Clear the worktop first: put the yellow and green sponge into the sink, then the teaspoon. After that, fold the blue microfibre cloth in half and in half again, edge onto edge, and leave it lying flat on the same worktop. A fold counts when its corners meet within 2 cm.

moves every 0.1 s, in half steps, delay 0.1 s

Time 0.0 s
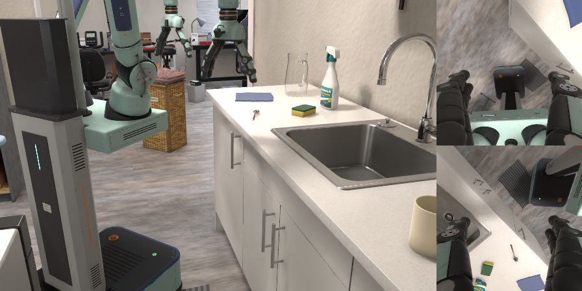C520 R507560579500600500416500554152t500408677i515590678m485590678e425468553 L446558726500600500584500446152t500592677i515409678m485409678e364470696

hold
R509502509t500504500i500497500m500497500
R524508522500502500500t500507500i500493500m500493500
R543516537500504500500t500510500i500490500m500490500
R558520552500506500500t500510500i500490500m500490500
R566522562500506500500t500509500i500490500m500490500
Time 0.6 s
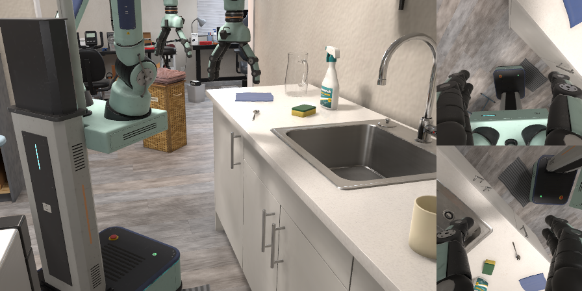C520 R513562584500600500417500556141t500417677i515581679m485581679e431466556 L446558726500600500584500446152t500592677i515409678m485409678e364470696

R573524565500506498500t500507500i500490500m500490500
R575526569500506498500t500506499i500490499m500490499
R575526569502508498500t500506499i500490499m500490499
R577526569502508498500t500506500i500496500m500496500
R577524567502508498500t500507500i500496500m500496500
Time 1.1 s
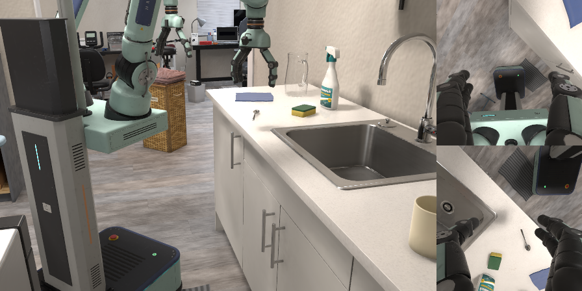C520 R533569601499600500421499561114t500429676i515566678m485566678e454464573 L446558726500600500584500446152t500592677i515409678m485409678e364469696

R575524569500506498500t500498500
R575526569500506498500t500501501i500493500m500493500
R577526569502506498500t500499500i500498500m500498500
R577526567502508498500t500505500
R577524567502508498500i500499500m500499500
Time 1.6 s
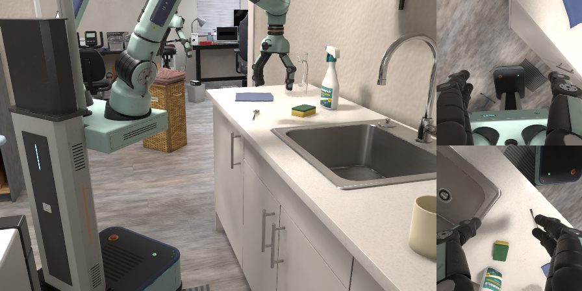C520 R553575619499600500424499565107t500431677i515561678m485561678e474469595 L446558726500600500584500446152t500592677i515409678m485409678e364469696

R575524569502506498500t500508500i500496500m500496500
R575526569502506498500t500502500i500501500m500501500
R575526569500508498500
R577526567500508498500
R577524567502506498500
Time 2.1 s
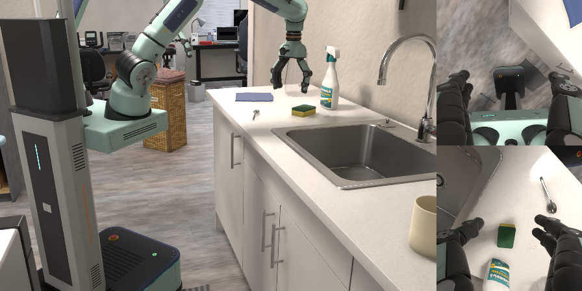C520 R573582636499600499429500571102t500436677i515561678m485561678e491482613 L446558726500600500584500446152t500592677i515409678m485409678e364469696

R572524563502506498500
R568522559502506496500
R555518548500506496500
R539512535
R521506519
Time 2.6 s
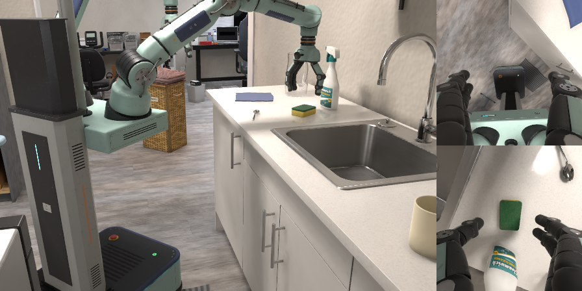C520 R590588651499600499433500574103t500436677i515562678m485562678e505502626 L446558726500600500584500446152t500592677i515409678m485409678e364469696

R509502507
R502500502502500500500
R500500500
hold
hold
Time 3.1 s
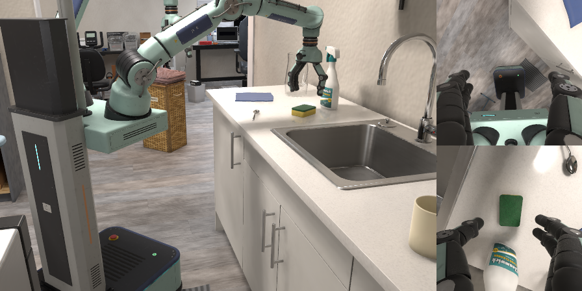C520 R592588653500600500433500574103t500436677i515562678m485562678e508507628 L446558726500600500584500446152t500592677i515409678m485409678e364470696

R500502500i500499500m500499500
R498516498t500504500i500496500m500496500
R496534496t500505500i500495500m500495500
R494554496i500495500m500495500
R492566497t500503500
R494568496i500498500m500498500
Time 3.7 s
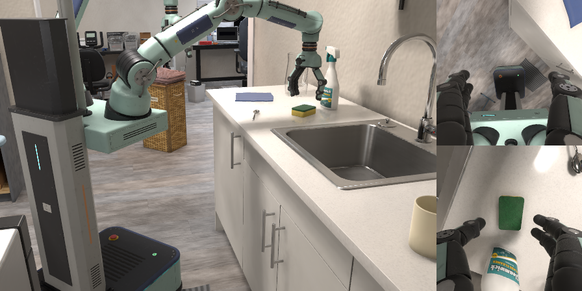C520 R591595652500600500433500574095t500440677i515558678m485558678e508507628 L446558726500600500584500446152t500592677i515409678m485409678e364470696

R496558498t500502500
R498546500t500501500i500497500m500497500e503512510
R498532500t500499500i500499500m500499500
R500518502t500501500i500499500m500499500
Ri500501500m500501500
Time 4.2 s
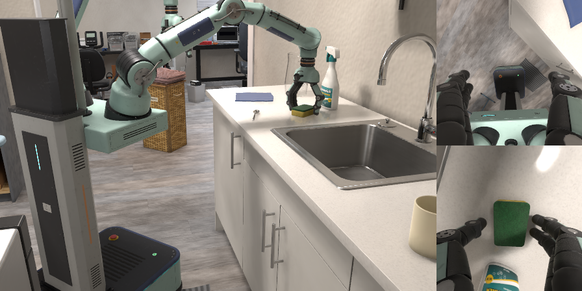C520 R590609652499600500433500574090t500442677i515555678m485555678e509511629 L446558726500600500584500446152t500592677i515409678m485409678e364469696

hold
Ri500498500m500498500
Rt500504500i500494500m500494500
Rt500507500i500491500m500491500
Rt500510500i500489500m500489500
Rt500511500i500489500m500489500
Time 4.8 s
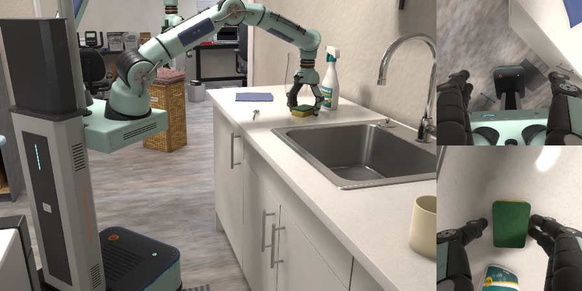C520 R590610652500600500433500574082t500446677i515551678m485551678e510511629 L446558726500600500584500446152t500592677i515409678m485409678e364469696

Rt500512500i500488500m500488500
Rt500512500i500488500m500488500
Rt500511500i500495500m500495500
Rt500501500i500495500m500495500
Rt500503499i500498499m500498499
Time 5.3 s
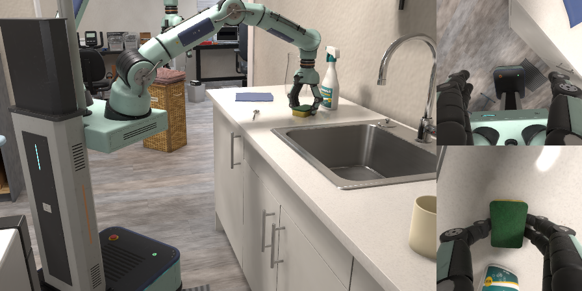C520 R590610652500600500433500574054t500460677i515537678m485537678e510511629 L446558726500600500584500446152t500592677i515409678m485409678e364469696

Rt500508498i500493499m500493499
Rt500514497i500490498m500490498
Rt500514497i500489498m500489498
Rt500512497i500490498m500490498
Rt500511497i500491498m500491498
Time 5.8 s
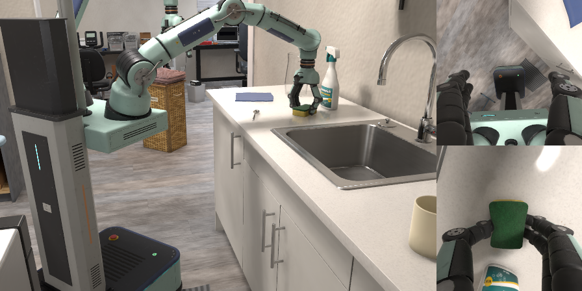C520 R590610652500600500433500574043t500466676i515532678m485532678e510511629 L446558726500600500584500446152t500592677i515409678m485409678e364469696

Rt500510498
Ri500493499
Rt500506499i500494499m500494499
R498488500t500504500i500496500m500496500
R498464498t500502500i500497500m500497500
R501440488500498500500t500502500i500498500m500497500
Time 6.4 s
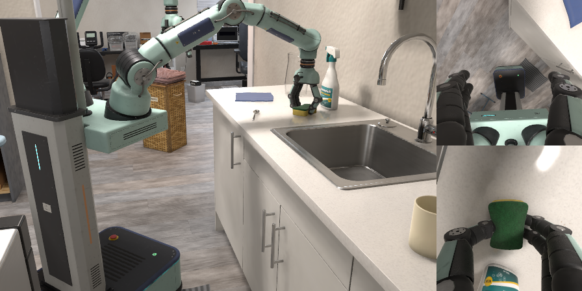C520 R590609652500600500433500574039t500469676i515530678m485530678e509511629 L446558726500600500584500446152t500592677i515409678m485409678e364469696

R504422470500496500500t500502500m500497500
R508430441500494500500i500498500m500497500
R510458413500494500500t500503499m500497499
R513486393500492500500t500503499m500497499
R514498387500490500500t500503499
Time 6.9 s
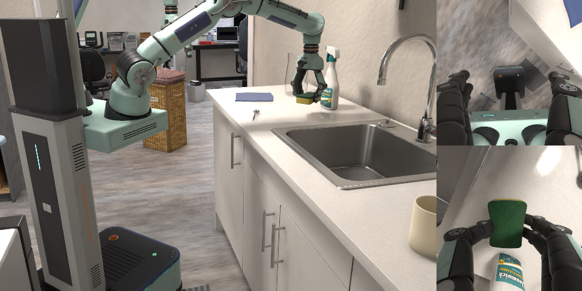C520 R591594641500600500430500572044t500465677i515532679m485532679e507503622 L446558726500600500584500446152t500592677i515409678m485409678e364469696

R514502387500490502500i500497499
R512502389498490502500t500505499i500496499m500496499
R514502387498490500500t500507499i500495499m500495499
R514502387500490500500m500494499
R513504395500492500500t500508499i500494499
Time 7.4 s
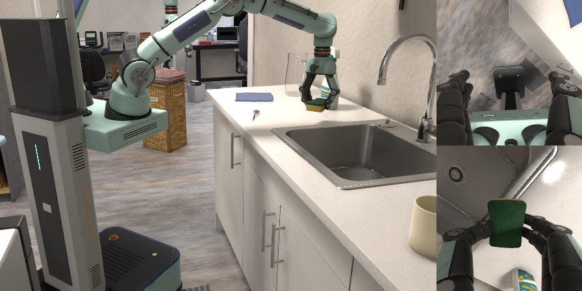C520 R595594611500600500424500565046t500464677i515532679m485532678e509502608 L446558726500600500584500446152t500592677i515409678m485409678e364469696

R510504413500492500500t500506499i500495499m500495499
R507502429500494498500t500505499i500496499m500496499
R508502435500494498500t500503499i500497499m500497499e505508452
R506504437498494500500e506514437
R508506439498494500500t500503499e505518431
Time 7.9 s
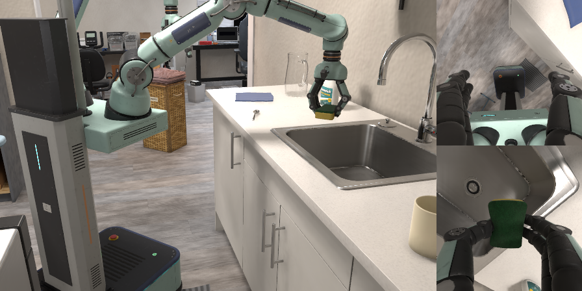C520 R597595589500600500420500559044t500465677i515532679m485532678e511504596 L446558726500600500584500446152t500592677i515409678m485409678e364469696

R508506443500496500500e503520434
R506514443502496500500t500506499i500496499m500496499e503524432
R508540437500494498500t500508499i500495499m500495499e507536429
R508572437500494498500t500508498i500494499m500494499e512548437
R505598460i500495499e515552457
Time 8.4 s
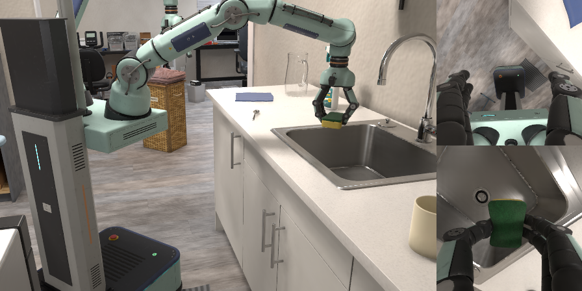C520 R599599573500600500417500555045t500465677i515532678m485532678e512511578 L446558726500600500584500446152t500592677i515409678m485409678e364469696

R501610486t500505499i500496499m500496499
R500614500t500504499i500497499
R500612502t500503499m500497499
R498612500i500497499
R498608500
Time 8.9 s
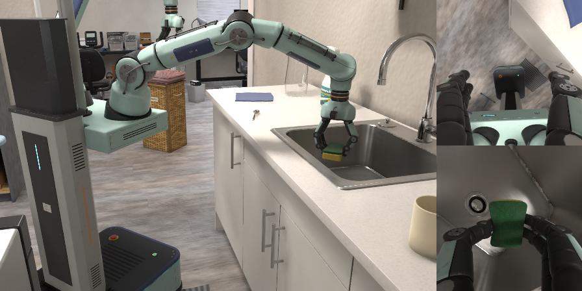C520 R599627568500600500416500554044t500465677i515532678m485532678e517525571 L446558726500600500584500446152t500592677i515409678m485409678e364470696

R500592500t500506499i500495499m500495499
R500572500t500509499i500493499m500493499
R500550500t500510498
R498534500t500508498
R500516500t500505499i500496499m500496499
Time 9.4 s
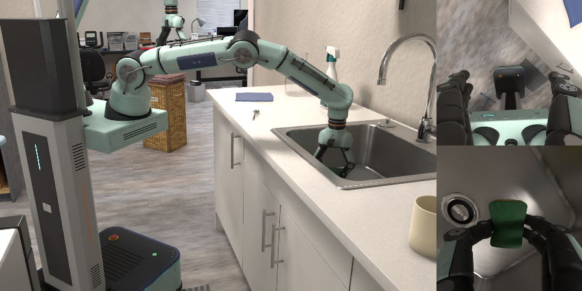C520 R599649568500600500416500554042t500466677i515531678m485531678e520539571 L446558726500600500584500446152t500592677i515409678m485409678e364470696

Rt500504499i500497499m500497499
Rt500503499
Rt500503499i500498499m500498499
R500500500
Rt500499501i500502501m500502501
Rt500484505i500514503m500514503
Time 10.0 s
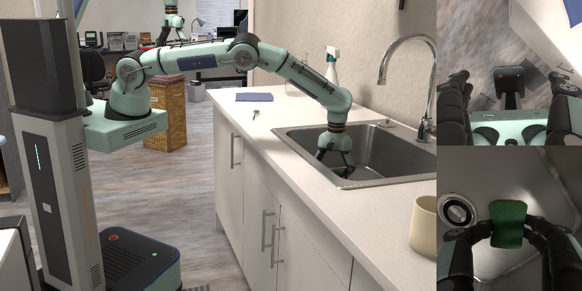C520 R599651568500600500416500554044t500465677i515532678m485532678e521540571 L446558726500600500584500446152t500592677i515409678m485409678e364470696

Rt500465505i500537504m500537504
Rt500451499i500543501m500543501
Rt500463496i500543496m500543496
Rt500479495i500526495m500526495
Rt500490497i500514497m500514497
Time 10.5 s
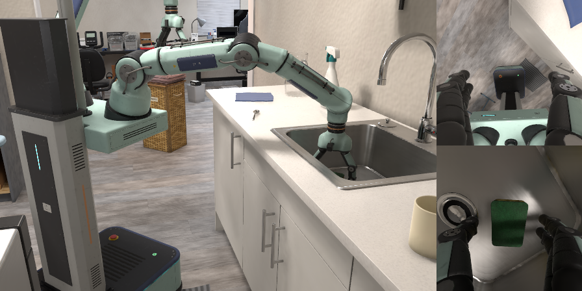C520 R599652568500600500416500554136t500418680i515577681m485577681e521540571 L446558726500600500584500446152t500592677i515409678m485409678e364470696

hold
Rt500499500
R500498500t500500499i500499500m500499500
R500482500t500504500i500496500m500496500
R500460500500498500500t500506500i500492500m500492500
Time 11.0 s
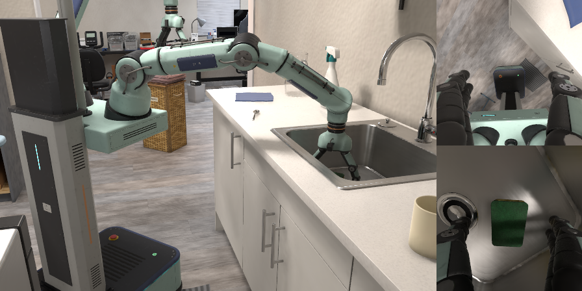C520 R599652568500600500416500554152t500409677i515591678m485591678e521540571 L446558726500600500584500446152t500592677i515409678m485409678e364470696

R500432500500496502500t500509500i500491500m500491500
R498412500500494502500t500510499i500490499m500490499
R500396500500494500500t500509499i500490499m500490499
R498390500500494500500t500507499i500490499m500490499
R498394500500494502500t500506500i500490500m500490500
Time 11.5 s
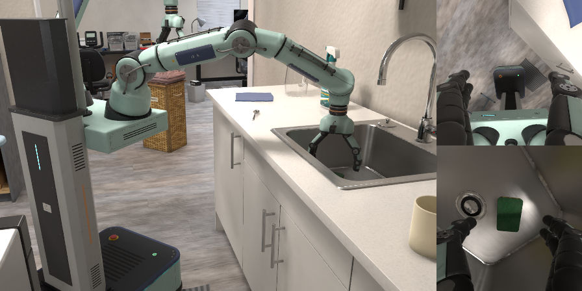C520 R599633567500600500414501551131t500422677i515576678m485576678e518528571 L446558726500600500584500446152t500592677i515409678m485409678e364470696

R498402502500496502500t500506500i500489500m500489500e481462485
R495406508500496502500t500507500i500489500m500489500e478470471
R483404519500494500500t500508500i500488500m500488500e473452482
R469412538500492500500t500508500i500489500m500489500e466434500
R450434564500490502500t500508500i500488500m500488500
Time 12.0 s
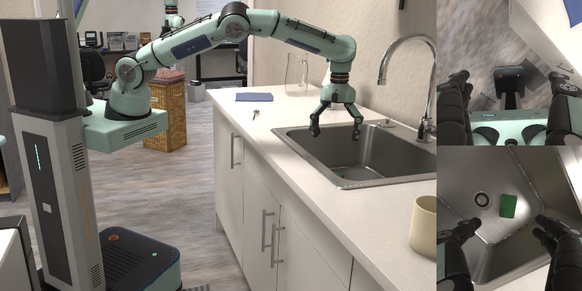C520 R598607569501600500412501547105t500432676i515560678m485560678e511515568 L446558726500600500584500446152t500592677i515409678m485409678e364470696

R439462578500492502500t500508500i500488497m500488497
R434484585500492502500t500509500i500488492m500488492
R430494587500492502500t500509500i500489487m500489487
R428498589502492502500t500509500i500490485m500490485
R430498589502494502500t500510496i500490490m500490490
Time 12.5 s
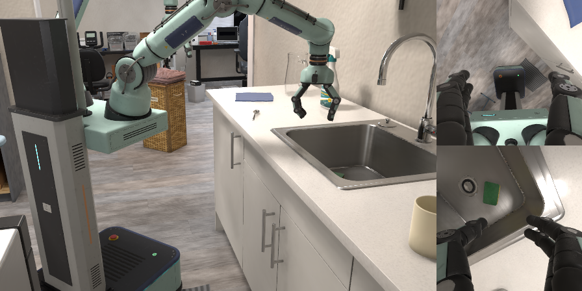C520 R583597589500600499408501540073t500445676i515540670m485540670e501497572 L446558726500600500584500446152t500592677i515409678m485409678e364470696

R430498587500494502500t500511491i500490495m500490495
R430498585500492500500t500511486i500495499m500495499
R430498587500492500500t500510486i500496500m500496500e477470518
R430496587502492502500t500510491i500496500m500496500
R430498587502492502500t500508496
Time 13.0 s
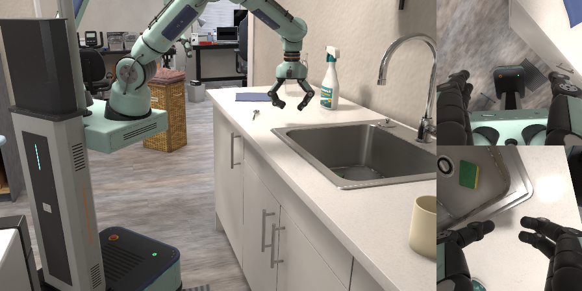C520 R565597612501600499406501534044t500462663i515529660m485529660e493486578 L446558726500600500584500446152t500592677i515409678m485409678e364470696

R430498587500494502500t500507499
R430498587500494502500t500495503i500499499m500499499
R432498585500492502500t500502500
R437498580500492500500t500503499
R445498570500494500500
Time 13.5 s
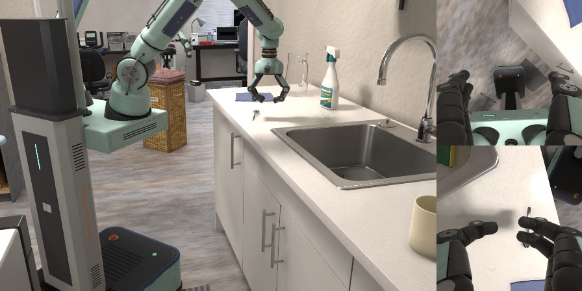C520 R547597635500600500404500527035t500467661i515525660m485525660e490481585 L446558726500600500584500446152t500592677i515409678m485409678e364470696

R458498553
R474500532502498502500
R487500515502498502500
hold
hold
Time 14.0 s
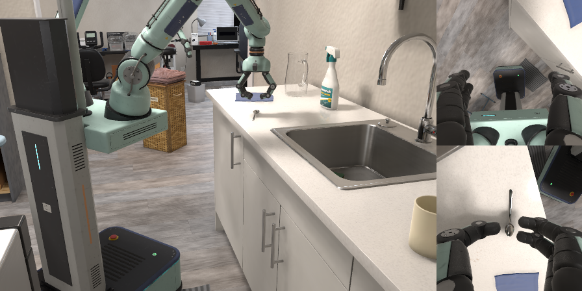C520 R537597647500600500403500524030t500472659i515525660m485525660e490480589 L446558726500600500584500446152t500592677i515409678m485409678e364470696

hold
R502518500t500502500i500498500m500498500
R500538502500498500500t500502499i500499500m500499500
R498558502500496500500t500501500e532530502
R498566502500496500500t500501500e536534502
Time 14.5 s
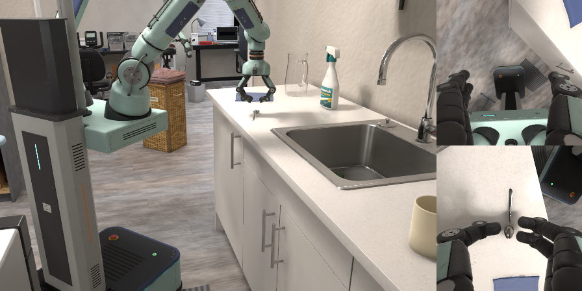C520 R537602648500600500403500523027t500474658i515524659m485524659e492482589 L446558726500600500584500446152t500592677i515409678m485409678e364469696

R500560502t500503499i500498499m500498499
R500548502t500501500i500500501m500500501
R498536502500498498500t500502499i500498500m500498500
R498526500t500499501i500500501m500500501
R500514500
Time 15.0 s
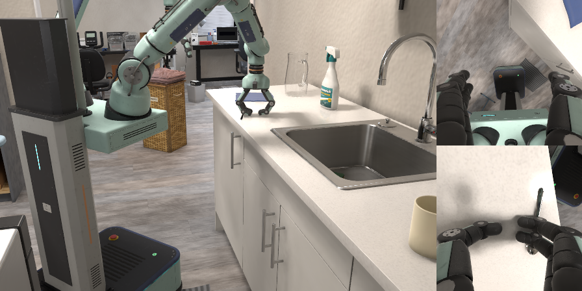C520 R537614648500600500402500521024t500476658i515523660m485523659e499489590 L446558726500600500584500446152t500592677i515409678m485409678e364470696

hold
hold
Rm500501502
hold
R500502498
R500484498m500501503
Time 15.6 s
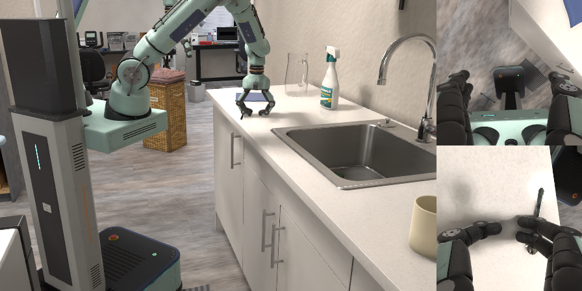C520 R537615648498600501402498521025t500475659i515523660m485523659e500490590 L445558726500600500584500446152t500592677i515409678m485409678e364470696

R494464500
R484446503498498498500m500500501
R468450506500496498500m500500499
R455470509500494500500
R449486512500492500500
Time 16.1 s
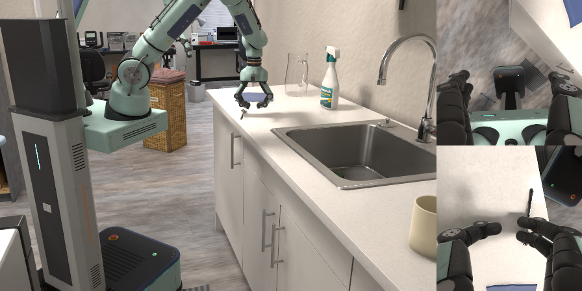C520 R534606649500600500402500520026t500475659i515523660m485524662e494484590 L446558726500600500584500446152t500592677i515409678m485409678e364470696

R457494509m500500499
R472496506500496500500
R488500503
hold
R500500500
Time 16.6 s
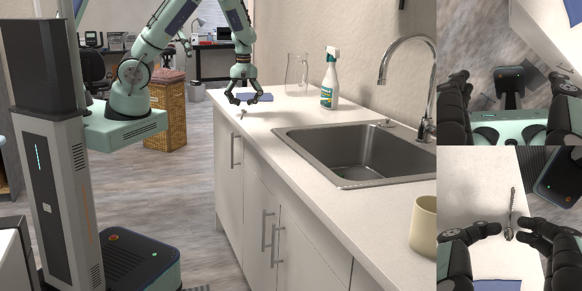C520 R525604651500600500401500515026t500475659i515523660m485524660e489480590 L446558726500600500584500446152t500592677i515409678m485409678e364470696

hold
R500502500
R500518498
R500536498500502500500
R498546498
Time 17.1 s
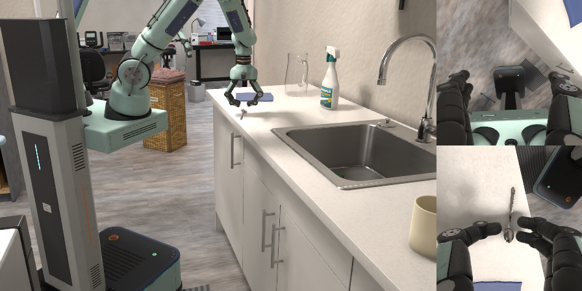C520 R525606651500600500401500515026t500475659i515523660m485524660e490481590 L446558726500600500584500446152t500592677i515409678m485409678e364470696

R498544498500502500500
R500536498e524522502
R500526500e518518501
R500516500
hold
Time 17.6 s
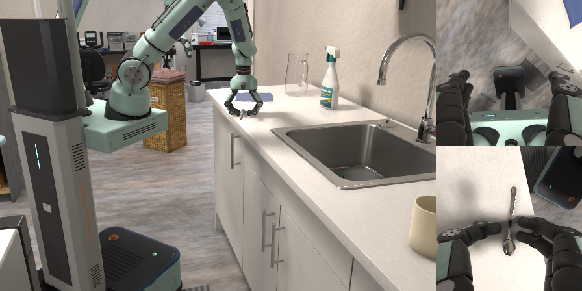C520 R525616650500600500401500516026t500475658i515523660m485524660e496486591 L446558726500600500584500446152t500592677i515409678m485409678e364469696

hold
Rt500503500i500497500m500497500
Rt500505500i500496500m500495500
hold
Ri500496501m500496501
Rt500503501i500496501m500496501
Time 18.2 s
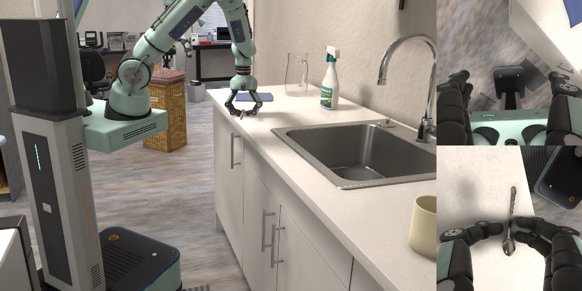C520 R525616651500600500401500516018t500479658i515520659m485520660e496486591 L446558726500600500584500446152t500592677i515409678m485409678e364470696

Ri500496501m500496501
Rt500503500i500495500m500495500
Rt500504500i500495500m500495500
Rt500504500i500495500m500495500
Rt500504500i500496500m500495500
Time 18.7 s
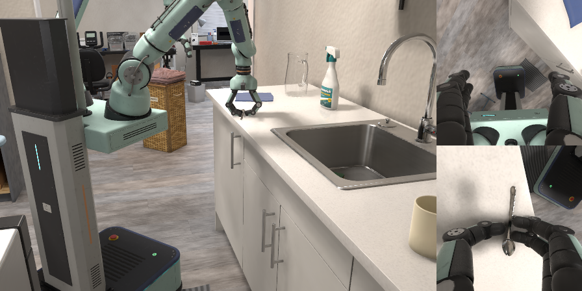C520 R525616651500600500401500516008t500483658i515514660m485514660e496486591 L446558726500600500584500446152t500592677i515409678m485409678e364470696

Rt500504500i500496500m500495500
Rt500499500i500500501m500501500
Rt500500499i500499499m500500499
Rt500501499m500499499
Rt500502499
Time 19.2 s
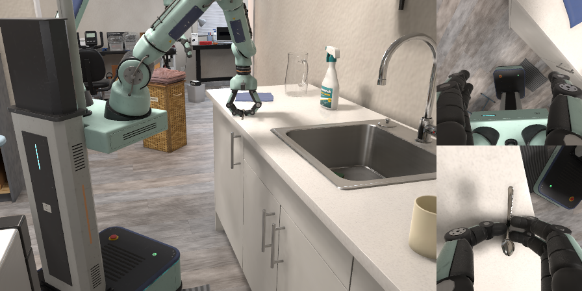C520 R525616651500600500401500516003t500485658i515511660m485511660e496486591 L446558726500600500584500446152t500592677i515409678m485409678e364470696

Rt500503499i500498500
hold
hold
R500494498
R500484498
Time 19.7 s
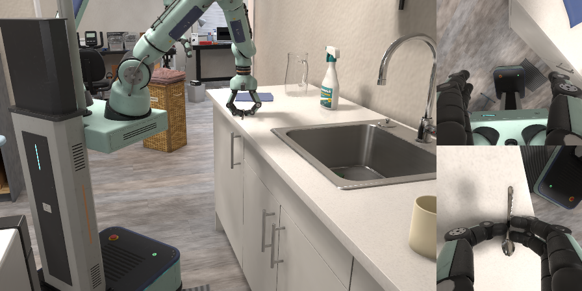C520 R525616651500600500401500516002t500486658i515511659m485510659e496486591 L446558726500600500584500446152t500592677i515409678m485409678e364470696

R500478500
R500478500i500497499m500497499
R500476500
R500470500
R500462500
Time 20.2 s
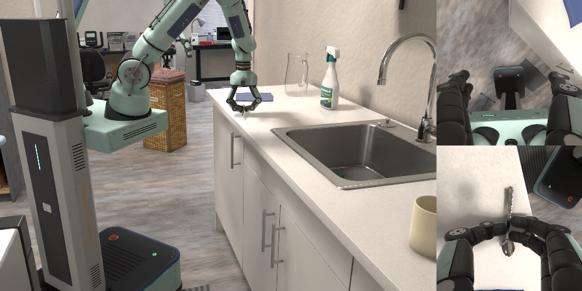C520 R525610650500600500401500516002t500486658i515510660m485510660e493484591 L446558726500600500584500446152t500592677i515409678m485409678e364470696

R500460500
R500472500
hold
hold
hold
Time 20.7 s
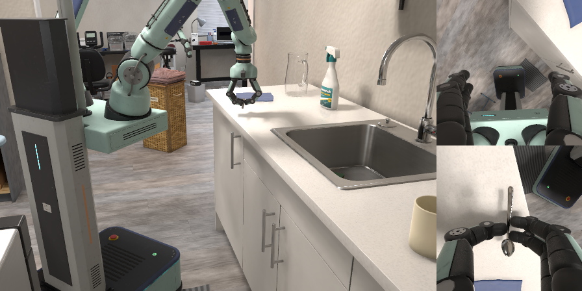C520 R525604650500600500401500516002t500486658i515510660m485510660e489480590 L446558726500600500584500446152t500592677i515409678m485409678e364470696

R513498483500504500500
R528496464500510498500
R546496443500514496500
R557496428502516494500
R563498418501520492500
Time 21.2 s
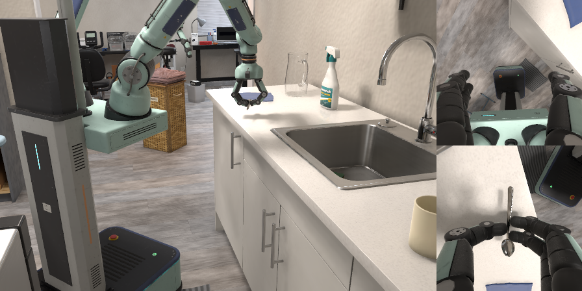C520 R532603642502600500403502523002t500486658i515510660m485510660e488479587 L446558726500600500584500446152t500592677i515409678m485409678e364470696

R566496413501522492500
R566496413501522492500
R568496413499520492500
R566494413499520492500
R566494415501520492500e502508474
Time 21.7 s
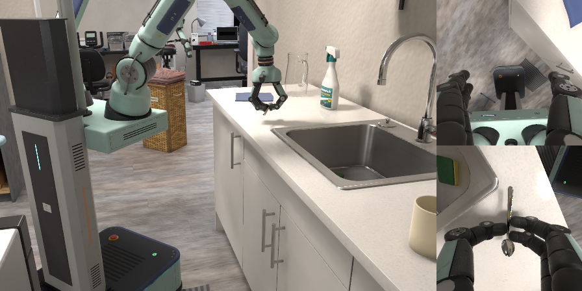C520 R549602619509600500409508541002t500486658i515510660m485510660e485478581 L446558726500600500584500446152t500592677i515409678m485409678e364470696

R566496413501522492500e506512472
R566496413501522492500
R566496415499520492500
R566496415499520492500
R566496415501522492500
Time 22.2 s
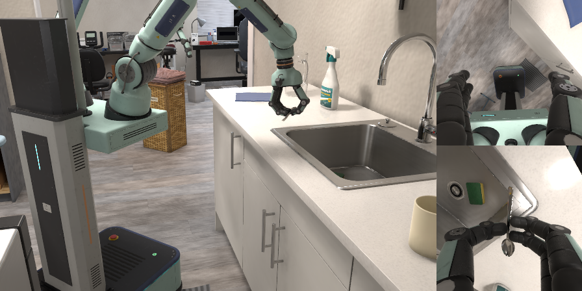C520 R566601596515599499419513558002t500486658i515510660m485510660e486481575 L446558726500600500584500446152t500592677i515409678m485409678e364470696

R566496413501522490500
R568496413499520490500
R566494415499520492500
R566494413501522492500
R566496413501522492500
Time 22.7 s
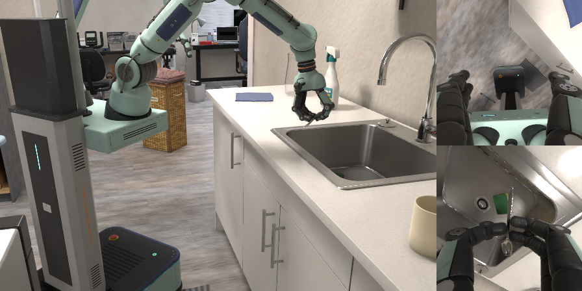C520 R584600573521598496433517572002t500486658i515510660m485510660e491488569 L446558726500600500584500446152t500592677i515409678m485409678e364470696

R568496415501520490500
R568496415499520490500
R566496413499520492500e530552472
R566496415501520492500
R566496413501522490500
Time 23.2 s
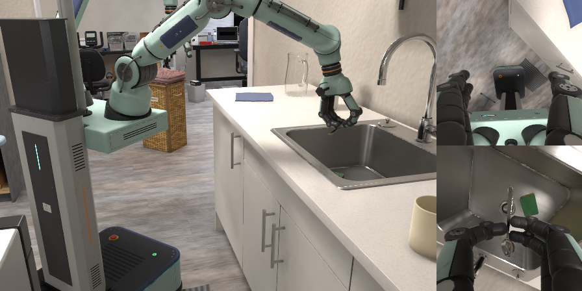C520 R601599550526596493449520584002t500486658i515510660m485510660e499499563 L446558726500600500584500446152t500592677i515409678m485409678e364469696

R566498415499522490500
R561510424499520492500t500502500i500497498
R555526430499516492500
R542554445500512494500
R528582464500510496500
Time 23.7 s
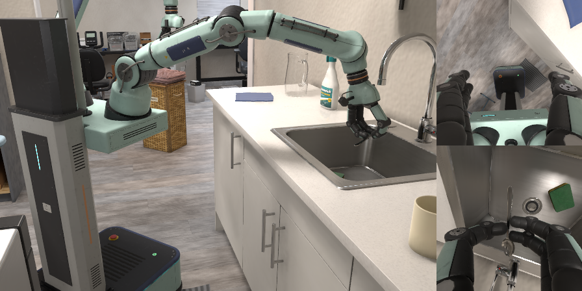C520 R617602529531595489465522591002t500485659i515510659m485510660e509519558 L446558726500600500584500446152t500592677i515409678m485409678e364469696

R513602481
R501608492
R496608498
R496610500
R496608502500500498500
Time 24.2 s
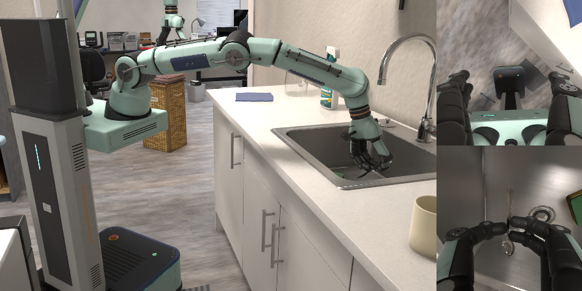C520 R619629526531594488469522592002t500485659i515510659m485509660e514537556 L446558726500600500584500446152t500592677i515409678m485409678e364469696

R496604500
R496588500
R498570500
R500550500i500498499m500499500
R498538500
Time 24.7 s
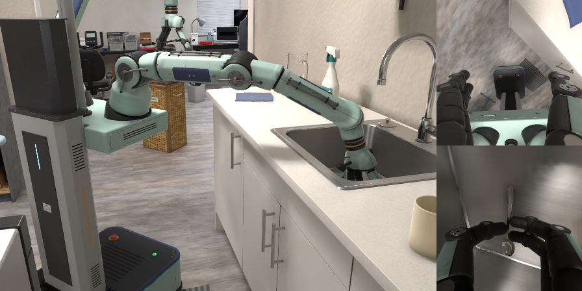C520 R618652526531594488469522592002t500485659i515510659m485510660e516553556 L446558726500600500584500446152t500592677i515409678m485409678e364469696

R500522500
hold
Ri500499500
hold
hold
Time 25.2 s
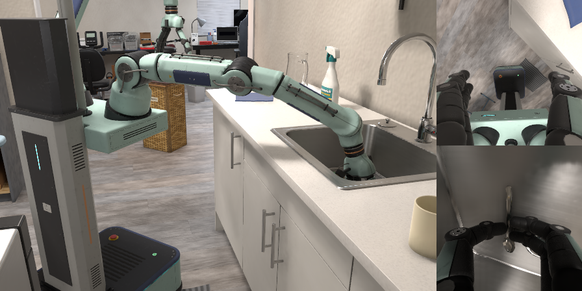C520 R618656526532594488469522592002t500485659i515510659m485510661e517558557 L446558726500600500584500446152t500592677i515409678m485409678e364469696

Rt500501499m500499499
Rt500501500i500499500m500499500
Rt500499500i500501500m500501500
hold
Rt500499500i500502500m500502500
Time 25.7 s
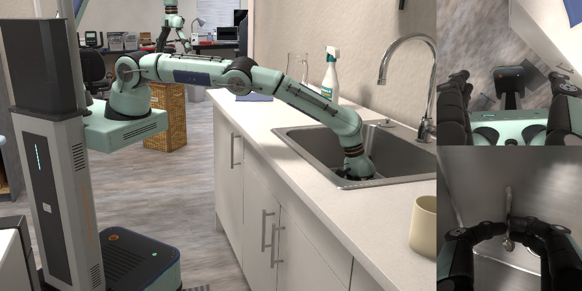C520 R618656526532594488469522592004t500484659i515510659m485511661e517557557 L446558726500600500584500446152t500592677i515409678m485409678e364469696

Rt500498500
Rt500496500i500504500m500504500
Rt500493499i500508500m500509499
Rt500491500i500511501m500511500
Rt500494500i500510501m500509500
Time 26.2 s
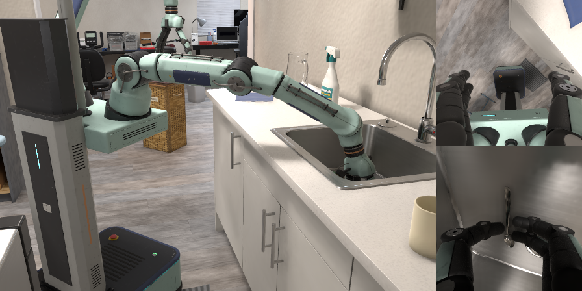C520 R618656526532594488469522592014t500479659i515516659m485517660e517557557 L446558726500600500584500446152t500592677i515409678m485409678e364469696

Ri500509501m500505500
R498502500i500508501
hold
hold
Rt500501500i500504503
hold
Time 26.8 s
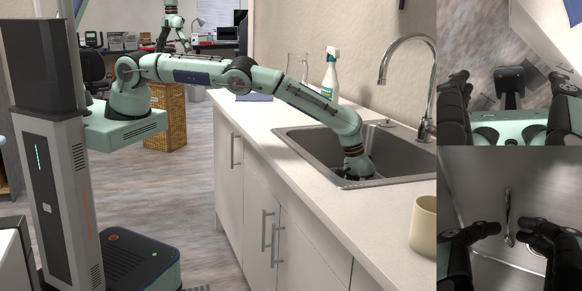C520 R618656525532594488469522592027t500475659i515524659m485524660e517557556 L446558726500600500584500446152t500592677i515409678m485409678e364469696

hold
R496482500
R494458498
R490424497i500500501
R484406497i500497499
R482392497e475406482
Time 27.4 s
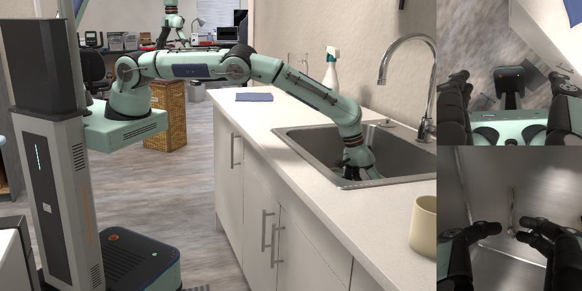C520 R616645525532594488469523592027t500475659i515527662m485524660e515548555 L446558726500600500584500446152t500592677i515409678m485409678e364470696

R482392497i500497499e473414488
R482388495
R482388497
R482388501
R481392509502504502500 L500500500500502500500t500498500i500502500m500502500
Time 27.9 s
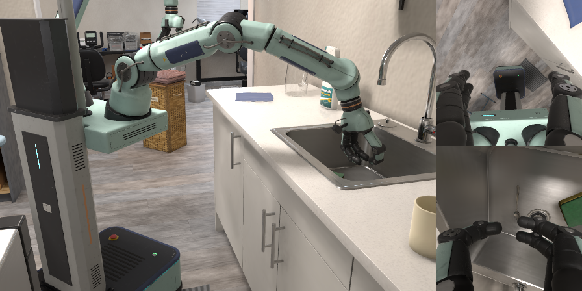C520 R612616524532594488469523592026t500475659i515524661m485524660e508524553 L446558726500600500584500446152t500592677i515409678m485409678e364470696

R476402528504516502500 L504504500500514500500t500495500i500505500m500505500
R469416552506528504500 L510506499500528500500t500492500i500508500m500508500
R467444580508538505500 L514510499500542500500t500490500i500510500m500510500
R467468597510546505500 L518514499500554500500t500489500i500510500m500510500
R467488606510550505500 L522518498500562500500t500491500i500511500m500511500
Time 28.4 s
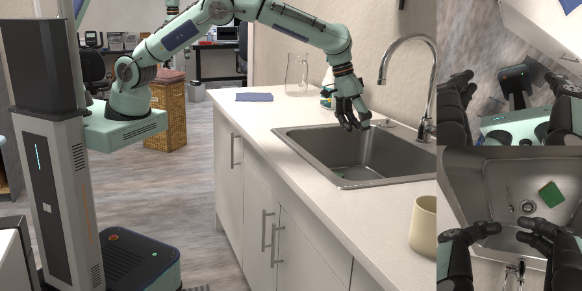C520 R604596537528595486490518598026t500475659i515524661m485524660e502504560 L448559726500600500570500428139t500582677i515420678m485420678e366471697

R467496606510552505500 L524516498500564500500t500493500i500511500m500511500
R467498608512552505500 L524516496500566500500t500495500i500511500m500511500
R467498606512552505500 L522516497500566500500t500495500i500511500m500511500
R467498606510552505500e501486540 L522516497500566498500t500494500i500511500m500511500
R467498606510552505500 L524516496500564498500t500492500i500511500m500511500
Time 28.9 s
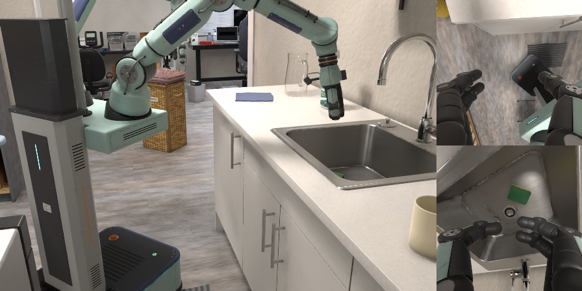C520 R596594565518597485535508593026t500475659i515524661m485524660e501495574 L454564725499600500517500401112t500571677i515437678m485437678e370475701

R467498606512552505500 L524516498500564500500t500492500i500511500m500511500
R467498606512552505500 L522516498500564500500t500491500i500511500m500511500
R465498605512550505500 L522516498500566500500t500491500i500512500m500512500
R467498604512550505500 L522516497500566500500t500491500i500512500m500512500
R467498604510552505500 L522516497500566500500t500491500i500512500m500512500
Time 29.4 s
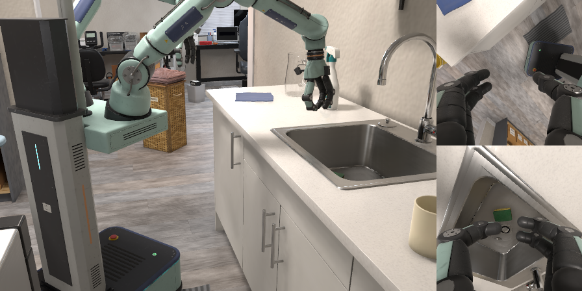C520 R587594593509599489574501568026t500475659i515524661m485524660e501492585 L460568724500600500458500409083t500558677i515453678m485453678e375479705

R467500606510552505500 L524516496500564500500t500491500i500512500m500512500
R467498606512550505500 L524516498500564500500t500491500i500505500m500505500
R465498605512550503500 L522516498500566498500t500490500i500506500m500506500
R467498602510552503500 L522516497502566498500t500489500
R467496604508552503500 L522516497504564496500t500488500
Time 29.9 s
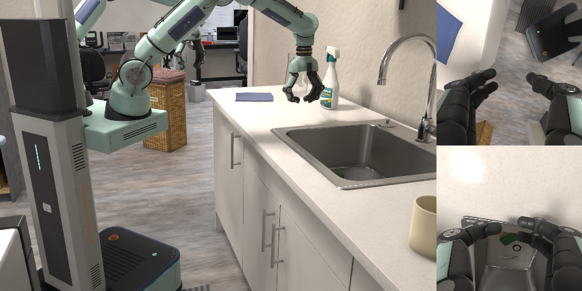C520 R579594621502600497596499527026t500475659i515524661m485524660e501491594 L466572723500600500414500448056t500544677i515465678m485465678e380484708

R465498607506552502500 L522516497504564496500t500496499i500504499m500504499e505516518
R465498607504552500500 L522516497504566496500t500490497i500508498m500508498
R465496607502552500500 L522516497506566494500t500497500i500499500m500499500
R467496604500552500500 L522516497506564494500
R467498604500552500500e499506550 L522514497506564494500
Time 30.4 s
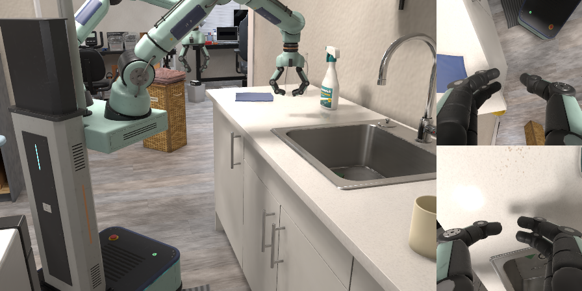C520 R571593649500600500598500480026t500475659i515524661m485524660e500490606 L472576722505600503400505506040t500533676i515471678m485471678e382488711

R465498607500552500500 L522516498506564494500t500501500i500498500m500498500
R463500607500552500500 L520516499506564494500
R465498607500550500500 L522516497506566494500
R467498604500552500500 L522516498506566494500
R467498606500552498500 L522516497504564494500
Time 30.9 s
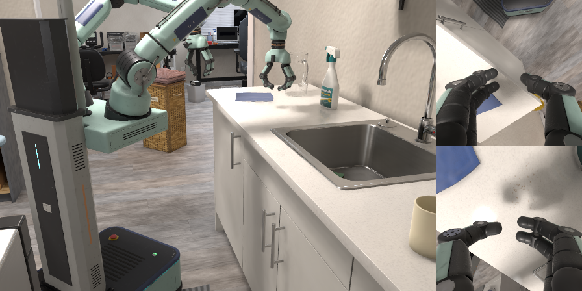C520 R563593674500600499581500441026t500475659i515524661m485524660e499492621 L478580722512599503417508556044t500534677i515467678m485467678e383492715

R465498607500552498500 L522516498504564494500
R465498607500552500500 L522516498505564492500
R465498607502552500500 L522516498505566492500
R467498604500552500500 L522516498506564494500
R465498605500550498500 L520514499506560494500e509532521
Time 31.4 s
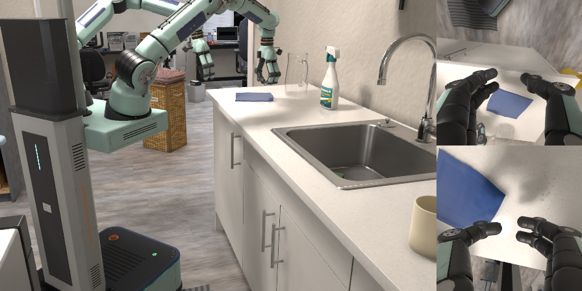C520 R555592702500600499545499411026t500475659i515524661m485524660e496498641 L484585721518598498463508593044t500534677i515467678m485467678e384497720

R467500604500550498500 L518514499504554494500
R469500598500548498500 L514510499504544496500
R470498590502544500500 L510506499502530498500
R477498568502534500500 L506502500502514498500
R485498547500522500500
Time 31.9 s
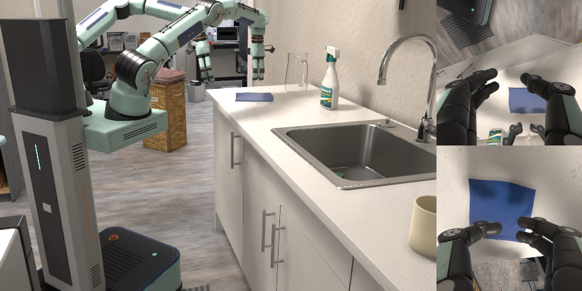C520 R546592730500600499498499400026t500475659i515524661m485524660e490512661 L488588720520598493508506600044t500534677i515467678m485467678e387504724

R494500524500512500500 L500500498
L500500498500500500500
hold
hold
hold
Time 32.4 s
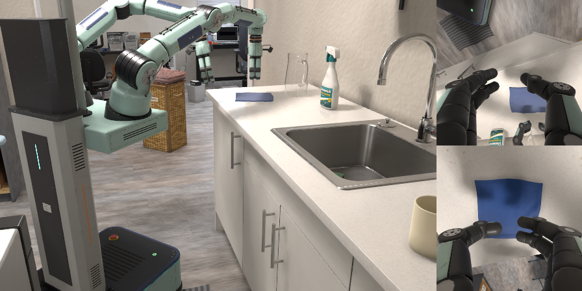C520 R545592735500600499490499400026t500475659i515524661m485524660e489518667 L488588720520598493509505599044t500534677i515467678m485467678e387504724

Rt500497502i500503502m500502502
Rt500485512i500516512m500516512
Rt500460521i500541520m500541520
Rt500446516i500552516m500552516
Rt500453506i500545506m500545506
hold
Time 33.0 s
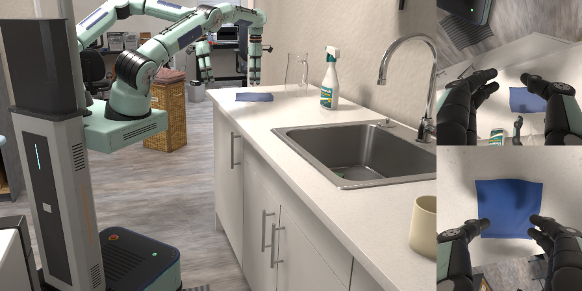C520 R545592735500600499491499400098t500439679i515560680m485560680e489518666 L488588720520598493509505599044t500534677i515467678m485467678e387504724

Rt500485497i500515497m500516497
hold
hold
hold
R500508500t500504500i500496500m500496500
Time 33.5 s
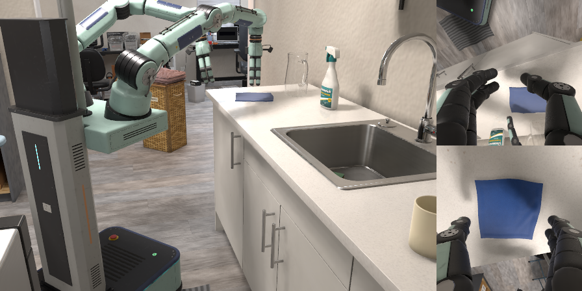C520 R545592735500600499491499400152t500408677i515589678m485590678e489518666 L488588720520598493509505599044t500534677i515467678m485467678e387504724

R498518502t500507500i500493500m500492500
R498528502t500510500i500490500m500489500
R500534502t500510500i500490500m500489500
R500540500500498500500t500509500i500489500m500490500
R498544500t500508500i500496500m500495500
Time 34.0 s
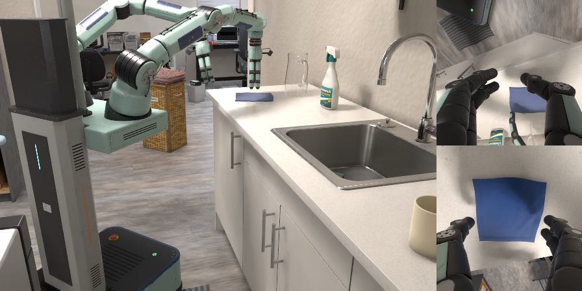C520 R545597735500600499491499400138t500418677i515579678m485579678e490519667 L488588720520598493509505599044t500534677i515467678m485467678e387504724

R498542502t500506500i500496500m500496500e508510495
R500536502t500497500e508510495
R500530500t500506502i500489501m500489501e506508498
R500524500t500498499i500499500m500498500
R500520500t500503499i500500499
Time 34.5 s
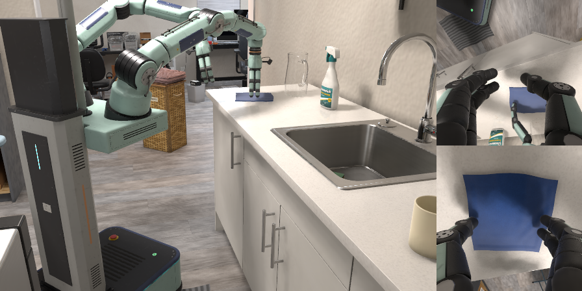C520 R544607735499600499492499400123t500424678i515570679m485570678e491522667 L488588720520598493509505599044t500534677i515467678m485467678e387504724

R500514498t500506500i500497500m500497500
R495508486t500516501i500488501m500488501 L500500500
R490502473t500500499i500501500m500501500
R487504459t500502500i500499500m500499500
R485504451t500500499i500500499m500501499
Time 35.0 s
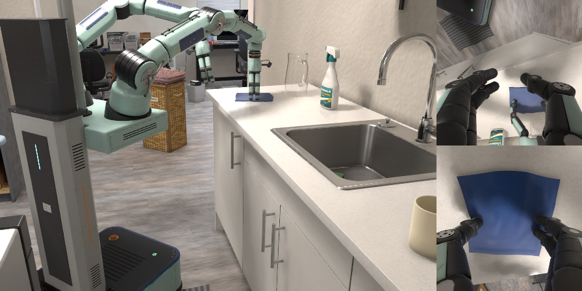C520 R544610733500600499492499400105t500435678i515562679m485562679e492519665 L488588720520598493509505599044t500534677i515467678m485467678e387504724

R482502445t500503500i500498500
R480502443500500500500
R484502449t500502500i500498500m500499500
R487502457
R490502467i500499500
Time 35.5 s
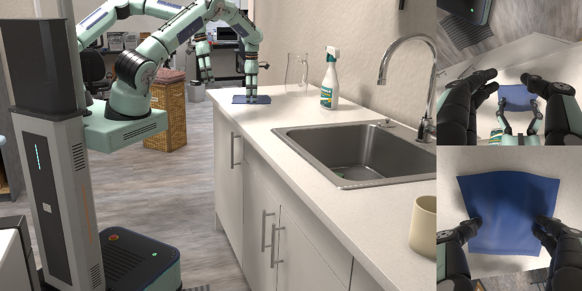C520 R539610720500600500492500400107t500433677i515563678m485562678e491505654 L488588720520598493509505599044t500534677i515467678m485467678e387504724

R492500476
R497482486t500499500i500503500m500503500
R506460496t500502500i500499500m500498500 L504500500
R528442500t500506500i500495500m500494500 L520504499
R554440500498500502500t500509500i500490500m500490500 L544508497
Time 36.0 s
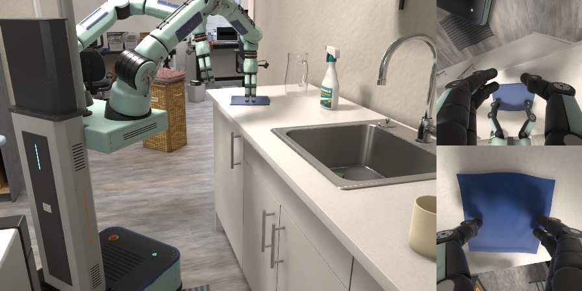C520 R538606714500600499492499400106t500434677i515563678m485563678e490499650 L489588720520598493509505599044t500534677i515467678m485467678e387504724

R572450499498500504500t500511500i500489500m500489500 L570512495
R574464499498500506500t500509500i500489500m500489500 L586514492
R558474500498500504500t500507500i500489500m500489500 L580514493
R538484501t500505500i500488500m500488500 L568512493
R524488500t500506500i500488500m500488500 L560510496
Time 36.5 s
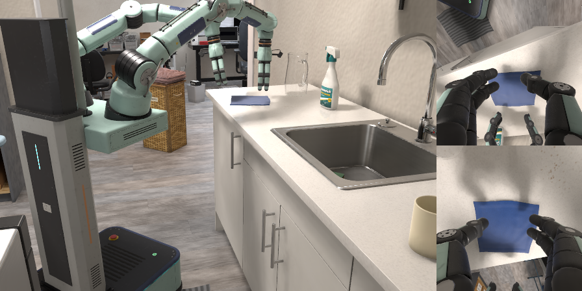C520 R554594714497600498492498400078t500447677i515548678m485548678e495508652 L506591718520598493509506599044t500534677i515467678m485467678e403515715

R514492499500500500500t500508500i500488500m500488500 L554508496
R506498500t500510500i500495500m500495500 L546506495
Rt500511500i500495500m500495500 L528504498
Rt500504499i500497499
Rt500512497i500488497m500488497 L502500502
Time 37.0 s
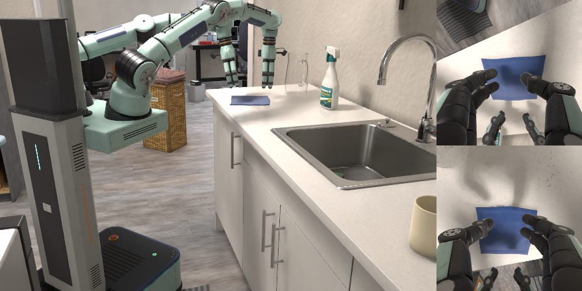C520 R557593714496600498492498400053t500459677i515535678m485535678e497511654 L518593717520598493509506599044t500534677i515467678m485467678e417529702

Rt500502500i500499500m500499500 L500500500500498500500
Rt500504501
hold
R498504500 L500504500
R498514502 L502514502
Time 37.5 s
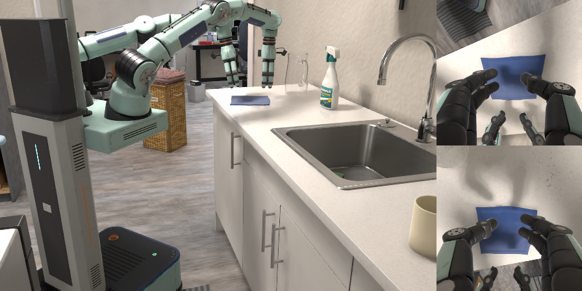C520 R557593714497600498492498400043t500466677i515532678m485531678e496511654 L518593717520598493508505600044t500534677i515467678m485467678e418530702

R496526504 L506526504500500498500
R493536509 L509538507
R491544509e508514501 L509542507
R491548509 L508546505498500498500
R492544505 L506544506
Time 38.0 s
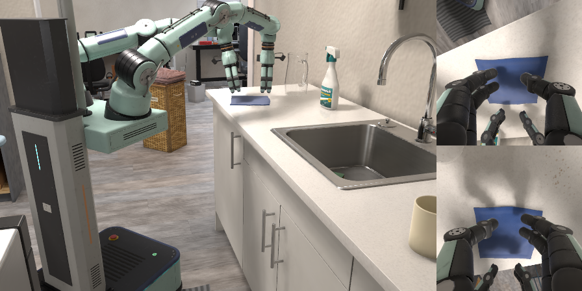C520 R556600715497600498492498400043t500466677i515532678m485532678e497513654 L520600718521598493508506600044t500534677i515467678m485467678e419534702

R494536504500500500500 L502536504
R496528502 L502528502
R500522500 L502522500
R500516500 L500516500
hold
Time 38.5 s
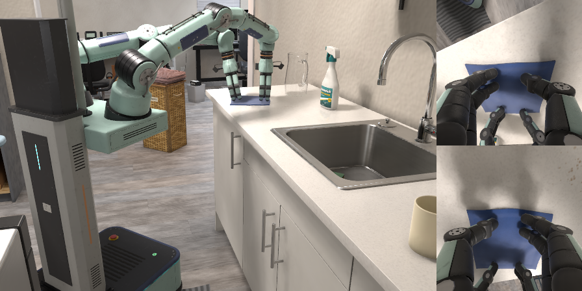C520 R555609716496600498492497400043t500466677i515532678m485532678e498516655 L521609719521597492508506599044t500534677i515467678m485467678e420540703

Rt500499500 L500504500
hold
Rt500503500i500497500m500497500 L500504498500500500500t500498500i500502500m500502500
Rt500505500i500495500m500495500 Lt500496500i500505500m500505500
Ri500495500m500495500
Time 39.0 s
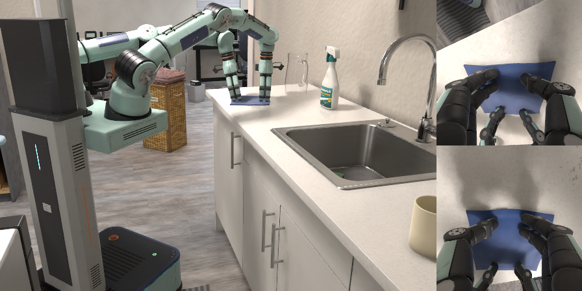C520 R555610716497600498492498400043t500467676i515532678m485532678e498517655 L521610719522597492508506600043t500533676i515467678m485468678e419539703

Rt500505500i500495500m500495500 Lt500496500i500504500m500505500
Rt500505500i500495500m500495500 Lt500496500i500504500m500505500
Ri500495500m500495500 Li500504500m500505500
Rt500505500i500495500m500495500 Lt500496500i500504500m500505500
Rt500504500i500495500m500495500 Li500504500m500505500
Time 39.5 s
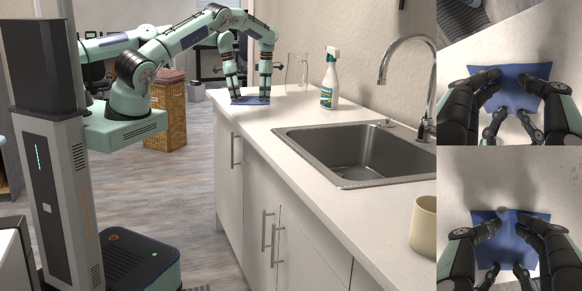C520 R555610716497600498492498400028t500474676i515525678m485524678e498517655 L521610719522597492508506600031t500528676i515473678m485475678e419539704

Rt500504500i500495500m500495500 Lt500496500i500504500m500505500
Rt500504500i500495500m500495500 Li500504500m500505500
Rt500504500i500495500m500495500 Lt500497500i500504500m500505500
Rt500504500i500495500m500495500 Lt500497500i500504500m500505500
Rt500504500i500495500m500494500 Lt500497500i500504500m500505500
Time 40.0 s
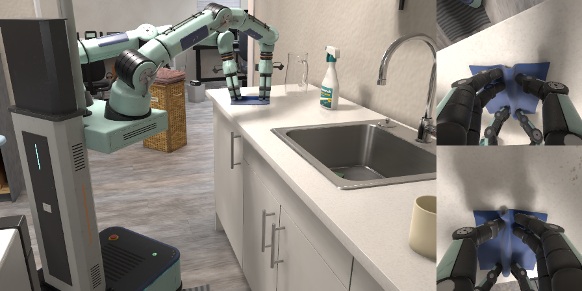C520 R555610716497600498492498400015t500480676i515518678m485518678e498517655 L521610719522597492508506600020t500523676i515478678m485482678e419539704

Rt500504500i500495500m500494500 Lt500497501i500504501m500505500
Rt500504500i500496500m500494499 Lt500497501i500504501m500505500
Rt500504500i500496500m500494499 Lt500496500i500504500m500505500
Rt500504500i500495500m500494500 L500504502t500495500i500505500m500505500
Rt500505500 Lt500495500i500505500m500505500
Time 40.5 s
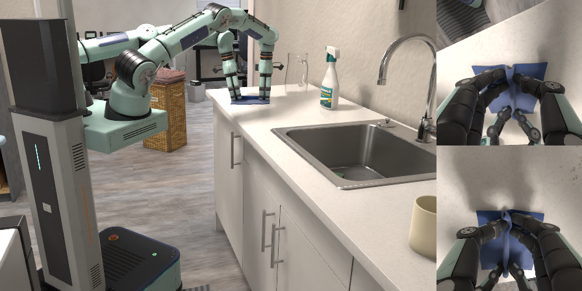C520 R555610716497600498492498400003t500485676i515512678m485510678e498517655 L521610719522597492508506599010t500518677i515483678m485489678e419539704

Rt500502500i500495500m500494500 Lt500495500m500505500
Rt500500499i500494500m500494499 Lt500495500i500505500m500506500
Rt500500499i500494499 Lt500494499i500505500
Rt500504499i500497499m500495498 Lt500498499i500505500
Rt500516494i500491495m500488494 Li500505500m500503498
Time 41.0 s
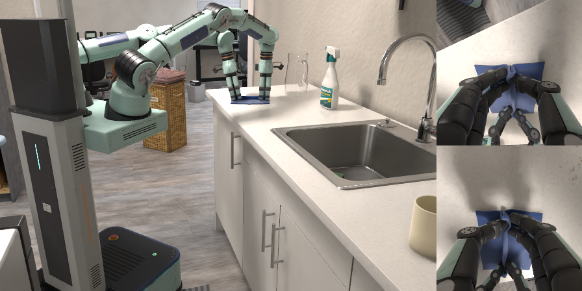C520 R555610716497600498492498400001t500484677i515508679m485507679e498517655 L521610719522597492508506599001t500514678i515489678m485493680e419539704

Rt500525488i500484491m500481490 Li500505500
Rt500529485i500479489m500477488 Li500505500
Ri500480490m500478488 Lt500495498i500502499m500505498
Lt500485493i500509495m500513494
Lt500476488i500517491m500520490
Lt500472485i500520490m500523488
hold
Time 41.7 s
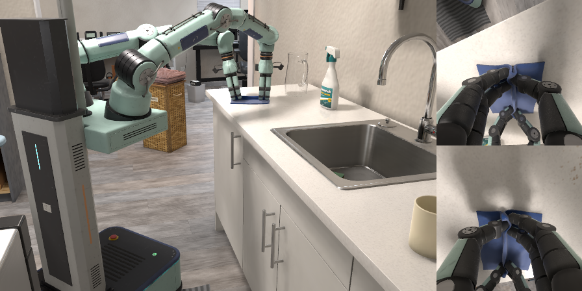C520 R554610716496600498492498400000t500487677i515507678m485506678e498517655 L521610719522597492508506599000t500514676i515494677m485495678e419539704

hold
R504486498 L502486500502500498500m500522489
R504466498 L504468500502500496500
R506446500 L506446500502500494500
R504436500 L508436499502500494500
R506432500 L510430499501500492500
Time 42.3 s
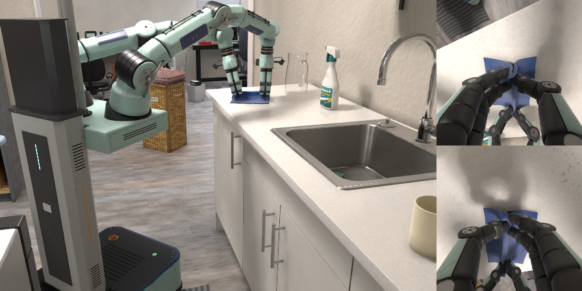C520 R555602716497600498492498400000t500487677i515507678m485506678e498515655 L522602719525597493508505600000t500514676i515494677m485495678e418535704

R506434500 L508436499501500492500
R504446500 L506446500502500494500
R500462500 L504460500502500496500
R500482500 L504478500i500518491
R500494500
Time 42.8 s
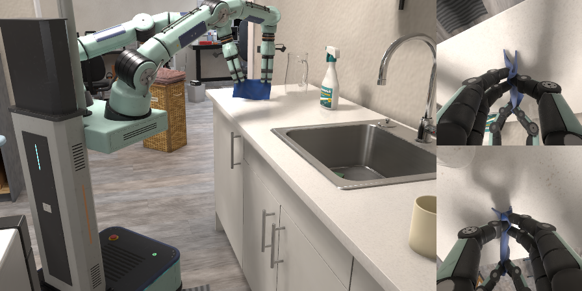C520 R556588716497600498492498400000t500487677i515507678m485506678e496512655 L524588719530595495508503600000t500514676i515494677m485495678e416528703

hold
hold
hold
hold
R500500500
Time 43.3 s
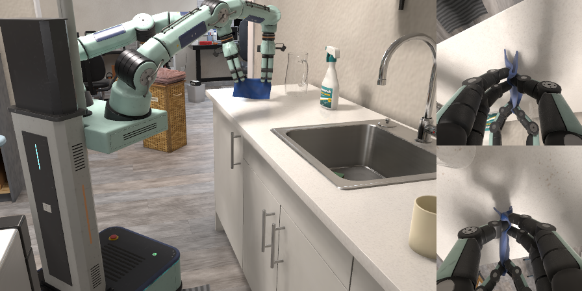C520 R556588716496600498492498400000t500487677i515507678m485506678e496512655 L524588719530595495508503600000t500514676i515494677m485495678e417528703

hold
hold
hold
hold
hold
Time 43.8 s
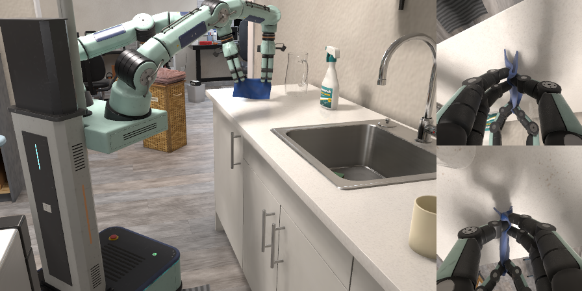C520 R556588716496600498492498400000t500487677i515507678m485506678e496512655 L524588719530595495508503600000t500514676i515494677m485495678e417528703

R501506488506500500500 L499504490506500500500
R500512476512500499500 L498512476514500499500e485470511
R500516464518500499500 L498518464518500499500
R497520458520500499500 L499520456518500499500
R497528450516500499500 L499528452514500499500
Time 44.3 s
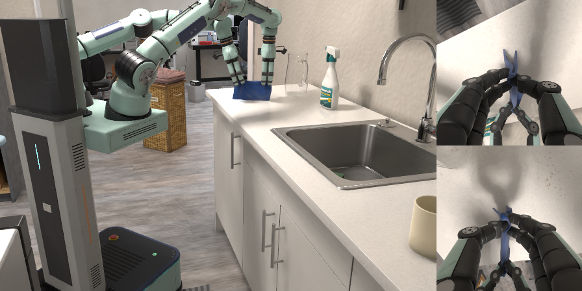C520 R557591711497600507492506401000t500487677i515506678m485506678e496505647 L524591714530595504508493599000t500514676i515494677m485495678e414523704

R496532444510500499500 L498532444510500499500
R498536440508500499500e512474441 L498536440508500499500t500473486
R498536440508500499500 L498534440506500500500
R500536438506500500500 L498536438506500500500
R498534440506500502500 L498534440506500500500
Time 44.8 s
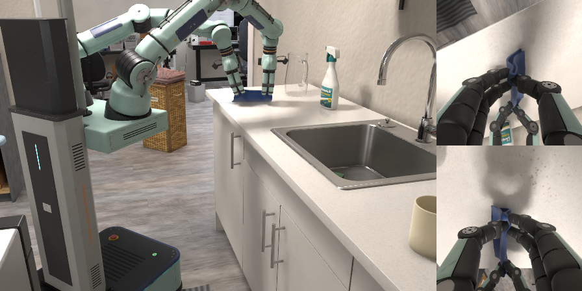C520 R556600696498599516492515401000t500487677i515506678m485505678e498495631 L523600699531594512508485599000t500514676i515494677m485495678e414518699

R498532442 L498530442
R498526444504500500500 L498526446502500500500
R497520454 L497520454
R498514464 L498514464
R499508480 L499508480
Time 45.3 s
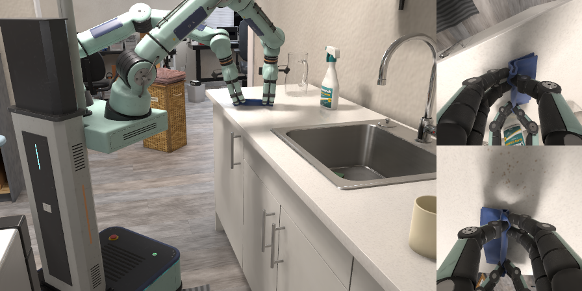C520 R555607682498598519492519402000t500487677i515506677m485505678e499492621 L522607685531594514508482598000t500514676i515494677m485495678e417517693

hold
hold
hold
R500498494t500524487i500484491m500481490 L500498494t500476487i500516492m500518490
R499496490t500516493i500491496m500490495 L499496490t500484493i500508496m500509495
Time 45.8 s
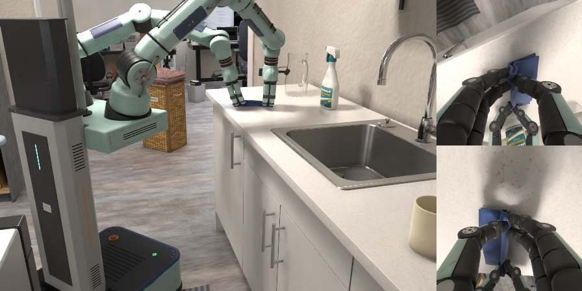C520 R555608681498598519492518402000t500487677i515506677m485505678e499492620 L522607684531594514508483598000t500514676i515494677m485495678e417517692

R499496488t500503499i500504500m500504499 L499494486t500498499i500495500m500495499
R499494488t500501500i500504501m500505500 L499494488t500499500i500495501m500494500
R499496488t500498500i500508501m500509500 L499496488t500503500i500491501m500490500
R499496488t500499500i500504501m500505500 L497496488t500502500i500494501
R499496488t500496500i500507500m500507500 L497494488t500505500i500492501m500492500
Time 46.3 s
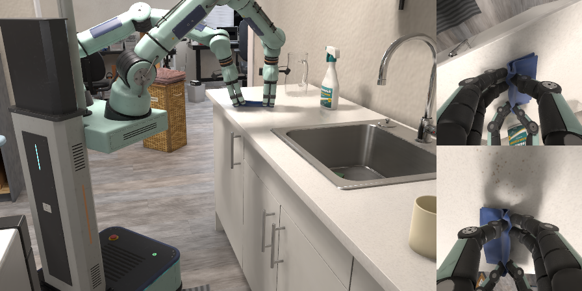C520 R555607678498598519492518402004t500486677i515513678m485513678e498490618 L522606680531594514508483598005t500515676i515487678m485487678e417516690

R499492488t500494500i500506500m500506500 L499492490t500507500i500493500m500493500
R499476490t500491500i500508500m500508500 L499478490t500509500i500492500m500492500
R498460494500496500500t500490500i500509500m500509500 L493462492t500502500i500499500m500499500
R492454503498480498500t500489500i500511500m500511500 L474450494t500502500i500498500m500498500e475462512
R486460507496466496500t500489500i500511500m500511500 L448452496t500504500i500496500m500496500e459444523
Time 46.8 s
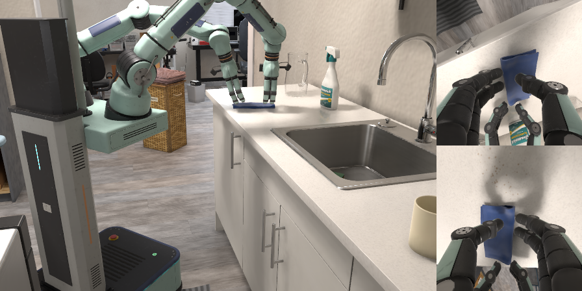C520 R554601675498598519495518402025t500475677i515523678m485523678e497488615 L521600678531594514508482598021t500523676i515479678m485479678e416513689

R488476507496474496500 L426460501t500508500i500492500m500492500e444432532
L410470500500500500500t500511500i500490500m500489500e434428535
R500500500500498500500 L402478501t500511500i500489500m500489500e430432533
L400478501t500512500i500488500m500488500e428436527
L400478503t500509500i500490500m500491500e427442523
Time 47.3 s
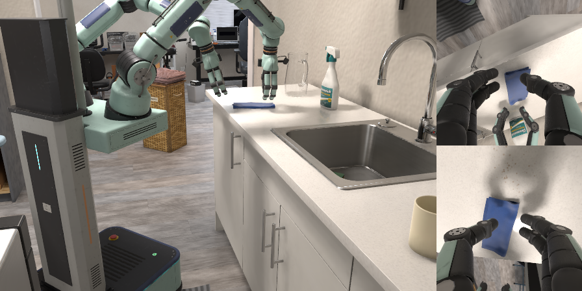C520 R553597676497599516510516402043t500466677i515532679m485532678e495486615 L500592678532593514508482598045t500535677i515467678m485467678e402496696

R498500500 L400478503i500494500e427444519
L400478503e425448517
L402478503e425452513
L410480502500500502500e428458509
R498498502500496500500 L420482501
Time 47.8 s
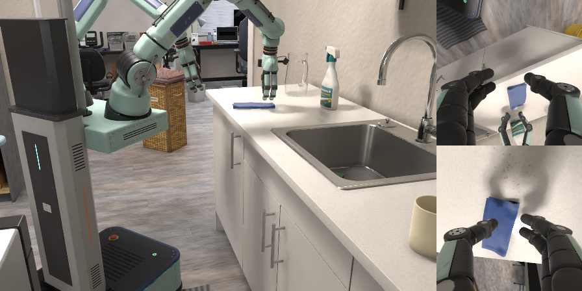C520 R553597676497599516510517402043t500466677i515532679m485532678e495486615 L474586679533593515508482598059t500542677i515460678m485460678e381481702

R493498509498474498500 L440486500
R485496515496452494500 L458490501
R479494521495442492500 L480496501
R477492522493440492500
R477494522493438492500e503504508 L500500500
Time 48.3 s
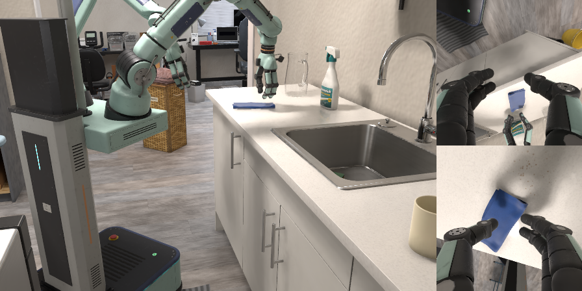C520 R549596679496599512543513410044t500466677i515532679m485532678e495487616 L462583679532594515508482598059t500542677i515460678m485460678e370475702

R477494522494438494500
R477494520494438494500
R475492522495438492500
R475494520495440492500
R477494520493440492500
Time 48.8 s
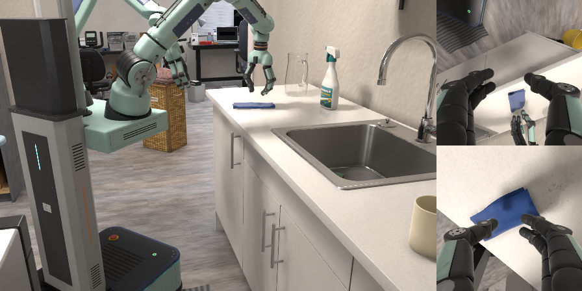C520 R544595684497600505582505443044t500466677i515532679m485532678e495487619 L462583679532594515508482598059t500542677i515460678m485460678e370475702

R479496519494444494500
R481496517496450494500
R487496513496462496500
R491496509498474498500
R494498504498486498500
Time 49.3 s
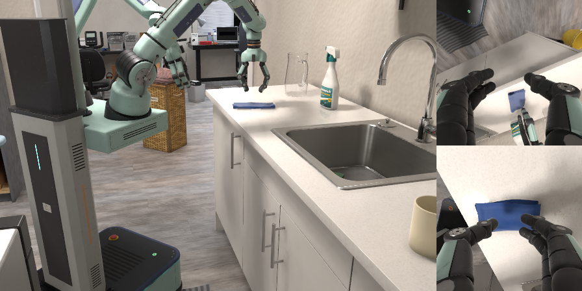C520 R539593689501600500599499488044t500466677i515532679m485532678e493486622 L462583679532594515508482598059t500542677i515460678m485460678e370475702

hold
hold
hold
hold
R498524498
R496548496500498500500
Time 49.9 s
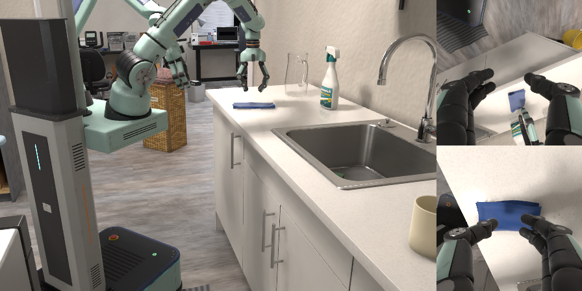C520 R539593689502600500600498492044t500466677i515532679m485532678e493486622 L462583679532594515508482598059t500542677i515460678m485460678e370475702

R496566496500496500500
R496568496502496500500
R496558496e520524505
R498540498
R498520500500500500500
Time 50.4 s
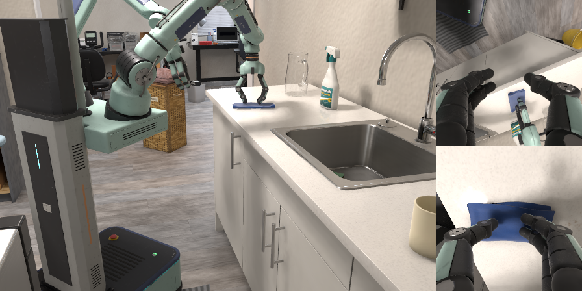C520 R538608688502600500600498495044t500466677i515532679m485532678e497491624 L462583679532594515508482598059t500542677i515460678m485460678e370475702

Ri500501500
R500510500t500503500i500496500m500496500
Rt500507500i500492500m500493500
Rt500510500i500489500m500489500
Rt500512500i500488500m500488500
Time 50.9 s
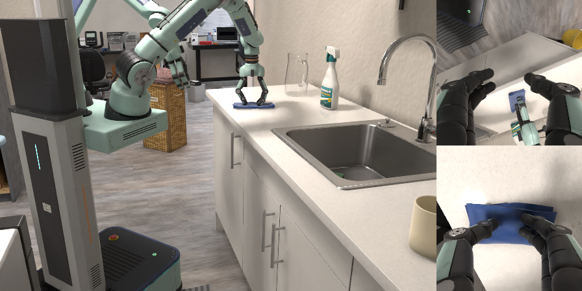C520 R538610688502600500600498495039t500468676i515530678m485530678e498492625 L462583679532594515508482598059t500542677i515460678m485460678e370475702

Rt500512500i500488500m500488500
Rt500504499i500496499m500497499
Rt500514495i500488496m500489496
Rt500523490i500482493m500482493
Rt500524489i500480492m500480493
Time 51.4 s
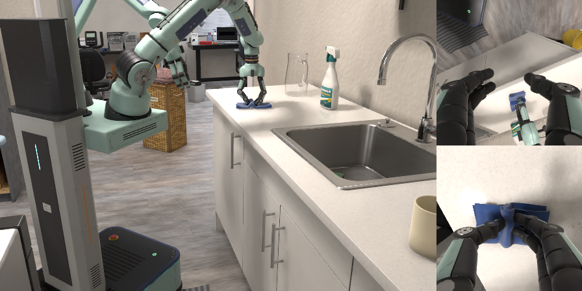C520 R538610689502600500600498495012t500482675i515517677m485517677e498492625 L462583679532594515508482598059t500542677i515460678m485460678e370475702

Rm500485494
Rt500518492i500484494
Rt500516492i500486494m500487495
Rt500515493i500486495
R498502498t500514494i500487495m500489496
R492488499i500488495
R486470499t500513494
R482448501i500488496
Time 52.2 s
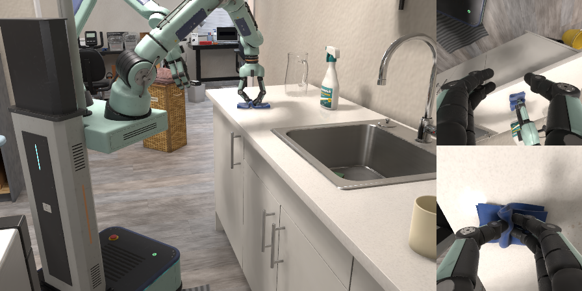C520 R537609688502600500600498495002t500488674i515513676m485513676e497492624 L462583679532594515508482598059t500542677i515460678m485460678e370475702

R478434502t500512495i500489496m500490497
R478430502t500511495m500491497
R478434502i500490496
R482446501t500511496m500492497
R486460501t500510496i500491497
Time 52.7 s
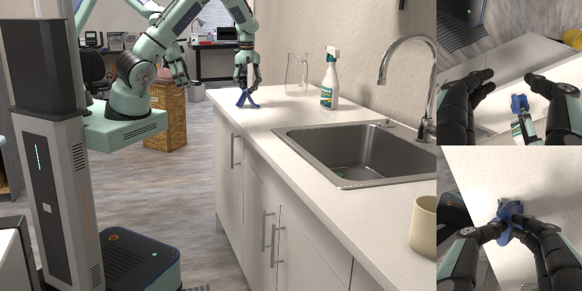C520 R532594689502600500600498495003t500487674i515513677m485512676e491484620 L462583679532594515508482598059t500542677i515460678m485460678e370475702

R492478501t500509496m500493497
Rt500509497i500492497m500493498
Rt500508497m500494498
Rt500507497i500493497
Rt500507497i500493498m500494498
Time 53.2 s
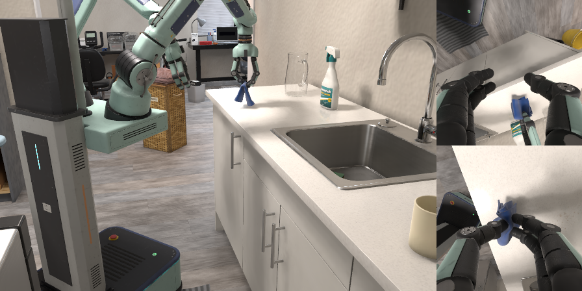C520 R530588689502600500600498495003t500487675i515513677m485513677e488481619 L462583679532594515508482598059t500542677i515460678m485460678e370475702

Rt500506498i500494498m500495498
Rt500505498m500495499
Ri500494498m500496499
Rt500504498i500495498
Rt500504499
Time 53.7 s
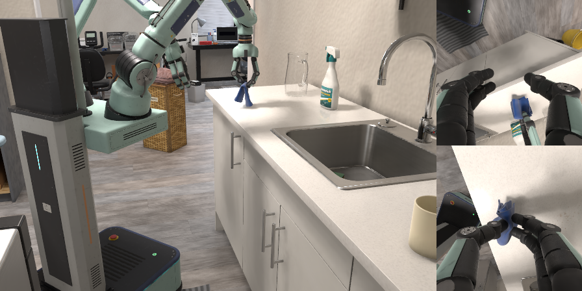C520 R530588689502600500600498495004t500487675i515513678m485513677e488481619 L462583679532594515508482598059t500542677i515460678m485460678e370475702

Rt500503499m500497499
Ri500496499
hold
Rt500503499m500498499
hold
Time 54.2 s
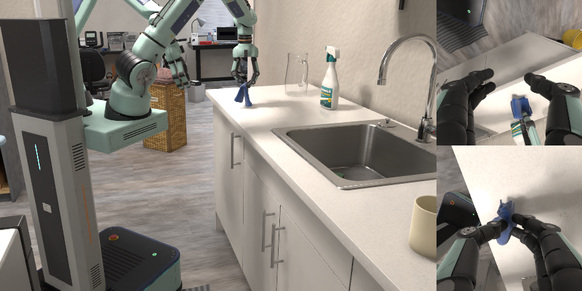C520 R530588689502600500600498495005t500486675i515514678m485513677e488481619 L462583679532594515508482598059t500542677i515460678m485460678e370475702

Rt500502500i500497499
hold
hold
Rt500502499m500498500
Rt500501499m500499500
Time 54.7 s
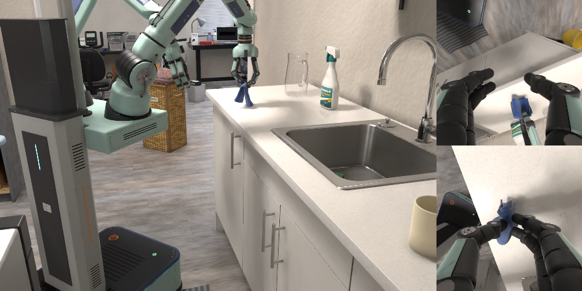C520 R530588689502600500600498495005t500486676i515514678m485513678e488481619 L462583679532594515508482598059t500542677i515460678m485460678e370475702

Rt500501500i500498499
Rt500501500
hold
Rt500501500
Rm500499500
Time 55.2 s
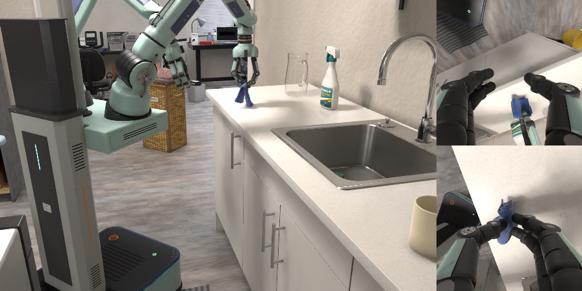C520 R530588689502600500600498495006t500485676i515514678m485514678e488481619 L462583679532594515508482598059t500542677i515460678m485460678e370475702

Ri500498500
Rt500501500
hold
hold
hold
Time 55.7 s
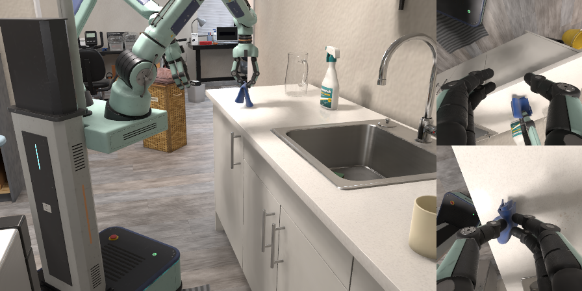C520 R530588689502600500600498495007t500484677i515514679m485514678e488481619 L462583679532594515508482598059t500542677i515460678m485460678e370475702

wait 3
R510504499500500506500
R520510501501500514500
R530516500501500520500
R534518500501500520500
R546524497499500518500
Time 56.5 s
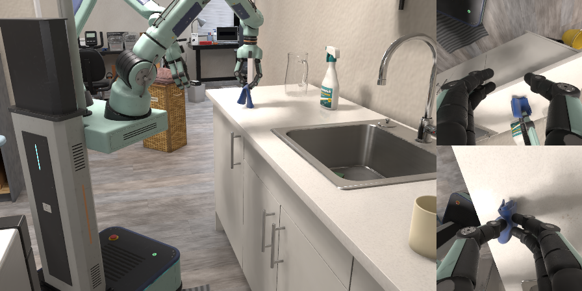C520 R533590689494600501600506495007t500484677i515514679m485514678e493486620 L462583679532594515508482598059t500542677i515460678m485460678e370475702

R558530496499500514500
R566534497501500512500
R566534497503500510500
R566534497501500508500
R566534497500500506500
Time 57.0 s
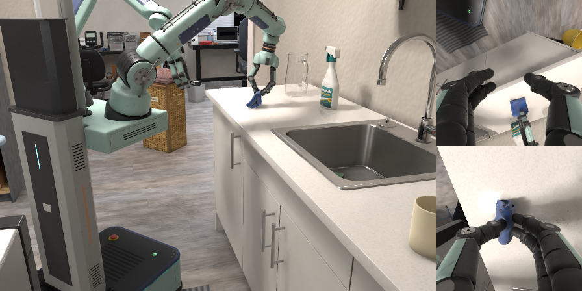C520 R548598688480598501598520495007t500484677i515514679m485514678e504500626 L462583679532594515508482598059t500542677i515460678m485460678e370475702

R564532498500500504500
R560528496500500504500
R550520499
R540514499
R522508500
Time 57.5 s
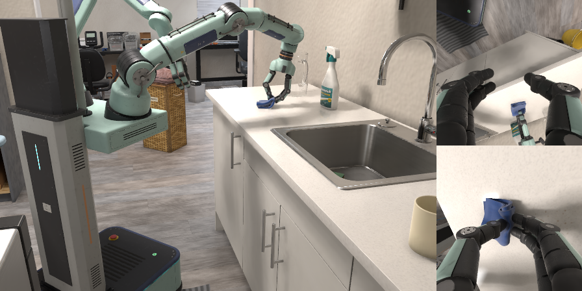C520 R564605687475597501597525495007t500484677i515514679m485514678e512519633 L462583679532594515508482598059t500542677i515460678m485460678e370475702

R508502499
hold
hold
hold
R506498500t500501499i500499499m500500499
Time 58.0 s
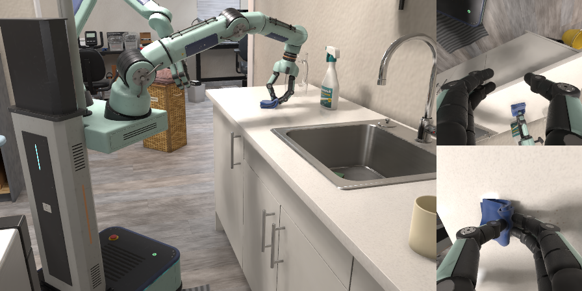C520 R567606687476597501597524495007t500484677i515514679m485514678e513522635 L462583679532594515508482598059t500542677i515460678m485460678e370475702

R512496499
R514494501t500497500i500504500m500504500
R514494501t500499500i500502500m500502500
R514494499t500496500i500505500m500505501
R514494499t500498499i500502499m500501500
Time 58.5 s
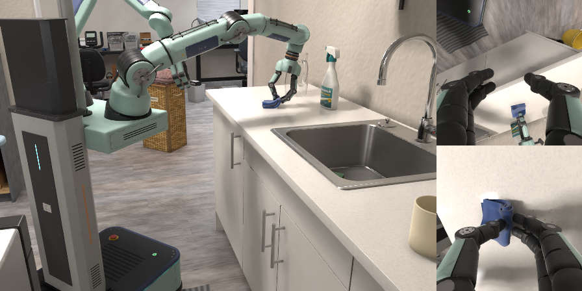C520 R569605687476597501597524495012t500482677i515516679m485516678e513525637 L462583679532594515508482598059t500542677i515460678m485460678e370475702

R516494501t500495500i500504500m500504500
R514492501t500494500i500506500m500506500
R510478499t500491500i500509500m500510500
R504464500t500499500i500501500m500501500
R498446498500500498500t500499500i500502500m500502500
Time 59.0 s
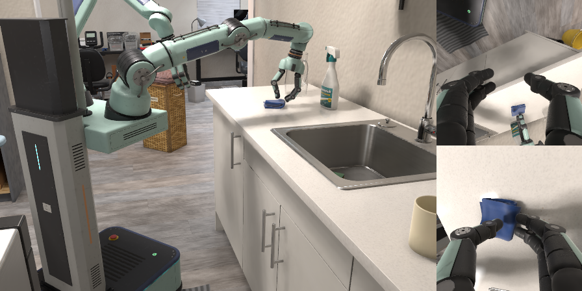C520 R573602687476597501597524495026t500475677i515523678m485523678e514531640 L462583679532594515508482598059t500542677i515460678m485460678e370475702

R490440495500500494500t500497500i500504500m500503500
R480450493499500492500t500492500i500508500m500508500
R471464492499500492500t500490500i500511500m500511500e483418457
R468474494499500492500t500489500i500511500m500512500
R469476492499500492500t500489500i500512500m500512500
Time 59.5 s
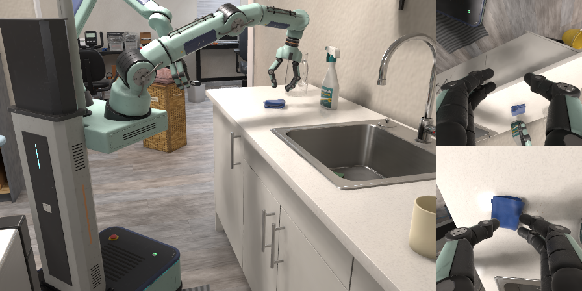C520 R570590686481598501598519495041t500467677i515531678m485531678e510516634 L462583679532594515508482598059t500542677i515460678m485460678e370475702

R463472490499500492500t500488500i500512500m500512500
R453468489499500488500t500488500i500512500m500512500
R445464488501500486500t500488500i500512500m500512500
R439460486501500484500t500488500i500512500m500512500
R439460486499500484500t500489500i500512500m500512500
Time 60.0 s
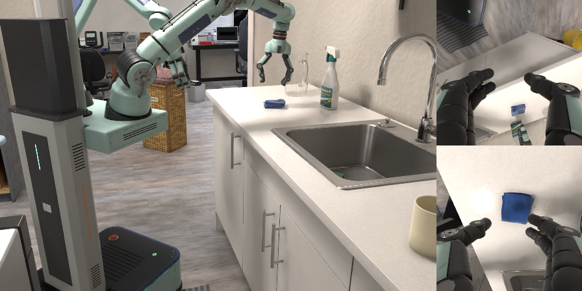C520 R559583683491600501599509495076t500450677i515548678m485548678e502496624 L462583679532594514508482598059t500542677i515460678m485460678e370475702

R447464488499500486500t500489500i500512500m500512500
R459474491499500490500t500489500i500512500m500512500
R476484494t500488500i500512500m500511500
Rt500487500i500511500m500511500
R498498500500500500500t500488499i500511499m500511499
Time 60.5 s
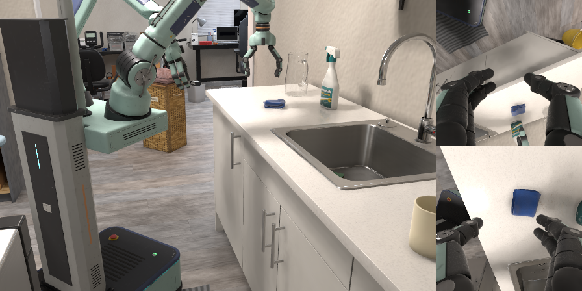C520 R547575680502600500600498495111t500433677i515566679m485566679e490482615 L462583679532594515508482598059t500542677i515460678m485460678e370475702

Rt500489499i500511499m500511499
Rt500492500
hold
Rt500499500
Rt500501500
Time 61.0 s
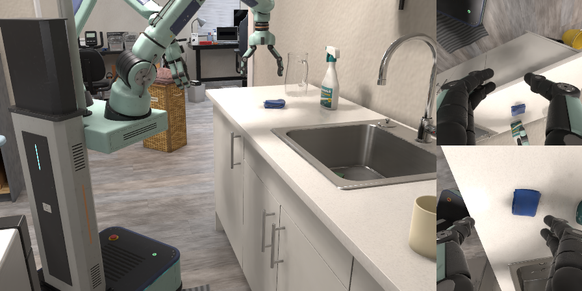C520 R547575680502600500600498495140t500417677i515580678m485580678e490482615 L462583679532594515508482598059t500542677i515460678m485460678e370475702

hold
hold
hold
hold
hold
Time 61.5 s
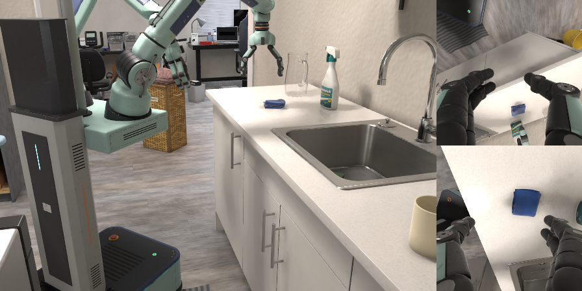C520 R547575680502600500600498495140t500418677i515580678m485580678e490482615 L462583679532594515508482598059t500542677i515460678m485460678e370475702

hold
hold
hold
hold
hold
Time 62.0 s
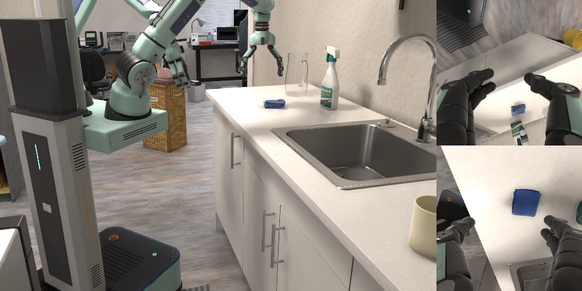C520 R547575680502600500600498495140t500418677i515580678m485580678e490482615 L462583679532594515508482598059t500542677i515460678m485460678e370475702

done
